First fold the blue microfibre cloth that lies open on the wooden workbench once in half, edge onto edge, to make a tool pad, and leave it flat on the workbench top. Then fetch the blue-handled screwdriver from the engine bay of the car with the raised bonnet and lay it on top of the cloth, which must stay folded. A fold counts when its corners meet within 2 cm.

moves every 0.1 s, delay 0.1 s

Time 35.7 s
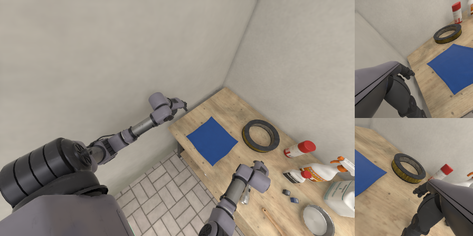C562 R612715281500600500578500563096t515488623i526605624m505606625r484606622l460602603e535643215 L505680355500600500422500437096t515512623i526395624m505394625r484394622l460398603e425649288 E552561

hold
E491498
E467492
E433484
E399476
E374469
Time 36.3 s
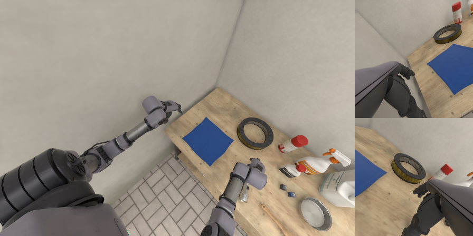C559 R603716297500600500567500574096t515488623i526605624m505606625r484606622l460602603e538644219 L486681353500600500433500426096t515512623i526395624m505394625r484394622l460398603e417649274 E543559

E365467
E371468
E393474
E427482
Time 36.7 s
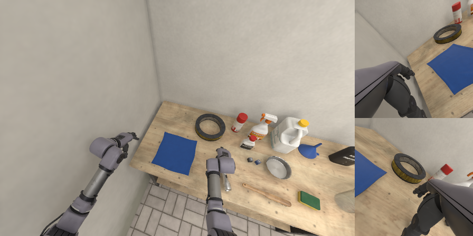C552 R555718337500600500518500598096t515488623i526605624m505606625r484606622l460602603e540646237 L426683323500600500482500402096t515512623i526395624m505394625r484394622l460398603e409652221 E511551

hold
hold
hold
hold
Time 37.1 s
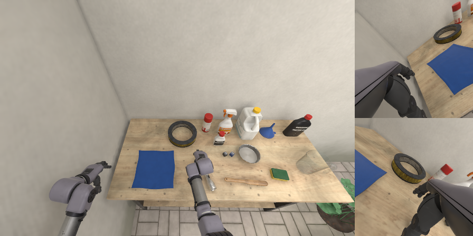C549 R534719344500600500499500600096t515488623i526605624m505606625r484606622l460602603e538647243 L410684306500600500501500400096t515512623i526395624m505394625r484394622l460398603e413653202 E500549

hold
hold
R501498500 L502500501500501500500
R505489502498497500500t500503501i500497501m500496500r500496500l501497501 L511503509499505500500t500497501i500503501m500504500r500504500l501503501
R509478503496493499500t500507501i499493501m500493500r501493500l501495503 L522505518497510500500t500493501i499507501m500507500r501507500l501505503
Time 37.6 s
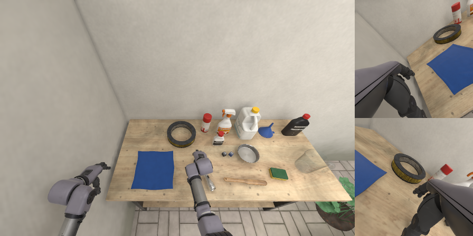C549 R534718344500600499497501600096t515488623i526605625m505605625r484605622l461601604e539647243 L411685307500600500498500400096t515512623i526395625m505395625r484395622l460399604e415654204 E500549

R511467505495488499500t500510501i499490501m500490500r501490500l501493503 L534504525497514500500t500490501i499510501m500510500r501510500l501507503
R507463502495485501500t500511500i499490500m500490500r501490500l501494503 L541502527497517500500t500489500i499510500m500510500r501510500l501506503
R503463500496483502500t500510500i499491500m500489500r501490500l501495502 L545499526498518500500t500490500i499509500m500511500r501510500l501505502
R500465498498482502500t500510500i499490500m500489500r501490500l501494502 L546495526499518499500t500490500i499510500m500511500r501510500l501506502
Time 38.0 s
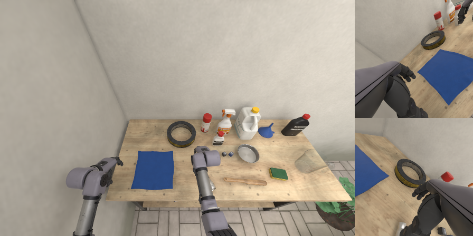C549 R537703345501600493478507597075t515502624i525592626m505592625r485592622l462593607e541647245 L427686317500600495476495403075t515498624i525408626m505408625r485408622l462407607e431657219 E500549

R498465497499481502500t500511500i499490500m500489500r501489500l502492502 L546492524500519499500t500489500i499510500m500511500r501511500l502508502
R497467496500482502500t500511500i499490500m500489500r501489500l502491501 L543490521501518499500t500489500i499510500m500511500r501511500l502509501
R496467495501481502500t500510500i499490500m500493500r501490500l502490501 L544488520502518499500t500490500i499510500m500506500r501510500l502510501
R496470495501481502500t500509499i500496499m500498499r500495500l502492500 L543486518502517499500t500491499i500504499r500505500l502508500
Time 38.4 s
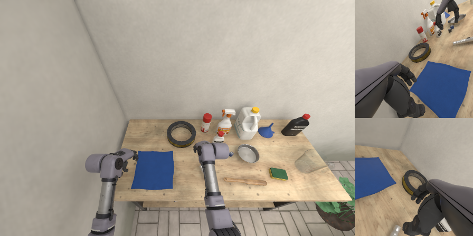C549 R536691343500600494455506589052t515513624i524580626m505580625r486580622l464584609e543646246 L443682326500600496454497411052t515487624i524420626m505420625r486420622l464416609e442655230 E500549

R496471494502481502500t500498500i500499500m500499500r500499500l500499500 L541485516502517499500t500502500i500501500m500501500r500501500l500501500
R495471493503482502500t500499500i500499500m500497500r500499500l500498500 L540483515502517499500t500501500i500501500m500504500r500501500l500502500
R495473493504482502500t500502500i500498500m500499500l501497500 L539482513503516499500t500498500i500502500m500501500l501503500
R496474493504482501500t501521496i499490498m500496499l501497500 L538482512503516499500t501480497i499510499m500504499
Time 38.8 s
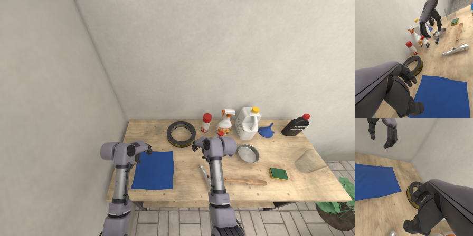C549 R534678341499600498433501574046t515516624i523577626m505577625r487577622l465579609e545646248 L461676333500600499433500426046t515484624i523423626m505423625r487423622l465421609e454651241 E500549

R497477493504484501500t500501500i500499500m500499500l500499500 L533484510503514499500t500499500i500501500m500501500r500501500l500501500
R497482494503487501500t500496501m500499501 L527486508502511499500
R498490496m500500501 L516492504501506499500t499509501
R500496499500497500500
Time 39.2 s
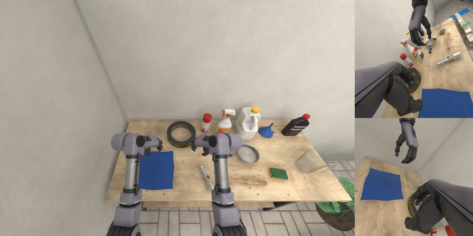C549 R533670338498600504419497558040t515520624i523574625m505576625r487576622l466577609e546645249 L474669337501600503420503440040t515480624i523426625m505424625r487424622l466424609e463646248 E500549

hold
L500501500500500500500
L500500500
B500501500
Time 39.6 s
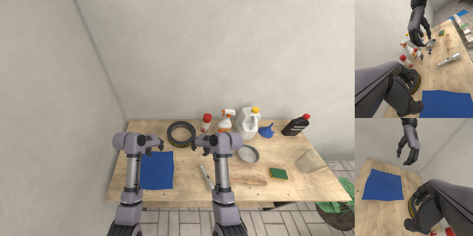C549 R533669338498600503418497557042t515518625i523575625m505576626r487576622l466577609e546645250 L474669338502600503420503440042t515482624i523425625m505424625r487424622l466423609e464645248 E500549

B496507500
B490519500
B482533501
B476544501
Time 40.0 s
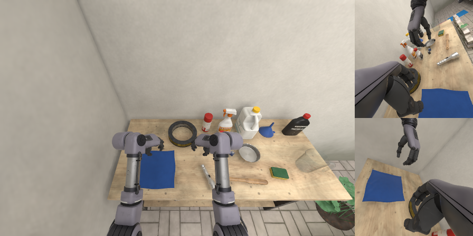C549 R534669338498600503418497557042t515518625i523575625m505576626r487576622l466577609e546645250 L475669338502600503420503440042t515482624i523425625m505424625r487424622l466423609e463645248 E500549

B472550501
B471552500
R500500500 B472552501
B475547501
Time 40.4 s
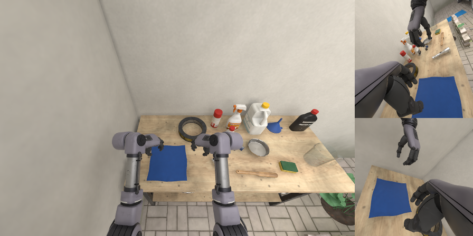C549 R533669338498600503418497557042t515518625i523575625m505576626r487576622l466577609e547645250 L474669337501600503420503440042t515482624i523425625m505424625r487424622l466423609e464645248 E500549

B480536501
B487524500
hold
hold
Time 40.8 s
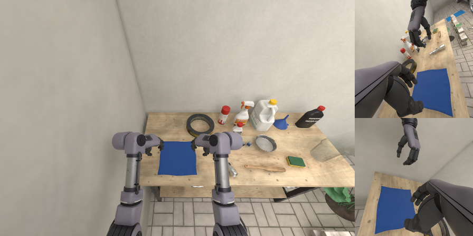C549 R533669338498600503418497557042t515518625i523575625m505576626r487576622l466577609e547645250 L474669337502600503420503440042t515482624i523425625m505424625r487424622l466423609e464645248 E500549

hold
hold
hold
hold
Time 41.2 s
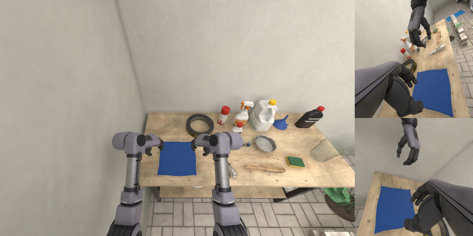C549 R533669338498600503418497557042t515518625i523575625m505576626r487576622l466577609e546645249 L474669338502600503420503440042t515482624i523425625m505424625r487424622l466423609e464645248 E500549

hold
R500501500 L500501500
R500505500e500505500 L500505500e500505500
R500511500e500511500 L500511500e500511500
R500516499e500517500 L500516499e500517500
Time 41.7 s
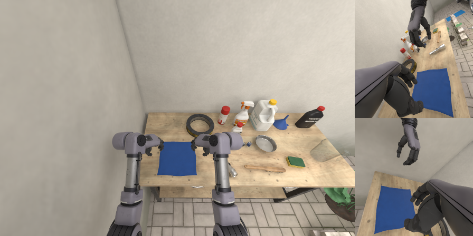C549 R533670338498600503418497557042t515518625i523575625m505576626r487576622l466577609e546645249 L474669338502600503420503440042t515482624i523425625m505424625r487424622l466423609e464645248 E500549

R500520500e500520500 L500520500e500520500
R500525500e500522499 L500525500e500522499
R500527500e500523499 L500527500e499523499
R500525500e500523499 L500525500e500523499
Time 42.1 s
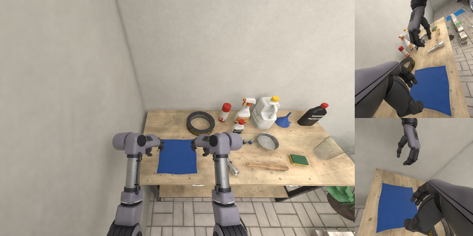C549 R533671338498600503418497557042t515518625i523575625m505576626r487576622l466577609e547645249 L474671337502600503420503440042t515482624i523425625m505424625r487424622l466423609e463645248 E500549

R500522500e500522500 L500522500e500522500
R500521500e500521500 L500521500e500521500
R500520500e500520500 L500520500e500520500
R500521500e500521500 L500521500e500520500
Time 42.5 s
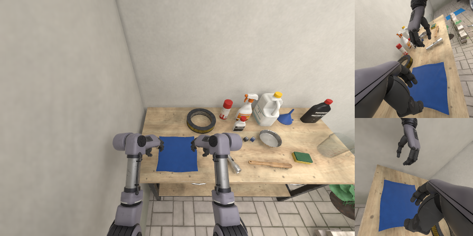C549 R533671338498600503418497557042t515518625i523575625m505576626r487576622l466577609e547645249 L474671337502600503420503440042t515482624i523425625m505424625r487424622l466423609e463645248 E500549

R500520500e500521500 L500520500e500521500
R500521500e500521500 L500521500e500521500
R500519500e500520500 L500519500e500520500
R500520500e500520500 L500520500e500520500
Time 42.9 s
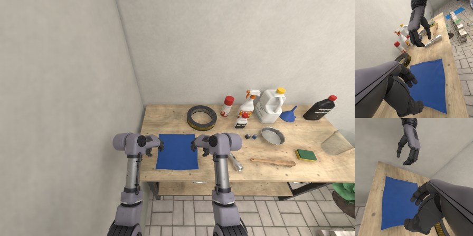C549 R533671338498600503418497557042t515518625i523575625m505576626r487576622l466577609e547644249 L474671338502600503420503440042t515482624i523425625m505424625r487424622l466423609e463644248 E500549

R500520500e500521500 L500520500e500521500
R500522500e500522500 L500522500e500522500
R500521500e500522500 L500521500e500522500
R500521500e500522500 L500521500e500521500
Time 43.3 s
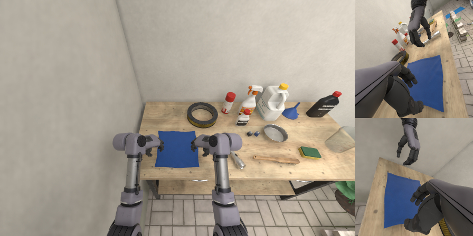C549 R533671338498600503418497557042t515518625i523575625m505576626r487576622l466577609e547645249 L474671337502600503420503440042t515482624i523425625m505424625r487424622l466423609e463645248 E500549

R500521500e500521500 L500521500e500521500
R500520500e500520500 L500520500e500520500
R500521500e500521500 L500521500e500521500
R500519500e500521501 L500519500e500521501
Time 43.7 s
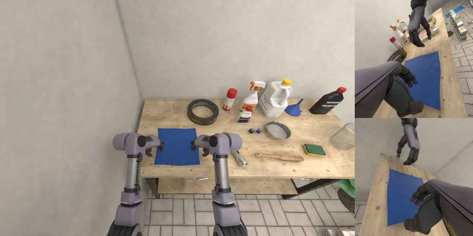C549 R533671338498600503418497557042t515518625i523575625m505576626r487576622l466577609e547644249 L474671338502600503420503440042t515482624i523425625m505424625r487424622l466423609e463644248 E500549

R500514500e499520502 L500514500e501520502
R500508500e499513501 L500508501e501513502
hold
L500501500
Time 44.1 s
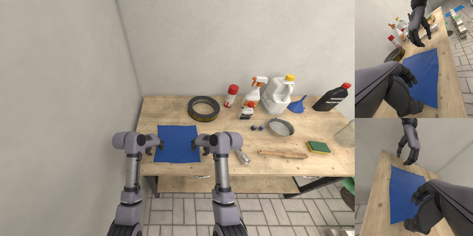C549 R533669338498600503418497557042t515518625i523575625m505576626r487576622l466577609e546645250 L474669338502600503420503440042t515482624i523425625m505424625r487424622l466423609e464645249 E500549

hold
hold
R500501500
R500504499 L500503499
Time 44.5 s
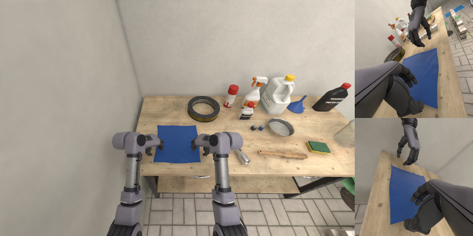C549 R533669338498600503418497557042t515518625i523575625m505576626r487576622l466577609e546645249 L474669338502600503420503440042t515482624i523425625m505424625r487424622l466423609e464645248 E500549

R499512495 L500511495
R498519491 L500520491
R498524489 L500525488
R498524490 L499524489
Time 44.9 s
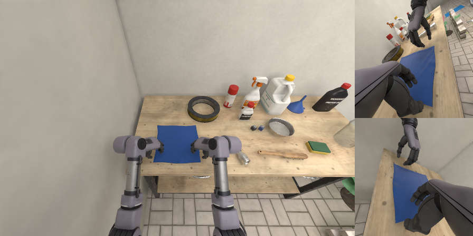C549 R533675336498600503418497557042t515518625i523575625m505576626r487576622l466577609e546647247 L474675335502600503420503440042t515482624i523425625m505424625r487424622l466423609e464647246 E500549

R499519494 L500519493
R499514497 L500514496
R500510499 L500510500
R500508500 L500508500
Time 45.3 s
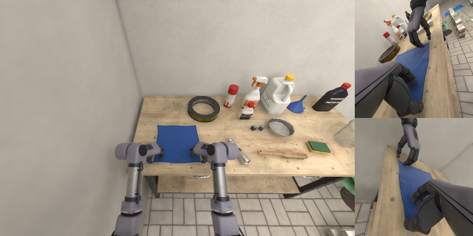C549 R532682333498600503418497557042t515518625i523575625m505576626r487576622l466577609e546649242 L474682332502600503420503440042t515482624i523425625m505424625r487424622l466423609e463650241 E500549

R500505500 L500505500
L500502500
hold
hold
R500503500 L500503500
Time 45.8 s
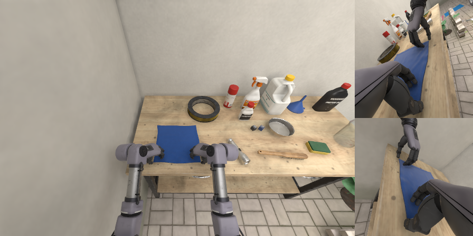C549 R532684333498600503418497557042t515518625i523575625m505576626r487576622l466577609e546650242 L474684332502600503420503440042t515482624i523425625m505424625r487424622l466423609e463650241 E500549

R500505500 L500505500
R500505500
L500504499
Rt499500500 Li500499500
hold
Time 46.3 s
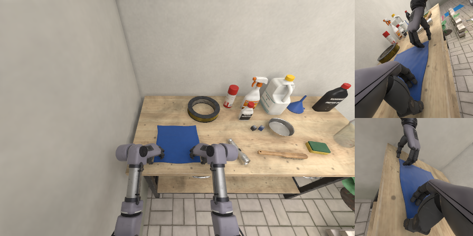C549 R532684334498600503418497557042t516518624i523575625m505575625r487576622l466577609e546650242 L474684333502600504420504440042t515482624i523426625m505425625r487424622l466423609e463650241 E500549

Rt499503500i500498500m500498500r500498500l500498500 Lt500498500i500501500m500501500r500502500l500502500
R499503499t499505500i500495500m500495500r500495500l501495500 L501503500t500495500i500504500m500505500r500505500l501505500
R498503500r500495500 L502502501
R497503501t500505500i500495500m500495500r500495500l501495500 L502502501i500504500m500505500r500505500l501505500
R497503501t500505500i499495500m500495500r500495500l501495500 L502502501t500496500i500504500m500505500r500505500l501505500
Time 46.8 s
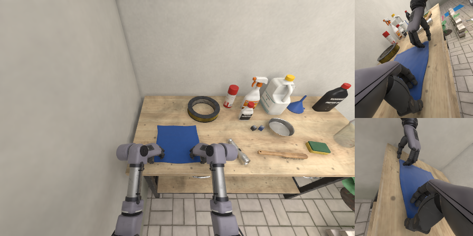C549 R532684334498600503418497557036t515520625i523571625m505571625r487571622l467572609e546649242 L475684333502600503420504440035t515478624i523429625m505429625r487429622l467428609e463650241 E500549

R497503501t500505500i500495500m500495500r500495500l501495500 L502502501i500504500r500505500l501505500
R497503502t500506500i499494500m500495500r500495500l501495500 L502502501t500496500i500504500m500504500r500505500l501505500
R497503502t500506500i499494500m500495500r500495500l501495500 L502502501t500496500i500503500m500504500r500505500l501505500
R497503501t500507500i499494500m500495500r500495500l501495500 L502502501t500496500i500503500m500504500r500505500l501505500
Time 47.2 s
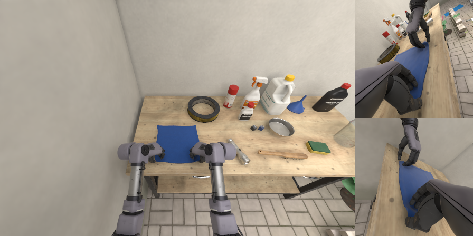C549 R530684335498600503418497557025t515524625i522564626m505565625r488564622l468565609e545649243 L476684334502600503420504440025t515474624i522434625m505434625r488436622l468435609e464649242 E500549

R497503501t500507499i499494499m500495500r500495500l501495500 L503502501t500496500i500503500m500504500r500505500l501505500
R497503501t500507499i499493499m500495500r500494500l501495500 L503502502t500496500i500503500m500504500r500505500l501505500
R497503501t500507500m500495500r500494500l501495500 L503502502t500496500i500503500m500504500r500505500l501505500
R497503501i500495500m500495500r501494500l501495500 L503502501t500496500i500502501m500504501r500505500l501505500
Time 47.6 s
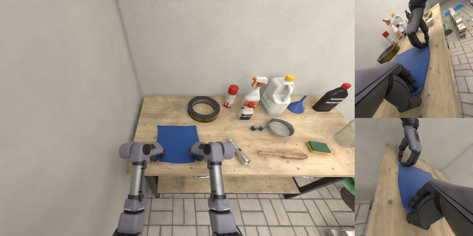C549 R529684336498600504418496557011t515532624i521558625m505558625r488557622l470559609e544648244 L477684335502600503420503440016t515470624i522439624m505439625r488442622l470441609e465648243 E500549

R498502501t500505500i500496500m500496500r501494500l501495500 L502502501t500495500i500502501m500504501r500506500l501505500
R498503501t500507499i500496500m500496500r501494500l501494500 L502502501t500495500i500502501m500504501r500506500l501505500
R499503500t501507499i500495500m500495500r501494500l501494500 Lt500495500i500504500m500505500r501506500l501506500
Rt501507499i500495500r500495499l501494500 Lt500495500i500504500m500505500r501506500l501506500
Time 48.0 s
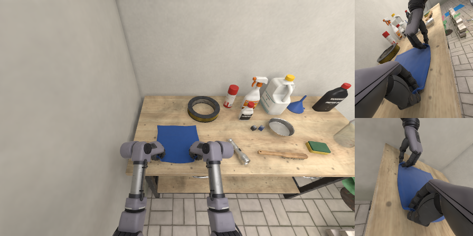C549 R528684337498600503418496557004t514535625i521553626m505554625r489550622l471552610e543648245 L478684336502600504420504440006t515465624i521444625m505445625r489449622l471448610e466648243 E500549

Rt501503499i500495499m500495500 Lt500495500i500504500m500505500
Rt501505499m500499500 Lt500494500i500505500m500506500
R501502499t502521493i499490496m500495497 L499502499t500495499i499506500m500501499
R501494502500501500500t505536484i499482492m500492495 L499495501500499500500t500497499i499507499
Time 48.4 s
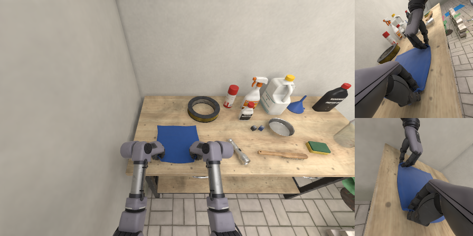C549 R528684337498600504418496557002t514535625i521551626m505552626r489547621l472548610e543648245 L478684336502600504420504440004t515465626i521446626m505447627r489453622l472452610e466648243 E500549

R501485506501502500500t507545475i498476488m500488493 L499486505501498500500t501493498i500505498m500503498
R500478511502503500500 L499478510501497500500t502478492i499510495m500508497
R500475514502504500500t507542476m500488494 L500475514502496500500t505463483i499517491m500512495
R500473518502505501500 L500473518502495499500t507453474i498522488m500514493
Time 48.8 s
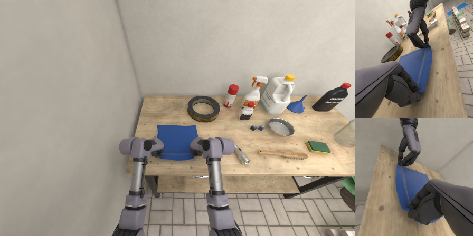C549 R528676341498600506421495561000t514538625i521552626m505553625r489547621l472548610e543645248 L478676340502600505423505437001t514464625i521448626m505448626r489453622l472452610e467646246 E500549

R500473522503507501500 L500473522503493499500
R500474527504508501500 L499474528504492499500t507456475
R499478530505509501500 L500479530505491499500
R500484533505510501500 L499485532505490499500
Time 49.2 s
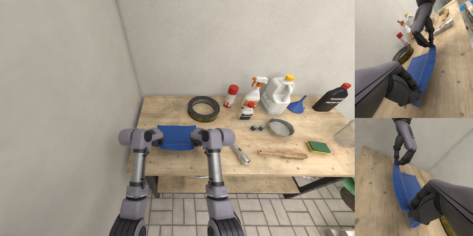C549 R528666352497599511428490569000t513538624i521552626m505553626r489547621l472548610e542640255 L478666351503599511430510429000t514462625i521446626m505447626r489453622l472452610e467641253 E500549

R500491535505510501500 L500491535505489499500
R500498536506511501500 L500498536506489499500
R499505537506511501500 L500505536506489499500
R499514533505510501500 L500514533505490500500
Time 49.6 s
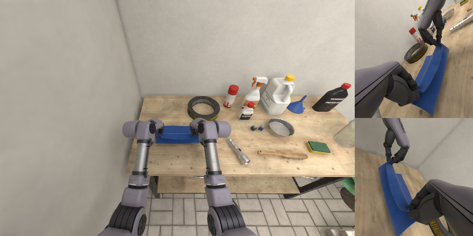C549 R527664367498598518439484578000t513539624i521551626m505553626r489547621l472548610e542634262 L478664366502598518442516420000t514461625i521446626m505446626r489453622l472452610e467634260 E500549

R500520531505509500500 L500519531505491500500
R500524526505508500500 L500523526505492499500
R500524520504506500500 L499524519504494499500
R500523514503505500500 L499524514503495500500
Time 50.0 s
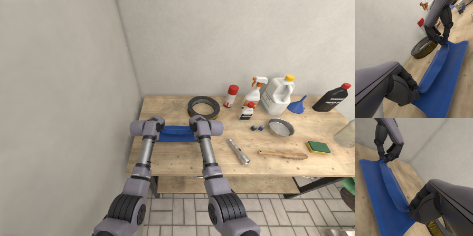C549 R527673378499597524448479583000t513539624i521551626m505553626r489547621l472548610e542627268 L477672377501597523452521415000t513461625i521446626m505446627r489453622l472452610e466628266 E500549

R500520511503504500500 L500520511503496500500m500516492
R500513506 L500512506
hold
hold
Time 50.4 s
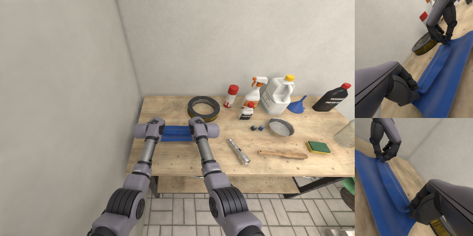C549 R527678381500597526451477584000t513539624i521551626m505553626r489547621l472548610e543624270 L477678380500597526455523414000t513461625i521446626m505446627r489453622l472452610e466626268 E500549

hold
hold
L500501500
L500501501
hold
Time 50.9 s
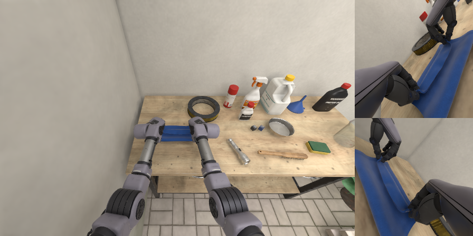C549 R527678381500596526451477584000t513539624i521551626m505553626r489547621l472548610e543624270 L477678380500597526455523414000t513461625i521446626m505446627r489453622l472452610e466626268 E500549

hold
L500500500
hold
Rt508540477i498477488l500501500 Lt508458476m500515492r500499500l500499500
Rt506527487i499488494m500496497r499508502l499505500 Lt505471486i499514493m500507495r499492501l498492501
Rt503499498i501509500m500512499r498518502l496519501 Lt503499497i501490500m500489499r498482501l497484501
Rt502479501i502523500m500522500r498527501l494528500 Lt502520500i502482500m500482499r498474500l495476500
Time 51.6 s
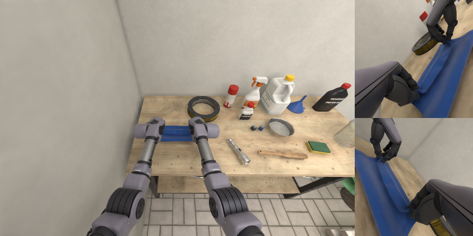C549 R527678381500596526451477584000t513539624i521553626m505555626r489551622l471551610e543624270 L477678380500597526455523414001t513460624i521445626m505444626r489449623l471447610e466625268 E500549

Rt502474501m500518500r498519499l496520500 Lt502526500i502478499m500479499
Ri502519499m500514500 Li502483499r499491499l498490499
Rt500492499i501508499m500505499r499506499l499505499 Lt500509500i501492499m500494500r499494499l499493499
Ri500503500m500503500 Li500499500
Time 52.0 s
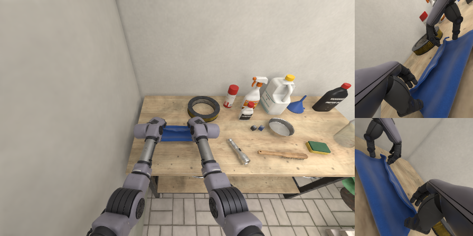C549 R527678381500596526451477584046t515515625i523577625m505576625r487574622l466574610e543624270 L477678380500597526455523414046t515484624i523423625m505423625r487427622l466426610e466625268 E500549

Rt500501500i500499500
Ri500499500
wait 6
R500499500 L500499500
R500492502 L500492502
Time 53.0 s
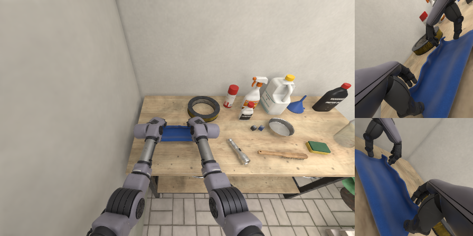C549 R527678381500596526451477584047t515516624i523577625m505578625r486578622l465578609e543624270 L477678380500597526455523414047t515484624i523423625m505423625r487423622l466422609e466625268 E500549

R501485505 L500484505
R501479506 L500478506
R503477504 L498478504
R507476496 L493477496
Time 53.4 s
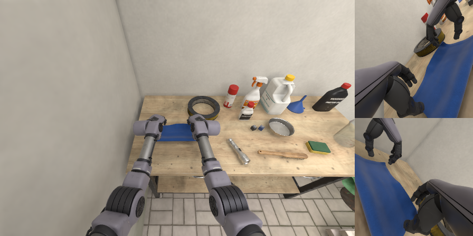C549 R527671383500596526451477584047t515516624i523577625m505578625r486578622l465578609e543623271 L477671382500597526455523414047t515484624i523423625m505423625r487423622l466422609e466624269 E500549

R513475489 L487474489
R518474481 L483474481
R521475475 L482475476499501500500
R522479467498501501500 L485479473498503501500
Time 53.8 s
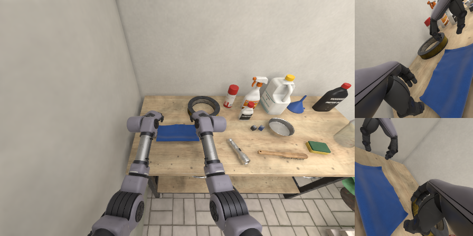C549 R532662379500596527451477584047t515516625i523577625m505578625r486578622l465578609e544628267 L473662378500596526455523414047t515484624i523423625m505423626r487423622l466422609e465629266 E500549

R522484461496502501500 L491484474497505501500
R521489455495503501500 L496489475496507501500
R519493452495504500500 L498492476495509501500
R518496451495504500500 L500495476495509501500
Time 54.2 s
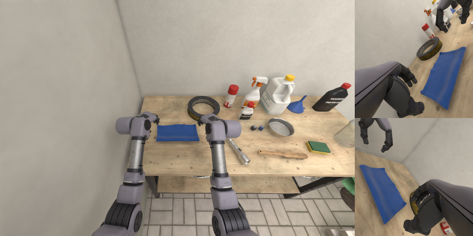C549 R542654361500597523455480587047t515516625i523577625m505578625r486578622l465578609e546642254 L469654366500597523448520417047t515484624i523423625m505423626r487423622l465422609e463636260 E500549

R517496452495503501500 L502496476495509501500
R519495451495503501500 L503495476495509502500
R518496452494504500500 L503496475495509502500
R517496451494504500500 L503495475495509501500
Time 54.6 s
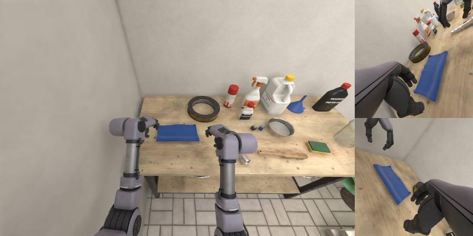C549 R550652340500599517459484590047t515516625i523577625m505578625r486578622l465578609e548650243 L469652355501599516437513423047t515484624i523423625m505423626r487423622l465422609e463638257 E500549

R518496451494504501500 L503496475495509501500
R519496451494503501500 L503496475494509501500
R518496451495503501500 L504496476495509501500
R516496455495503501500 L503495478495508501500
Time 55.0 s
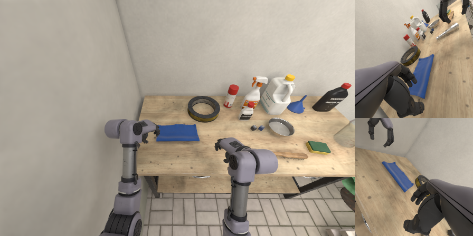C549 R558650320500599510464491593047t515516625i523577625m505578625r486578622l465578609e554655232 L471650345501600510428507431047t515484624i523423625m505423626r487423622l466422609e463640255 E500549

R514497461495503501500 L502496480496507501500
R509498477 L501498488497505501500
R503500492
R500500500
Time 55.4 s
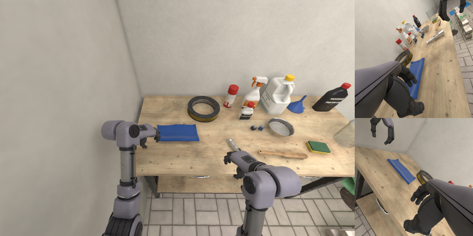C549 R563649307500600506468494594047t515516625i523577625m505578625r486578622l465578609e559658226 L471649338500600505422503437047t515484624i523423625m505423626r487423622l465422609e464641254 E500549

hold
hold
hold
hold
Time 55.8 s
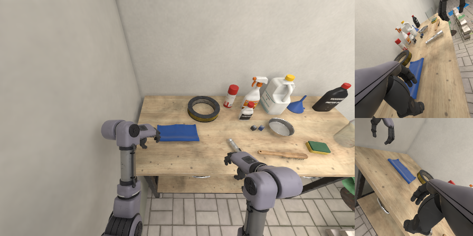C549 R563649307500600505468495594047t515516625i523577625m505578625r486578622l465578609e560658226 L471649338500600505422503437047t515484624i523423625m505423626r487423622l466422609e464640254 E500549

R501500501
hold
hold
hold
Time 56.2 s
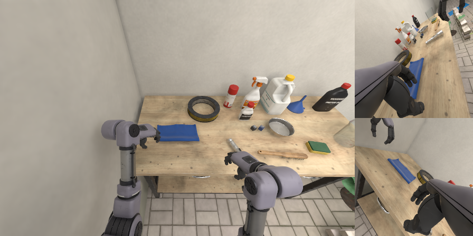C549 R563649307500600505468495594047t515516625i523577625m505578625r486578622l465578609e560658226 L471649338500600505422503437047t515484624i523423625m505423626r487423622l466422609e464641254 E500549

E498500
E486498
E462494
E431489
E399483
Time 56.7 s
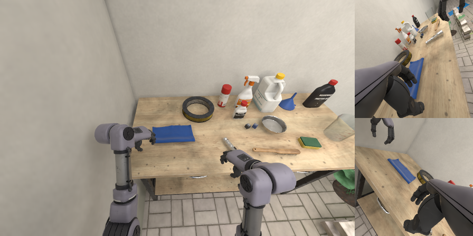C548 R557649311499600505460495592047t515516625i523577625m505578625r486578622l465578609e560658231 L463649335499600505427503431047t515484624i523423625m505423626r487423622l465422609e462641251 E495548

E371479
E351475
E340473
E337473
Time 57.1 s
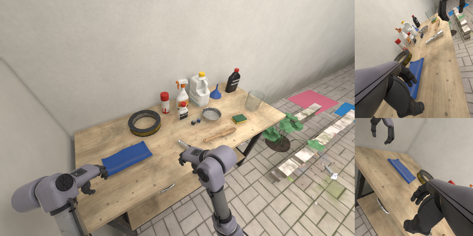C542 R500651325496600504414495551047t515516625i523577625m505578625r486578622l465578609e550660262 L410651290497600504481503402047t515484624i523423625m505423626r487423622l466422609e458643221 E460542

E344474
E360477
E385481
E415486
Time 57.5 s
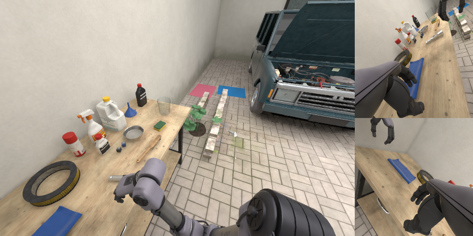C536 R446653304495600501400495492047t515516625i523577625m505578625r486578622l465578609e523662281 L393653222495600501542503409047t515484624i523423625m505423626r487423622l465422609e472645194 E424536

E449491
hold
hold
hold
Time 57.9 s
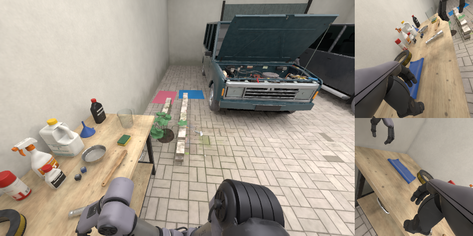C535 R433654292495600500403495474047t515516625i523577625m505578625r486578622l465578609e514663283 L396654203495600500557503418047t515484624i523423625m505423626r487423622l466422609e479646189 E414534

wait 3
B500499500
B500496498
B498491494
B496484488
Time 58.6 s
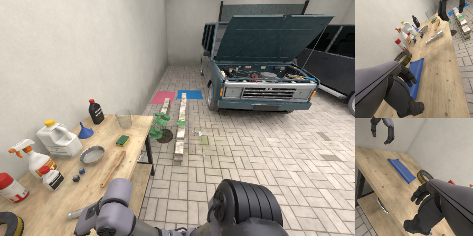C535 R433654292495600500404495474047t515516625i523577625m505578625r486578622l465578609e514663284 L396654202495600500557503418047t515484624i523423625m505423626r487423622l465422609e479646190 E414534

B495477483
B493470479
R500500501 B492464475
B490458470
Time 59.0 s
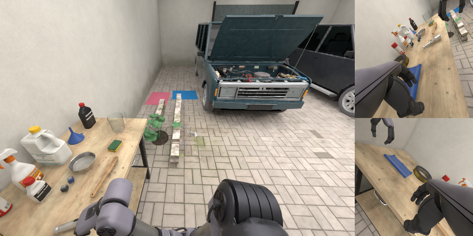C535 R433654292494600500404495474047t515516625i523577625m505578625r486578622l465578609e514663284 L396654202495600500557503418047t515484624i523423625m505423626r487423622l466422609e479646189 E414534

B489453466
B487448463
B486443460
B485439457
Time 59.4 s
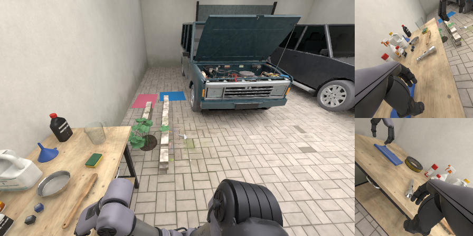C535 R433654292494600500404495474047t515516625i523577625m505578625r486578622l465578609e516663287 L396654202495600500557503418047t515484624i523423625m505423626r487423622l465422609e479646193 E414534

B484436454
B483434452
B482432451
B481428448
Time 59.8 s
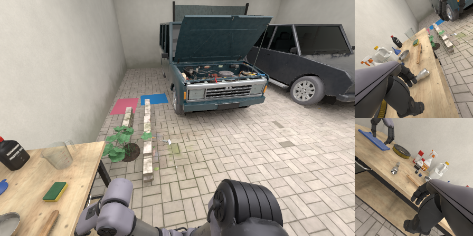C535 R433654292494600500404495474047t515516625i523577625m505578625r486578622l465578609e514663284 L396654202495600500557503418047t515484624i523423625m505423626r487423622l465422609e479646189 E414534

B480426447
B481426447
B481428448
B481427448
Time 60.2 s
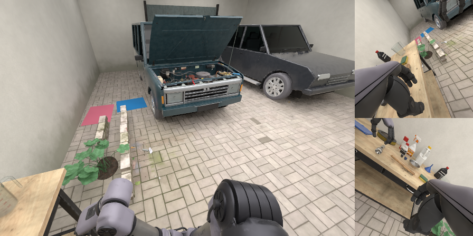C535 R433654292494600500404495474047t515516625i523577625m505578625r486578622l465578609e516663288 L396654203495600500557503418047t515484624i523423625m505423626r487423622l465422609e479646194 E414534

L501500501 B481428448
B482431450
B483434453
B485438456
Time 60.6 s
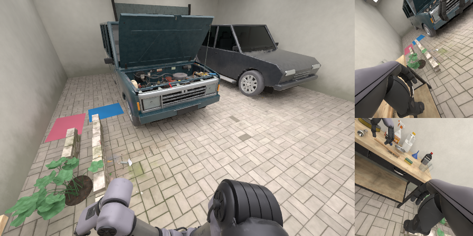C535 R433654292494600500404495474047t515516625i523577625m505578625r486578622l465578609e516663287 L396654203495600500557503418047t515484624i523423625m505423626r487423622l465422609e479646193 E414534

B485440457
B486446461
B487449464
B489455468
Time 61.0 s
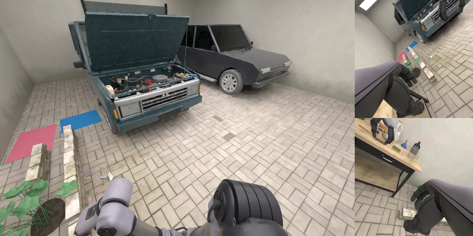C535 R433654292494600500404495474047t515516625i523577625m505578625r486578622l465578609e515663287 L396654203495600500557503418047t515484624i523423625m505423626r487423622l465422609e479646192 E414534

B491461472
B493467476
B494473480
B495480485
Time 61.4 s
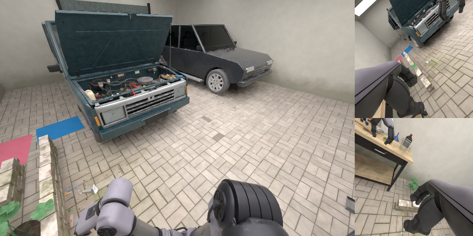C535 R433654292494600500404495474047t515516625i523577625m505578625r486578622l465578609e514663284 L396654203495600500557503418047t515484624i523423625m505423626r487423622l465422609e479646189 E414534

B497486490
B499493495
B501497499
B503497499
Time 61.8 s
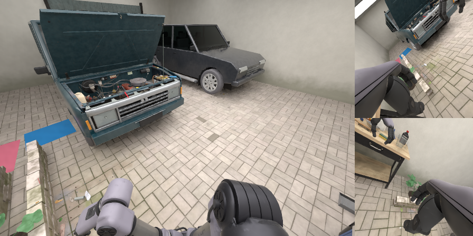C535 R433654292495600500404495474047t515516625i523577625m505578625r486578622l465578609e514663283 L396654203495600500557503418047t515484624i523423625m505423626r487423622l465422609e479646189 E414534

B505494497
B507491495
B510487494
B513484492
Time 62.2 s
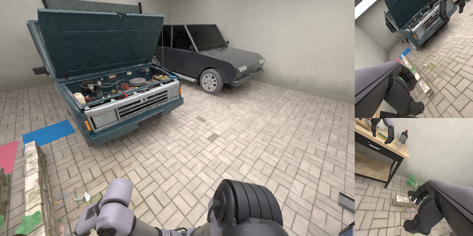C535 R433654292495600500404495474047t515516625i523577625m505578625r486578622l465578609e513663284 L396654202495600500557503418047t515484624i523423625m505423626r487423622l465422609e478646190 E414534

B516481491
B518478489
B520475488
B522473487
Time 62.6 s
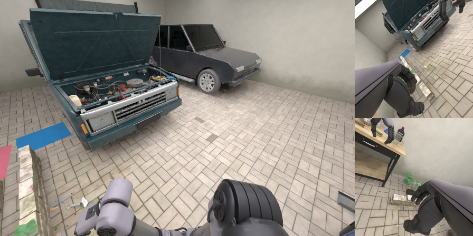C535 R433654292494600500404495474047t515516625i523577625m505578625r486578622l465578609e514663284 L396654202495600500557503418047t515484624i523423625m505423626r487423622l465422609e479646189 E414534

B524471486
B527467484
B529464482
B530462481
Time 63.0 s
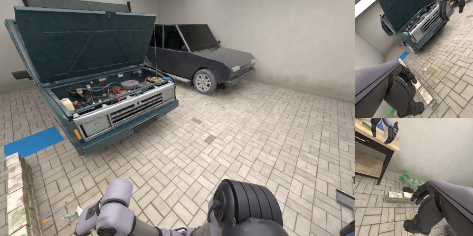C535 R433654292494600500404495474047t515516625i523577625m505578625r486578622l465578609e513663286 L396654202495600500557503418047t515484624i523423625m505423626r487423622l465422609e477646192 E414534

B532460480
B534457479
B537455478
B537454478
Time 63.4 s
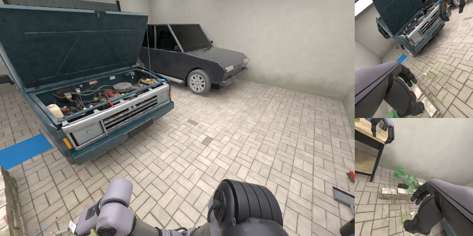C535 R434654292495600500404495474047t515516625i523577625m505578625r486578622l465578609e514663284 L396654202495600500557503418047t515484624i523423625m505423626r487423622l465422609e479646189 E414534

B539452477
B540449475
B542447474
B543446473
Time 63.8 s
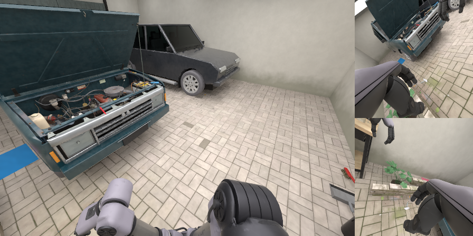C535 R433654292494600500404495474047t515516625i523577625m505578625r486578622l465578609e512663287 L396654202495600500557503418047t515484624i523423625m505423626r487423622l465422609e476646193 E414534

B544445473
B545443472
B546442472
B548440471
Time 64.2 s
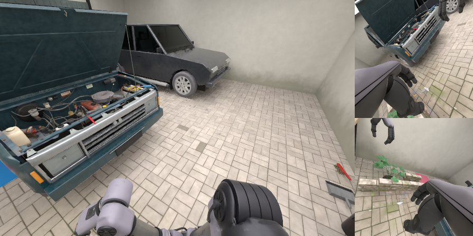C535 R433654292494600500404495474047t515516625i523577625m505578625r486578622l465578609e512663287 L396654202495600500557503418047t515484624i523423625m505423626r487423622l465422609e476646193 E414534

B547441471
B547440471
B549439471
B549438470
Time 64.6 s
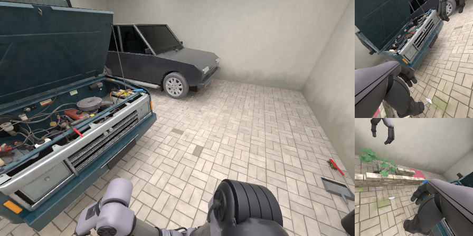C535 R434654292495600500404495474047t515516625i523577625m505578625r486578622l465578609e512663287 L396654202495600500557503418047t515484624i523423625m505423626r487423622l465422609e476646193 E414534

B548439470
B549438470
B549438470
B549438470
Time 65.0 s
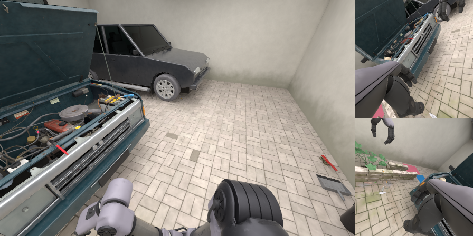C535 R433654292494600500404495474047t515516625i523577625m505578625r486578622l465578609e512663287 L396654202495600500557503418047t515484624i523423625m505423626r487423622l465422609e476646193 E414534

B549439470
B549438470
B547440471
B547441471
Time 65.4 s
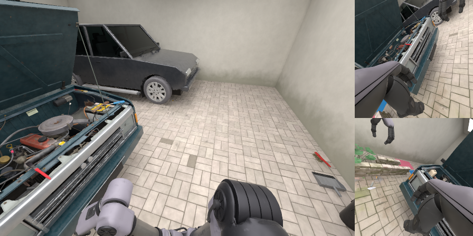C535 R433654292494600500404495474047t515516625i523577625m505578625r486578622l465578609e514663284 L396654203495600500557503418047t515484624i523423625m505423626r487423622l465422609e479646189 E414534

B547441471
B545443473
B544445474
B543446473
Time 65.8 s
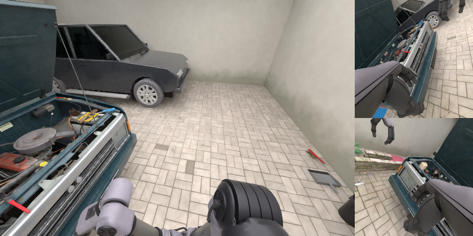C535 R433654292494600500404495474047t515516625i523577625m505578625r486578622l465578609e512663287 L396654202495600500557503418047t515484624i523423625m505423626r487423622l466422609e476646193 E414534

B542447474
B541449475
B540450476
B537453477
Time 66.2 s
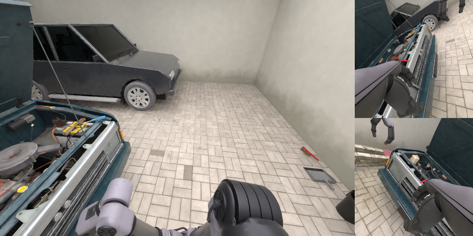C535 R433654292494600500404495474047t515516625i523577625m505578625r486578622l465578609e512663286 L396654203495600500557503418047t515484624i523423625m505423626r487423622l465422609e477646192 E414534

B536454478
B535457479
B532461480
B530463481
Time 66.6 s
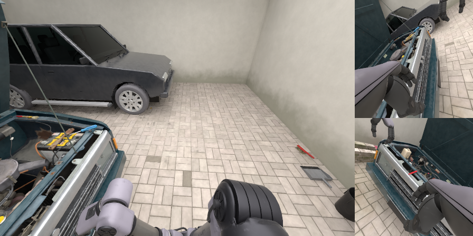C535 R433654292494600500404495474047t515516625i523577625m505578625r486578622l465578609e513663286 L396654203495600500557503418047t515484624i523423625m505423626r487423622l465422609e477646191 E414534

B529464482
B527466484
B525469486
B523473487
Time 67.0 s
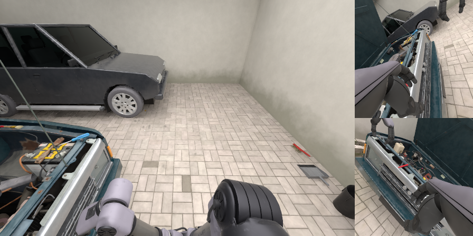C535 R433654292494600500404495474047t515516625i523577625m505578625r486578622l465578609e513663285 L396654203495600500557503418047t515484624i523423625m505423626r487423622l465422609e477646191 E414534

B520476488
B517479489
B515482491
B513484492
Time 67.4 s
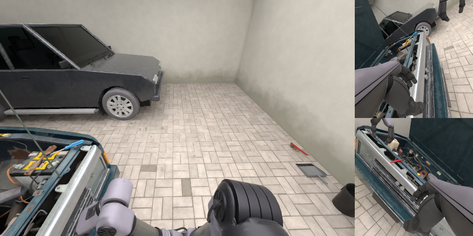C535 R433654292494600500404495474047t515516625i523577625m505578625r486578622l465578609e513663284 L396654203495600500557503418047t515484624i523423625m505423626r487423622l465422609e478646190 E414534

B511487494
B508490495
B506494497
B503497498
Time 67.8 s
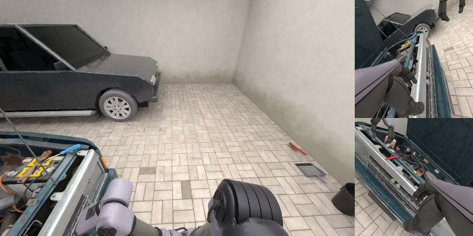C535 R433654292495600500404495474047t515516625i523577625m505578625r486578622l465578609e513663284 L396654202495600500557503418047t515484624i523423625m505423626r487423622l465422609e479646189 E414534

hold
hold
hold
hold
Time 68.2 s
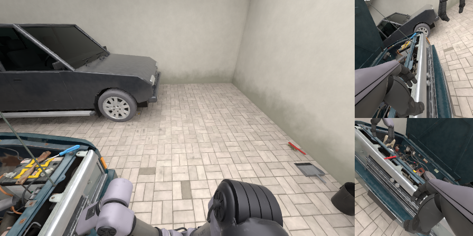C535 R433654292495600500404495474047t515516625i523577625m505578625r486578622l465578609e514663283 L396654202495600500557503418047t515484624i523423625m505423626r487423622l465422609e479646189 E414534

hold
E507502
E528507
E560514
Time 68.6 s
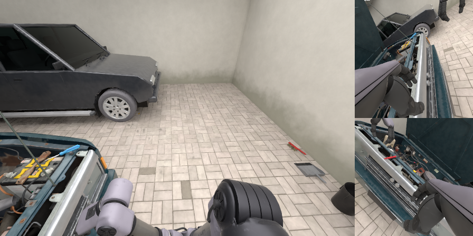C535 R434654292495600500403495475047t515516625i523577625m505578625r486578622l465578609e514663283 L396654203495600500557503418047t515484624i523423625m505423626r487423622l465422609e479646189 E414534

E594522
E623529
E641533
E645534
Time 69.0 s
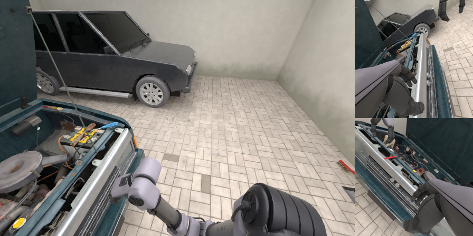C540 R464652316495600502401495514047t515516625i523577625m505578625r486578622l465578609e534661276 L395652248496600502520503402047t515484624i523423625m505423626r487423622l465422609e465644203 E437540

E636531
E615526
E583519
hold
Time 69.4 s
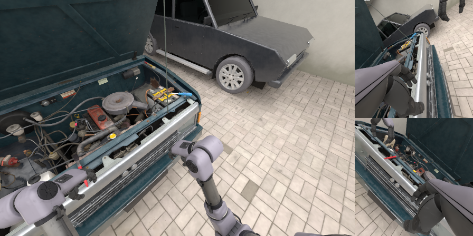C547 R511650326497600504421495561047t515516625i523577625m505578625r486578622l465578609e554658257 L418650301497600504470503405047t515484624i523423625m505423626r487423622l465422609e457641227 E466546

hold
hold
hold
hold
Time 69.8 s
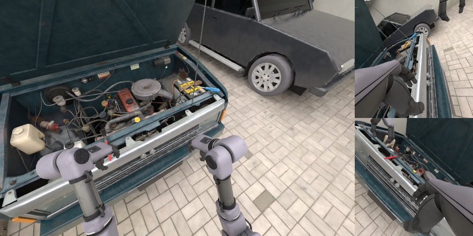C549 R527649324497600505432495573047t515516625i523577625m505578625r486578622l465578609e557658249 L430649314498600504455503411047t515484624i523423625m505423626r487423622l466422609e458640235 E476549

hold
hold
R514502515500505499500t500502500i500498500m500498500r500498500l500498500
R529503530500511498500t500507499i500497500
R539503539500514497500t500501500i500499500m500499500r500499500
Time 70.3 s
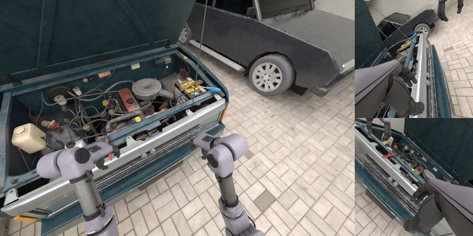C549 R532650330499600505437496578043t515518624i523576625m505576625r487576622l466577609e567657254 L430649314498600504455503411047t515484624i523423625m505423626r487423622l465422609e458640235 E476549

R539503539500514497500t500505500i500497500m500498500r500499500
R539504540500515498500t500498500i500500501m500499500
R540504540501515498500i500501500
R541505541501515497500i500501500
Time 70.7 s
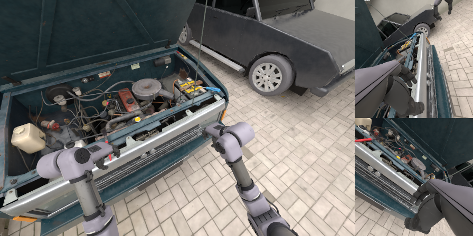C549 R546651345503600504452498588040t515520624i523575626m505575625r487576622l466576609e582653262 L430649314498600504455503411047t515484624i523423625m505423626r487423622l465422609e458641235 E476549

R539505540500515497500
R539504541500515497500
R540504541501515497500
R539504541501514496500
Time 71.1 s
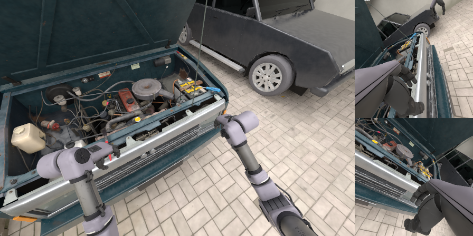C549 R565653364508600502474500597042t515518624i523575626m505575625r487575622l466576609e593644273 L430649314498600505455503411047t515484624i523423625m505423626r487423622l465422609e458641235 E476549

R539505541501515496500
R539504541501515497500
R540505541501515497500
R539505540500514496500
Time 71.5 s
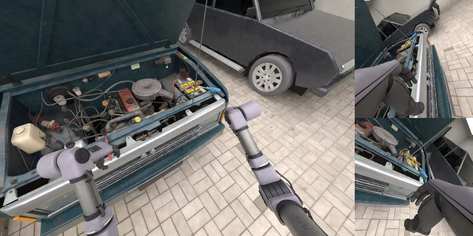C549 R582655381512599500495501600042t515518624i523575626m505575625r487575622l466576609e592637283 L430649314498600505455503411047t515484624i523423625m505423626r487423622l465422609e458641235 E476549

R539505541500515496500
R537504540501514496500
R532504535501512497500
R519503521501507497500
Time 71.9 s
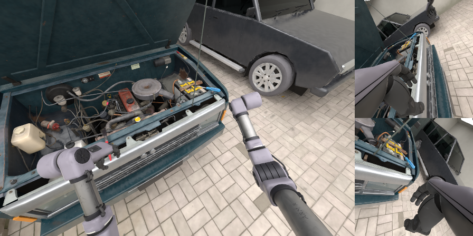C549 R596656396516599497514501599042t515518624i523575626m505575625r487575622l466576609e586628293 L430649314498600505455503411047t515484624i523423625m505423626r487423622l465422609e458641235 E476549

R505501507501503498500
hold
hold
hold
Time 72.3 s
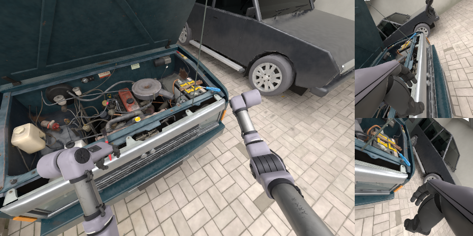C549 R599657399517598497518500598042t515518624i523575626m505575625r487575622l466576609e583623297 L430649314498600504455503411047t515484624i523423625m505423626r487423622l465422609e458640235 E476549

hold
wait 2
R499500500
hold
hold
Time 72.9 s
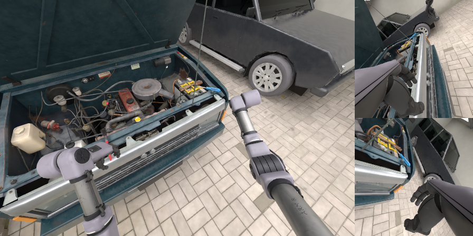C549 R599657400517598497518500598042t515518624i523575626m505575625r487575622l466576609e583623297 L430649314498600504455503411047t515484624i523423625m505423626r487423622l465422609e458640235 E476549

hold
B502500500
B509498499
B519496499
B529494498
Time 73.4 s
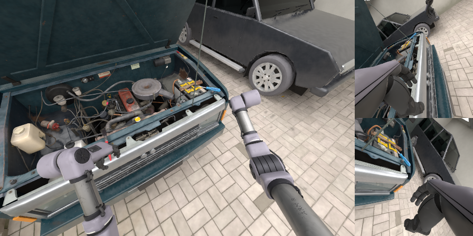C549 R599657399517598497518500598042t515518624i523575626m505575625r487575622l466576609e583623299 L430649314498600504455503411047t515484624i523423625m505423626r487423622l465422609e457640237 E476549

B539492497
B547489496
B555488496
B561487495
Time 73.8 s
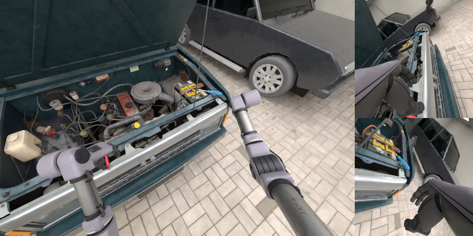C549 R599657399517598497518500598042t515518624i523575626m505575625r487575622l466576609e582623300 L430649314498600504455503411047t515484624i523423625m505423626r487423622l465422609e457640238 E476549

B565486495
B567485495
B568485495
B568485495
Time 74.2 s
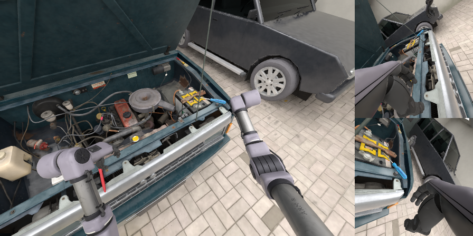C549 R599657400517598497518500598042t515518624i523575626m505575625r487575622l466576609e583623297 L430649314498600505455503411047t515484624i523423625m505423626r487423622l465422609e458641235 E476549

B566485495
B564486495
B558487495
B552489496
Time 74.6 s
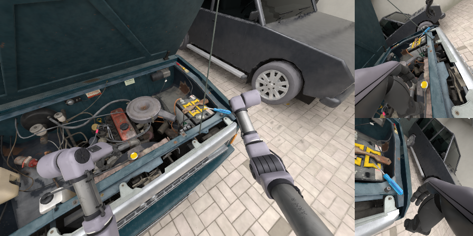C549 R599657400517598497518500598042t515518624i523575626m505575625r487575622l466576609e582623300 L430649314498600505455503411047t515484624i523423625m505423626r487423622l465422609e457641238 E476549

B544490497
B536492497
B526494498
B517498499
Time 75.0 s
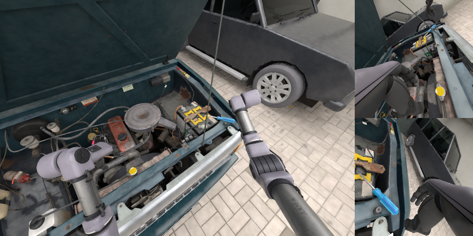C549 R599657400517598497518500598042t515518624i523575626m505575625r487575622l466576609e583623298 L430649315498600504455503411047t515484624i523423625m505423626r487423622l465422609e457641236 E476549

hold
hold
hold
hold
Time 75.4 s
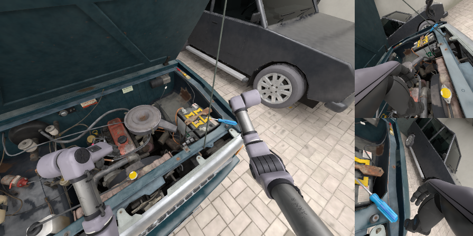C549 R599657399517598497518500598042t515518624i523575626m505575625r487575622l466576609e583623297 L430649314498600504455503411047t515484624i523423625m505423626r487423622l465422609e458640235 E476549

hold
hold
hold
hold
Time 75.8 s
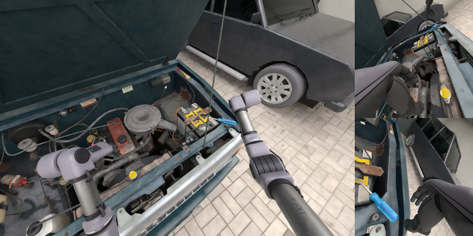C549 R599657399517598497518500598042t515518624i523575626m505575625r487575622l466576609e583623297 L430649314498600504455503411047t515484624i523423625m505423626r487423622l466422609e458640235 E476549

R498511501500501500500
R496522503
R494530503500502500500
R494530504
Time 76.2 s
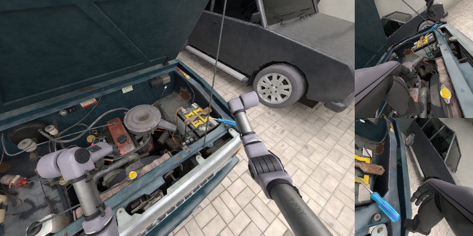C549 R598661400517598497519500598042t515518624i523575626m505575625r487575622l466576609e581624297 L430649314498600504455503411047t515484624i523423625m505423626r487423622l466422609e458641235 E476549

R494532504500502500500
R494530504500502500500
R495526503
R497521502501501500500
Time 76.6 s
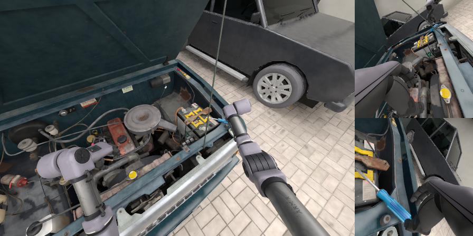C549 R595675402517598496522501598042t515518624i523575626m505575625r487575622l466576609e575622300 L430649314498600504455503411047t515484624i523423625m505423626r487423622l465422609e458640235 E476549

R499517501
R500515500
R500514500
R500512500
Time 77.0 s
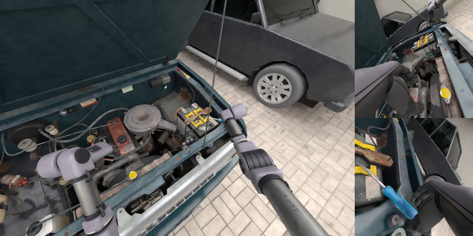C549 R595683402517599496523500597042t515518624i523575626m505575625r487575622l466576609e572619301 L430649314498600504455503411047t515484624i523423625m505423626r487423622l465422609e458640235 E476549

R500508500
hold
Ri500504500r500502500
Ri500505501
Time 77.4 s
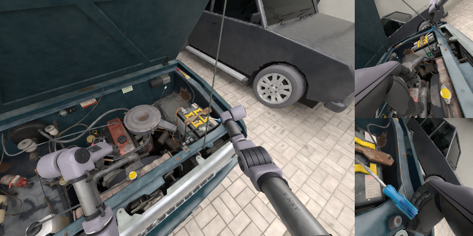C549 R595684403517599498523498597040t515518624i523572625m505575625r487574621l466576609e572618302 L430649314498600504455503411047t515484624i523423625m505423626r487423622l466422609e458641235 E476549

Rt500501500i500501501m500498500r500499500l501497500
R499503496t500505500i500498501m500495500r500496500l501494500
R499501495i500497501
R499501495t500504500i500496500m500495500r500496500l501495500
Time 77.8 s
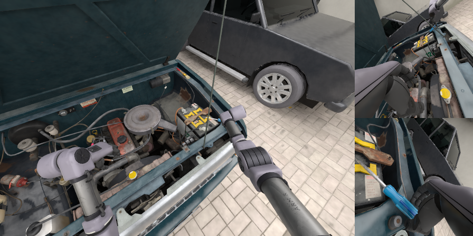C549 R595684403517599497523499597036t515521624i523572625m505572625r487571621l467572609e572620301 L430649314498600504455503411047t515484624i523423625m505423626r487423622l466422609e458641235 E476549

Rt500504500i499494500m500495500r500496500l501495500
R500501498t500504500i499494500m500495500r500496500l501495500
Ri499494500m500495500r500496500l501496500
Rt500504500i499493500m500498500r500496500l501496500
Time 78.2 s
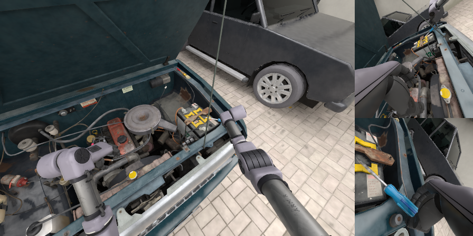C549 R595684402517599497523499597028t515525624i522567626m505567625r487567621l468567609e573620300 L430649314498600504455503411047t515484624i523423625m505423626r487423622l465422609e458641235 E476549

Rt500499500i499493500m500501500r500496500l501496500
Rt500503499i500497499m500499499r501494500l501495500
Rt501508498i500496498m500497499
Rt501510498
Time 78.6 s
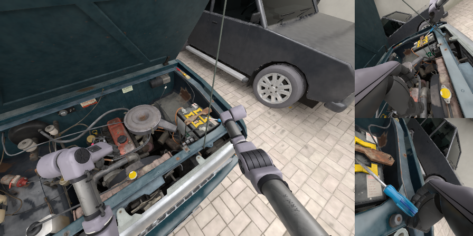C549 R595684402517599497523499597026t515524624i522564626m505565625r488561622l469561609e573620301 L430649314498600504455503411047t515484624i523423625m505423626r487423622l466422609e458641235 E476549

Ri500496499r500499500
Rt500508499
Ri500495499
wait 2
R500493499
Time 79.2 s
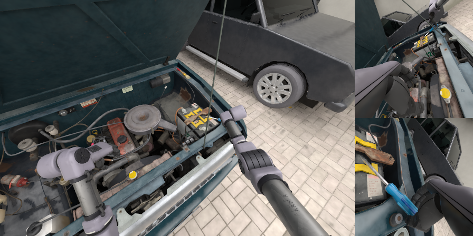C549 R595684402517599497523500597024t516525624i522564626m505565625r488561622l469560609e573620300 L430649314498600504455503411047t515484624i523423625m505423626r487423622l465422609e458641235 E476549

R500484498
R502477498
R504473497
R507468493
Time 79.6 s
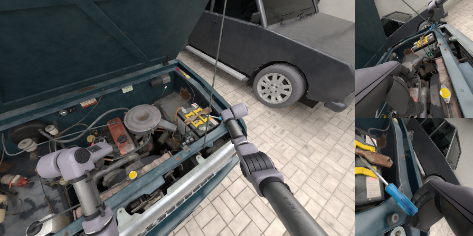C549 R595677401517599496523500597024t516525625i522564626m505565625r488561622l469560609e576624298 L430649314498600504455503411047t515484624i523423625m505423626r487423622l465422609e458640235 E476549

R510463488
R512460484
R511461484
R510463486
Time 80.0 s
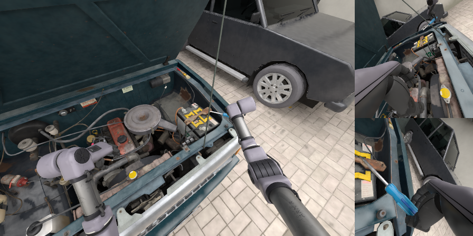C549 R598664397517598497523499597024t516525625i522564626m505565625r488561622l469560609e583628294 L430649314498600504455503411047t515484624i523423625m505423626r487423622l465422609e457640235 E476549

R509469489
R506481493
hold
Rt499508498i500496499r500498499
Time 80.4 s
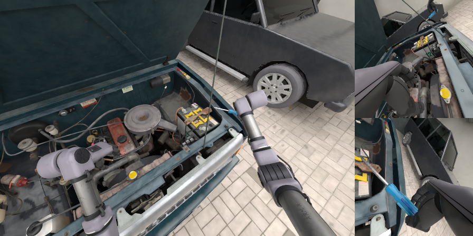C549 R602652392517598497523499597024t516525625i522564626m505565625r488561622l469560609e591628292 L430649314498600504455503411047t515484624i523423625m505423626r487423622l465422609e457640235 E476549

hold
R501499500
hold
B497500500
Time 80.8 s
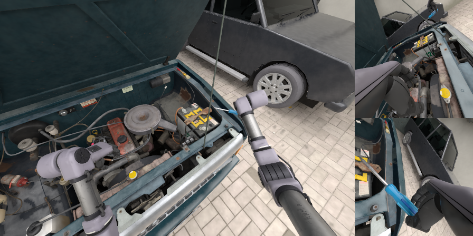C549 R602652392517599496523500597024t515525624i522564626m505565625r488561622l469560609e591628292 L430649314498600504455503411047t515484624i523423625m505423626r487423622l465422609e458640235 E476549

B488499500
B475497500
B461495501
B449493501
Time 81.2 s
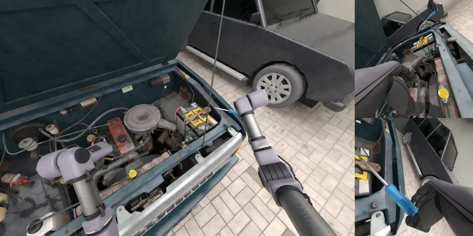C549 R602651392517599496523500597024t515525624i522564626m505565625r488561622l469560609e591628292 L430649315498600505455503411047t515484624i523423625m505423626r487423622l465422609e458641235 E476549

R501501498 B442492501
B437492500
B436492500
B438492501
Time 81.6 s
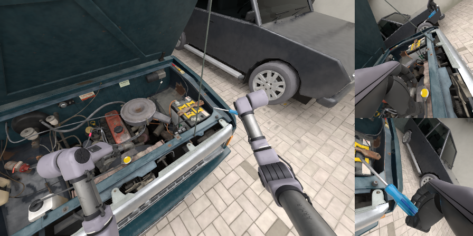C549 R602651392517598496523500597024t515525624i522564626m505565625r488561622l469560609e591628292 L430649314498600504455503411047t515484624i523423625m505423626r487423622l465422609e458641235 E476549

B442493501
B449494501
B459495500
B471496500
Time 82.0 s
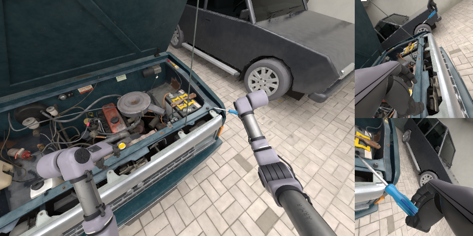C549 R602652392517599496523500597024t515525624i522564626m505565625r488561622l469560609e591628292 L430649314498600504455503411047t515484624i523423625m505423626r487423622l465422609e457640235 E476549

B484498500
hold
hold
hold
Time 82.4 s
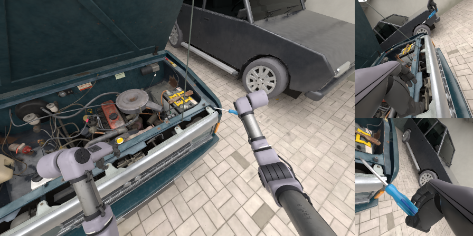C549 R602652392517599496523500597024t515525624i522564626m505565625r488561622l469560609e591628292 L430649314498600504455503411047t515484624i523423625m505423626r487423622l465422609e458640235 E476549

hold
hold
hold
hold
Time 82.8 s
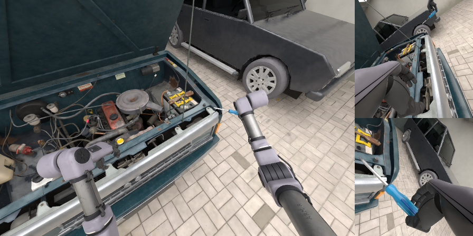C549 R602652392517599496523500597024t515525624i522564626m505565625r488561622l469560609e591628292 L430649314498600504455503411047t515484624i523423625m505423626r487423622l466422609e458640235 E476549

R479500498500497500500
R458501495500493500500
R445503493500491501500
R444503493500491501500
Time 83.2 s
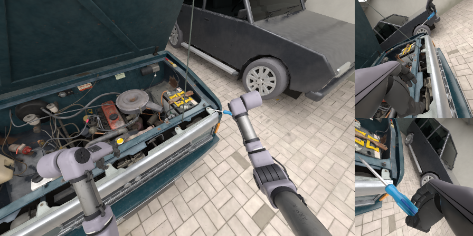C549 R591652390517599498516500599024t515525624i522564626m505565625r488561622l469560609e587630291 L430649314498600504455503411047t515484624i523423625m505423626r487423622l465422609e458640235 E476549

R446502493500492500500
R444501493500492500500
R445502493499491501500
R444502494499491501500t501507498m500497499
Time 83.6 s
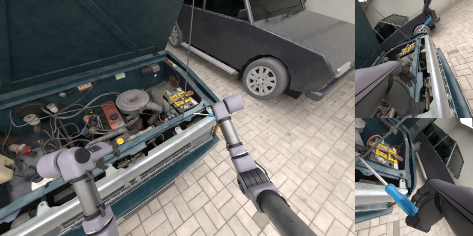C549 R568653387517599500505500600024t515525624i522564626m505565625r488561622l469560609e573635289 L430649314498600504455503411047t515484624i523423625m505423626r487423622l465422609e458640235 E476549

R444501494500491501500
R445501494500491501500
R444502493500491501500
R445502493499491501500
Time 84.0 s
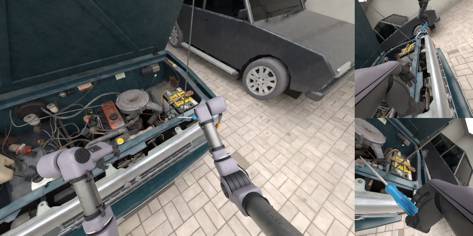C549 R545654384516599501491500600024t516525624i522564626m505564625r488560621l469560609e558636287 L430649314498600504455503411047t515484624i523423625m505423626r487423622l465422609e458640235 E476549

R445502493499491501500
R444502493500491501500
R444502493500492501500
R444502493500492501500
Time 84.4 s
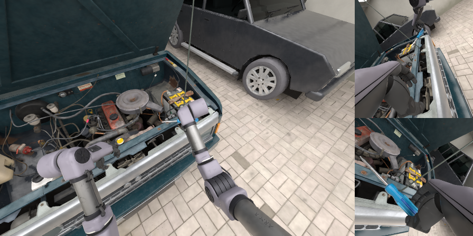C549 R518655380514599503477501597024t516525624i522564626m505564625r488560621l469560609e539634283 L430649314498600504455503411047t515484624i523423625m505423626r487423622l465422609e458640235 E476549

R445502494500491500500
R445502494500491500500
R445502493500491501500
R444501493501491501500
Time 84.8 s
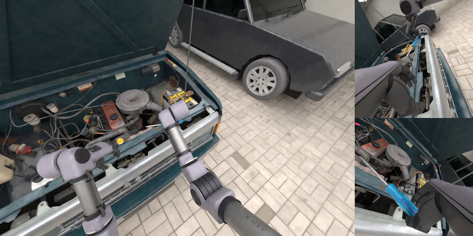C549 R495656377514599504465501594024t516525624i522564626m505564625r488560621l469560609e526628281 L430649314498600504455503411047t515484624i523423625m505423626r487423622l465422609e458640235 E476549

R446501493501492501500
R453501494500493501500
R470501496500495501500
R490500499
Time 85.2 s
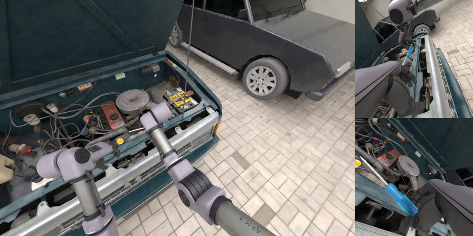C549 R476656375513599506456500590024t516525624i522564626m505564625r488560621l469560609e518621280 L430649314498600504455503411047t515484624i523423625m505423626r487423622l465422609e458641235 E476549

hold
Rt499508499i500497499
hold
hold
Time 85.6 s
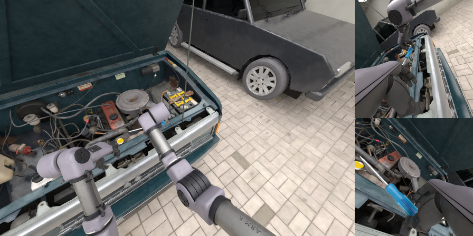C549 R476656375512599506456500590024t515525624i522564626m505564625r488560621l469560609e518621280 L430649314498600504455503411047t515484624i523423625m505423626r487423622l465422609e458640235 E476549

hold
R500500501
R500500501
hold
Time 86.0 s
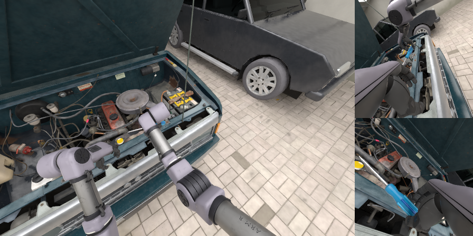C549 R476656375512599506456500590024t515525624i522564626m505564625r488560621l469560609e518621280 L430649314498600504455503411047t515484624i523423625m505423626r487423622l465422609e458640235 E476549

hold
E509500
E533500
E563500
E585500
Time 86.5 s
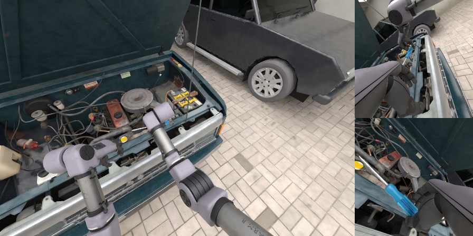C549 R486656376513599505462500592024t515525624i522564626m505564625r488560621l469560609e521621279 L436649319498600505449503414047t515484624i523423625m505423626r487423622l465422609e458640238 E479549

E586500
E565500
hold
hold
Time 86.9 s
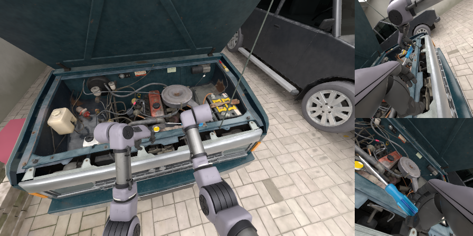C549 R536656375514599501495500600024t515525624i522564626m505564625r488560621l469560609e536621271 L469649337500600505423503436047t515484624i523423625m505423626r487423622l465422609e463640254 E499549

hold
hold
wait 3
B500501501
B499504502
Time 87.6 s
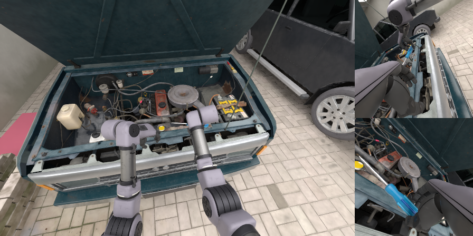C549 R538656374514599501496500600024t515525624i522564626m505564625r488560621l469560609e537621270 L471649338500600505422503437047t515484624i523423625m505423626r487423622l465422609e464640254 E500549

B497507504
B495510506
B493514508
B491518511
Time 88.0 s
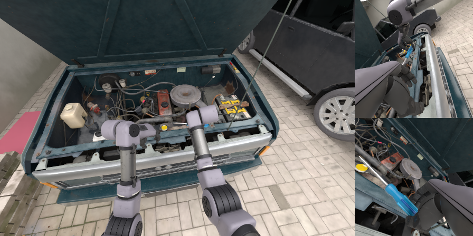C549 R538656374514599501496500600024t515525624i522564626m505564625r488560621l469560609e537621270 L471649338500600505422503437047t515484624i523423625m505423626r487423622l465422609e463640254 E500549

B489521513
B488524515
B486527516
B485530518
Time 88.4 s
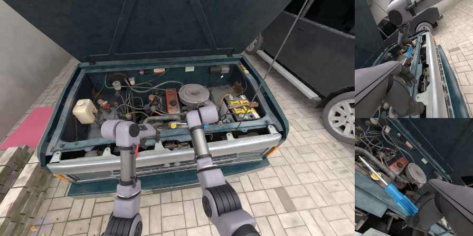C549 R538656374514599501496500600024t515525624i522564626m505564625r488560621l469560609e539621271 L471649338500600505422503437047t515484624i523423625m505423626r487423622l465422609e465640255 E500549

B483533520
B481536522
B479539524
B479542525
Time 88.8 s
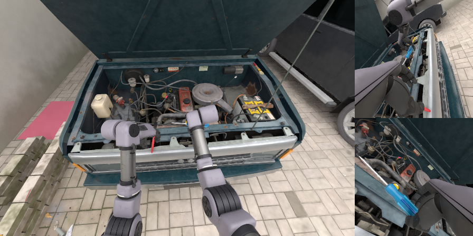C549 R538656374514599501496500600024t515525624i522564626m505564625r488560621l469560609e537621270 L471649338500600505422503437047t515484624i523423625m505423626r487423622l466422609e464641254 E500549

B477544526
B476547528
B474550530
B473551532
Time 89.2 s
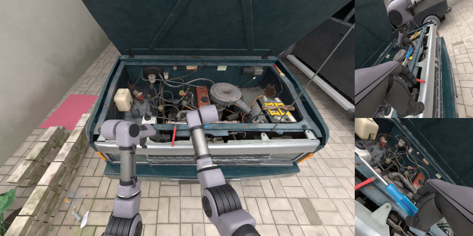C549 R538656374514599500496500600024t515525624i522564626m505564625r488560621l469560609e537621270 L471649338500600505422503437047t515484624i523423625m505423626r487423622l465422609e464640254 E500549

B471554533
B470556534
B469558535
B468560537
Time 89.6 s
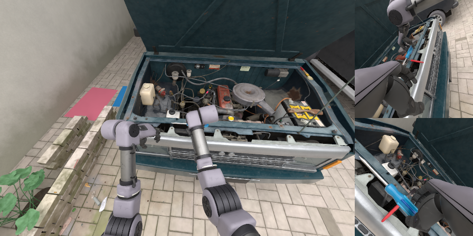C549 R538656374514599501496500600024t515525624i522564626m505564625r488560621l469560609e537621270 L471649338500600505422503437047t515484624i523423625m505423626r487423622l466422609e463641254 E500549

B467562538
B467562538
B466564539
B465565540
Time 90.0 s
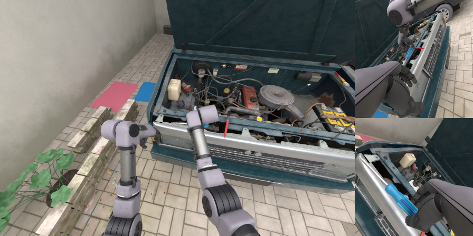C549 R538656374514599501496500600024t515525624i522564626m505564625r488560621l469560609e541621272 L471649338500600505422503437047t515484624i523423625m505423626r487423622l465422609e468641257 E500549

B465566540
B463568542
B463568541
B462569542
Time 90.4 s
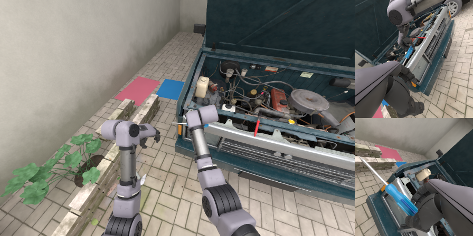C549 R538656374514599501496500600024t515525624i522564626m505564625r488560621l469560609e537621270 L471649338500600505422503437047t515484624i523423625m505423626r487423622l465422609e463641254 E500549

B463570542
B463569542
B463569542
B463569543
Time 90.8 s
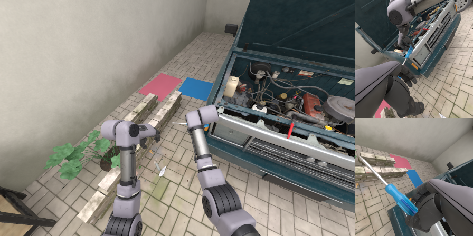C549 R538656374514599501496500600024t515525624i522564626m505564625r488560621l469560609e537621270 L471649338500600505422503437047t515484624i523423625m505423626r487423622l465422609e464641254 E500549

B463569543
B462570543
B463568541
B463568541
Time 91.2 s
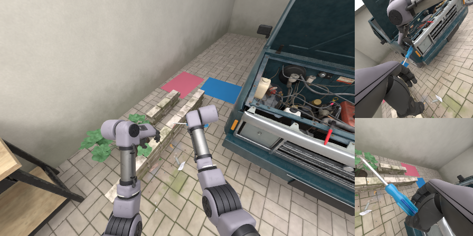C549 R538656374514599500496500600024t515525624i522564626m505564625r488560621l469560609e537621270 L471649338500600505422503437047t515484624i523423625m505423626r487423622l465422609e463641254 E500549

B464567541
B464567541
B465565540
B466563539
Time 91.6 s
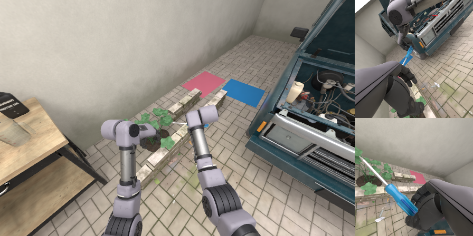C549 R538656374514599500496500600024t515525624i522564626m505564625r488560621l469560609e542621272 L471649338500600505422503437047t515484624i523423625m505423626r487423622l465422609e468641257 E500549

B467562538
B468561537
B468560536
B469558535
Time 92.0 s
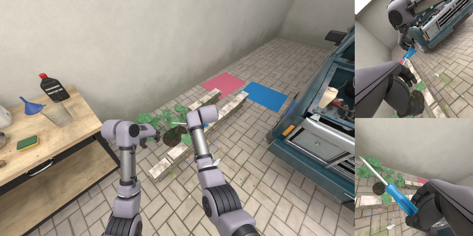C549 R538656374514599500496500600024t515525624i522564626m505564625r488560621l469560609e541621272 L471649338500600505422503437047t515484624i523423625m505423626r487423622l465422609e468641256 E500549

B470556534
B473552532
B473551531
B474549530
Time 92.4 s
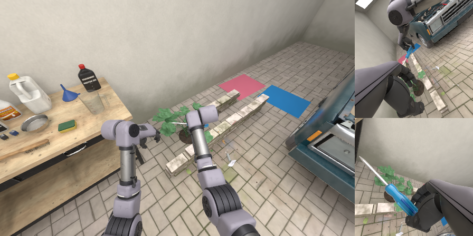C549 R538656374514599501497500600024t515525624i522564626m505564625r488560621l469560609e537621270 L471649338500600505422503437047t515484624i523423625m505423626r487423622l465422609e464641254 E500549

B476546528
B478542526
B479541525
B481538523
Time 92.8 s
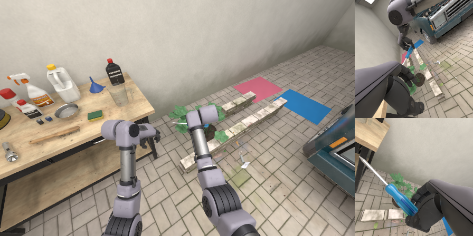C549 R538656374514599501497500600024t515525624i522564626m505564625r488560621l469560609e540621271 L471649338500600505422503437047t515484624i523423625m505423626r487423622l465422609e466641256 E500549

B482534521
B483532519
B486529517
B487526515
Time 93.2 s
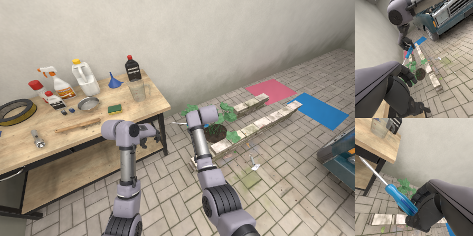C549 R538656374514599500496500600024t515525624i522564626m505564625r488560621l469560609e537621270 L471649338500600505422503437047t515484624i523423625m505423626r487423622l465422609e464640255 E500549

B489523514
B490519512
B492516510
B494512507
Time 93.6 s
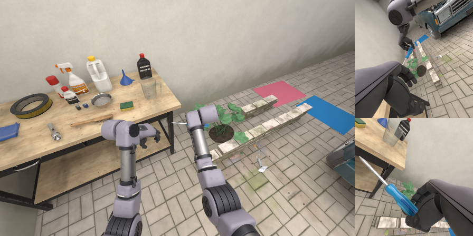C549 R538656374514599501496500600024t515525624i522564626m505564625r488560621l469560609e537621270 L471649338500600505422503437047t515484624i523423625m505423626r487423622l465422609e464641254 E500549

B496509505
B497506503
hold
hold
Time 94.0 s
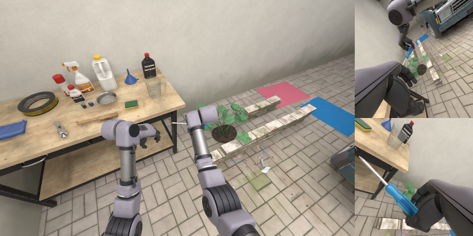C549 R538656374514599501496500600024t515525624i522564626m505564625r488560621l469560609e537621270 L471649338500600505422503437047t515484624i523423625m505423626r487423622l466422609e464641255 E500549

hold
hold
hold
hold
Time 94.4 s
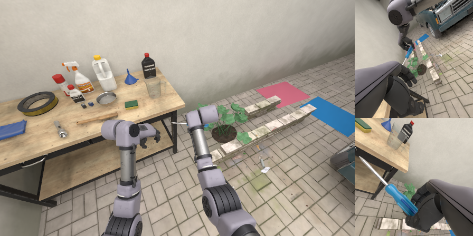C549 R538656374514599501496500600024t515525624i522564626m505564625r488560621l469560609e537621270 L471649338500600505422503437047t515484624i523423625m505423626r487423622l465422609e464640254 E500549

B502503502
B505507506
B510513510
Rt501508498r500499500 B514518515
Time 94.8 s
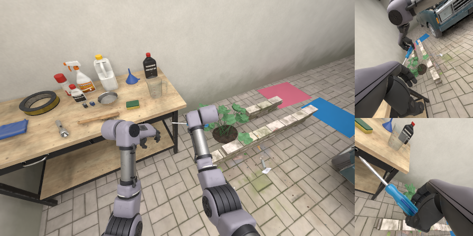C549 R538656374514599501496500600024t515525624i522564626m505564625r488560621l469560609e537621270 L471649338500600505422503437047t515484624i523423625m505423626r487423622l465422609e464640254 E500549

B517524519
B521529523
B524535527
B528539531
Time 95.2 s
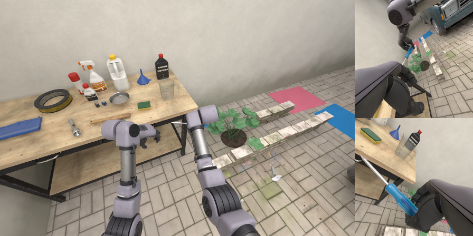C549 R538656374514599501496500600024t516525624i522564626m505564625r488561622l469560609e537621270 L471649338500600505422503437047t515484624i523423625m505423626r487423622l466422609e463641254 E500549

B530543534
B533547537
B535550539
B537553542
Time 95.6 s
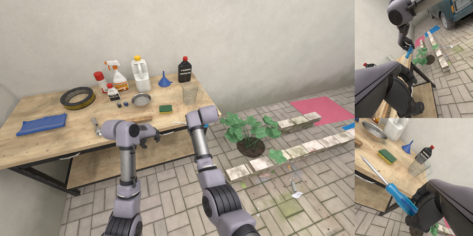C549 R538656374514599501496500600024t516525624i522564626m505564625r488561622l469560609e537621270 L471649338500600505422503437047t515484624i523423625m505423626r487423622l465422609e464641254 E500549

B539556545
B541559547
B542561548
B542562548
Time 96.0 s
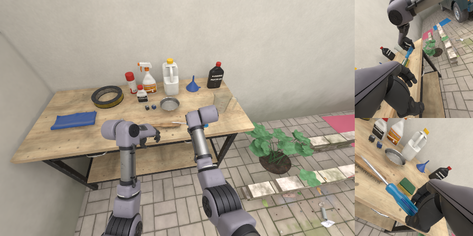C549 R538656374514599500496500600024t516525624i522564626m505564625r488561622l469560609e537621270 L471649338500600505422503437047t515484624i523423625m505423626r487423622l465422609e463641254 E500549

B542562548
B543563549
Rt499507499r500498499 B543562549
B542562549
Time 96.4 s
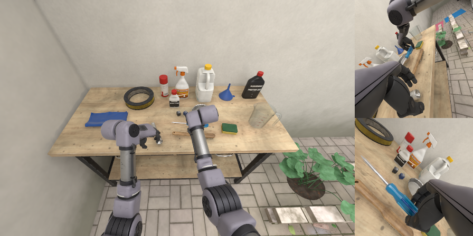C549 R538656374514599500496500600024t516525624i522564626m505564625r488561622l469560609e541621267 L471649338500600505422503437047t515484624i523423625m505423626r487423622l465422609e468641253 E500549

B542561548
B541559547
B538556544
B537553542
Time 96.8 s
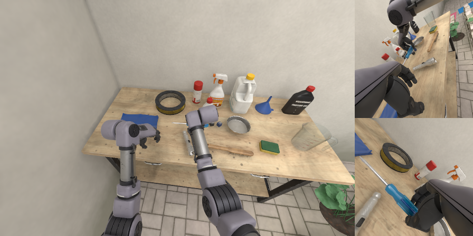C549 R538656374514599501496500600025t515525624i522564626m505564625r488560621l469560609e541621268 L471649338500600505422503437047t515484624i523423625m505423626r487423622l465422609e467641253 E500549

B535550539
B532546536
B529542533
B527538530
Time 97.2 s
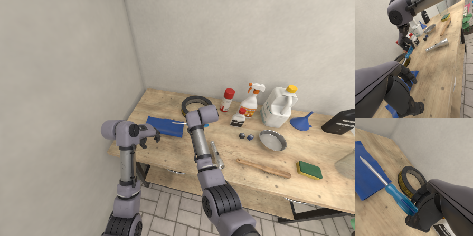C549 R538656374514599500497500600025t515525624i522564626m505564625r488560621l469560609e537621270 L471649338500600505422503437047t515484624i523423625m505423626r487423622l465422609e464641254 E500549

B524533527
B521528523
B517523519
B513518514
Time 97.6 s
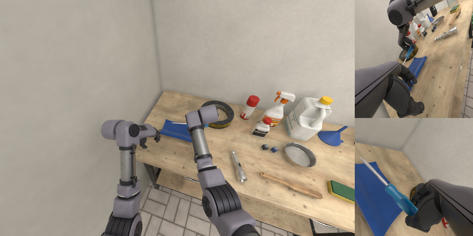C549 R538656374514599501497500600025t515525624i522564626m505564625r488560621l469560609e539621269 L471649338500600505422503437047t515484624i523423625m505423626r487423622l465422609e465641254 E500549

B509512510
B505507506
hold
hold
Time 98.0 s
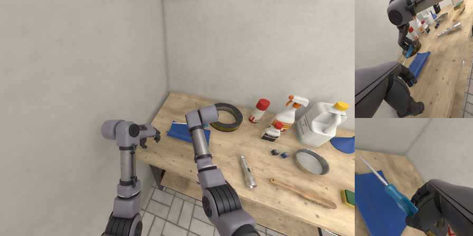C549 R538656374514599501496500600025t515525624i522564626m505564625r488560621l469560609e537621270 L471649338500600505422503437047t515484624i523423625m505423626r487423622l465422609e464641254 E500549

hold
hold
hold
R502510500500504500500
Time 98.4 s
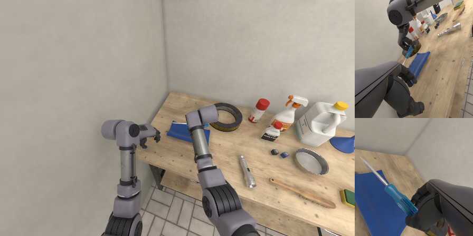C549 R538656374514599501496500600025t515525624i522564626m505564625r488560621l469560609e537621270 L471649338500600505422503437047t515484624i523423625m505423626r487423622l465422609e464640254 E500549

R504521500500509500500
R506530499500512500500
R506532499500512500500
R505532500500511500500
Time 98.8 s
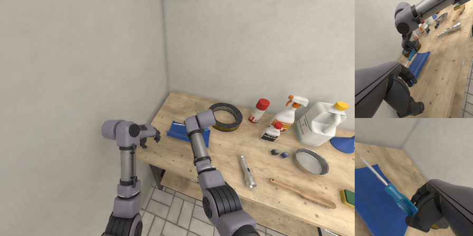C549 R540667374514599498511500599025t515525624i522564626m505564625r488560621l469560609e538622270 L471649338500600505422503437047t515484624i523423625m505423626r487423622l465422609e464640254 E500549

R504529500500508500500
R502524500500504500500
R501520500
R500515500
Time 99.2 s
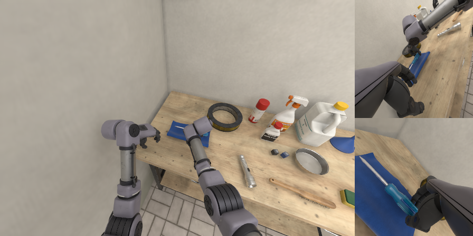C549 R542678374514599497519501598025t515525624i522564626m505564625r488560621l469560609e539621271 L471649338500600505422503437047t515484624i523423625m505423626r487423622l466422609e464640254 E500549

R500511500
R499506500
hold
hold
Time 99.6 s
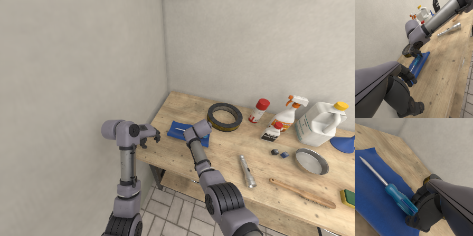C549 R541681374514599497519500598025t515525624i522564626m505564625r488560621l469560609e539620272 L471649338500600505422503437047t515484624i523423625m505423626r487423622l465422609e464640254 E500549

hold
R500500500t500506498m500498499r500499500
Rt500502500i500499500m500499500r500499500
Rt500499500i500501500m500501500r500501500
Rl500501500
Ri500501500m500501500r500501500l500502500
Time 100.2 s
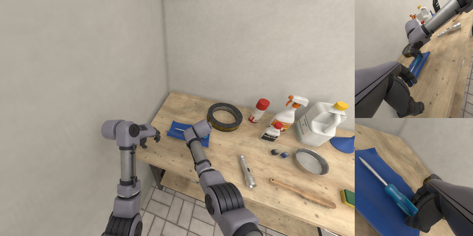C549 R541681374514599497519500598026t515524625i522565626m505565625r488560621l469560609e539620272 L471649338500600505422503437047t515484624i523423625m505423626r487423622l465422609e464640254 E500549

Rt500499500i500501500m500502500r500502500
Rt500497500i500503500m500503500r500503500l499503500
Rt500494500i501508500m500507500r499509500l498508500
Rt500492500i501510500m500510500r499511500l497513500
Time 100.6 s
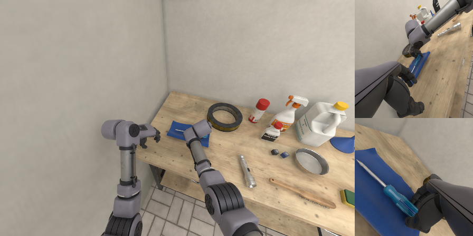C549 R541681374514599497519500598032t515521625i522568626m505568625r488564621l469563609e539620272 L471649338500600505422503437047t515484624i523423625m505423626r487423622l465422609e464640254 E500549

Rt500495500i501508500r499511500l497514500
Rt500498500r499508500
hold
Rt500501500
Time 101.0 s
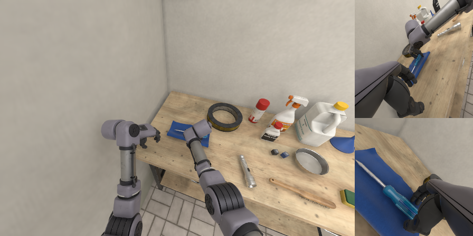C549 R541681374514599497519500598047t515515625i523577626m505577625r487576621l466578609e539620272 L471649338500600505422503437047t515484624i523423625m505423626r487423622l465422609e464640254 E500549

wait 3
R500499500
R500498500
R500496500
R500489500
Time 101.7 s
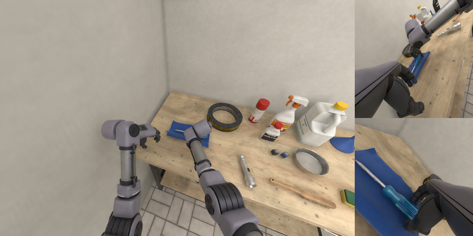C549 R542681374514599497519500598046t515516625i523577626m505577625r486578621l465578609e539620271 L471649338500600505422503437047t515484624i523423625m505423626r487423622l465422609e464640254 E500549

R500480500
R501475499
R505474495
R513475486
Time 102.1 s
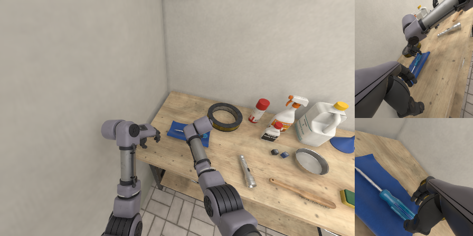C549 R542672373513599497519500598046t515516625i523577626m505577625r486578621l465578609e538623269 L471649338500600505422503437047t515484624i523423625m505423626r487423622l466422609e464640254 E500549

R521477476
R528479469
R531479466
R532480466
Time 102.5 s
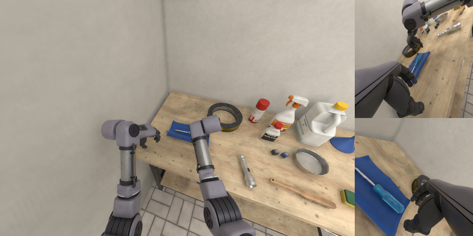C549 R551662363513599498519500598046t515516625i523577626m505577625r486578621l465578609e540634261 L471649338500600505422503437047t515484624i523423625m505423626r487423622l465422609e464640254 E500549

R531480466
R532480465
R531481466
R529482469
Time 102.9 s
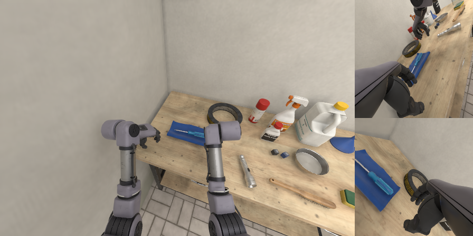C549 R564654349513599498519500598046t515516625i523577626m505577625r486578621l465578609e546642254 L471649338500600505422503437047t515484624i523423625m505423626r487423622l466422609e464640254 E500549

R524485474
R514491485
hold
hold
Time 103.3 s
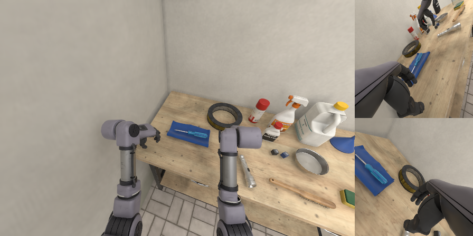C549 R572649340514599497519500598046t515516625i523577626m505577625r486578621l465578609e550644252 L471649338500600505422503437047t515484624i523423625m505423626r487423622l466422609e464640254 E500549

R500500500
hold
hold
hold
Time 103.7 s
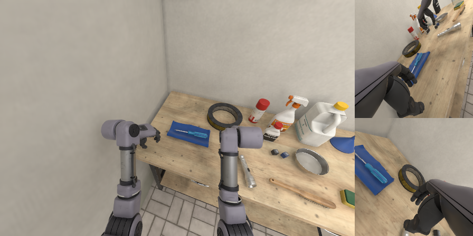C549 R572649340514599497519500598046t515516625i523577626m505577625r486578621l465578609e550644252 L471649338500600505422503437047t515484624i523423625m505423626r487423622l466422609e464640254 E500549

hold
hold
hold
hold
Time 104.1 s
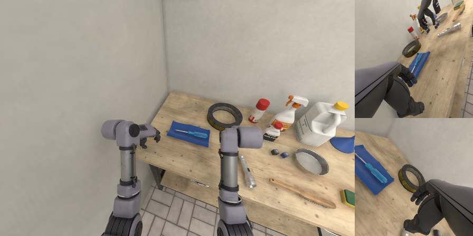C549 R573649340514599497519500598046t515516625i523577626m505577625r486578621l465578609e550644252 L471649338500600505422503437047t515484624i523423625m505423626r487423622l465422609e464640254 E500549

hold
hold
hold
hold
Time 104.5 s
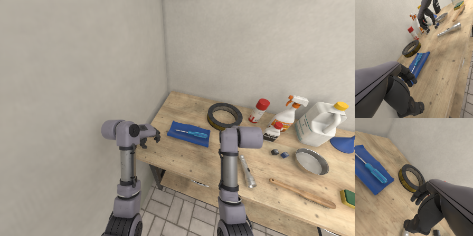C549 R573649340514599497519500598046t515516625i523577626m505577625r486578621l465578609e550644252 L471649338500600505422503437047t515484624i523423625m505423626r487423622l466422609e464640254 E500549

done
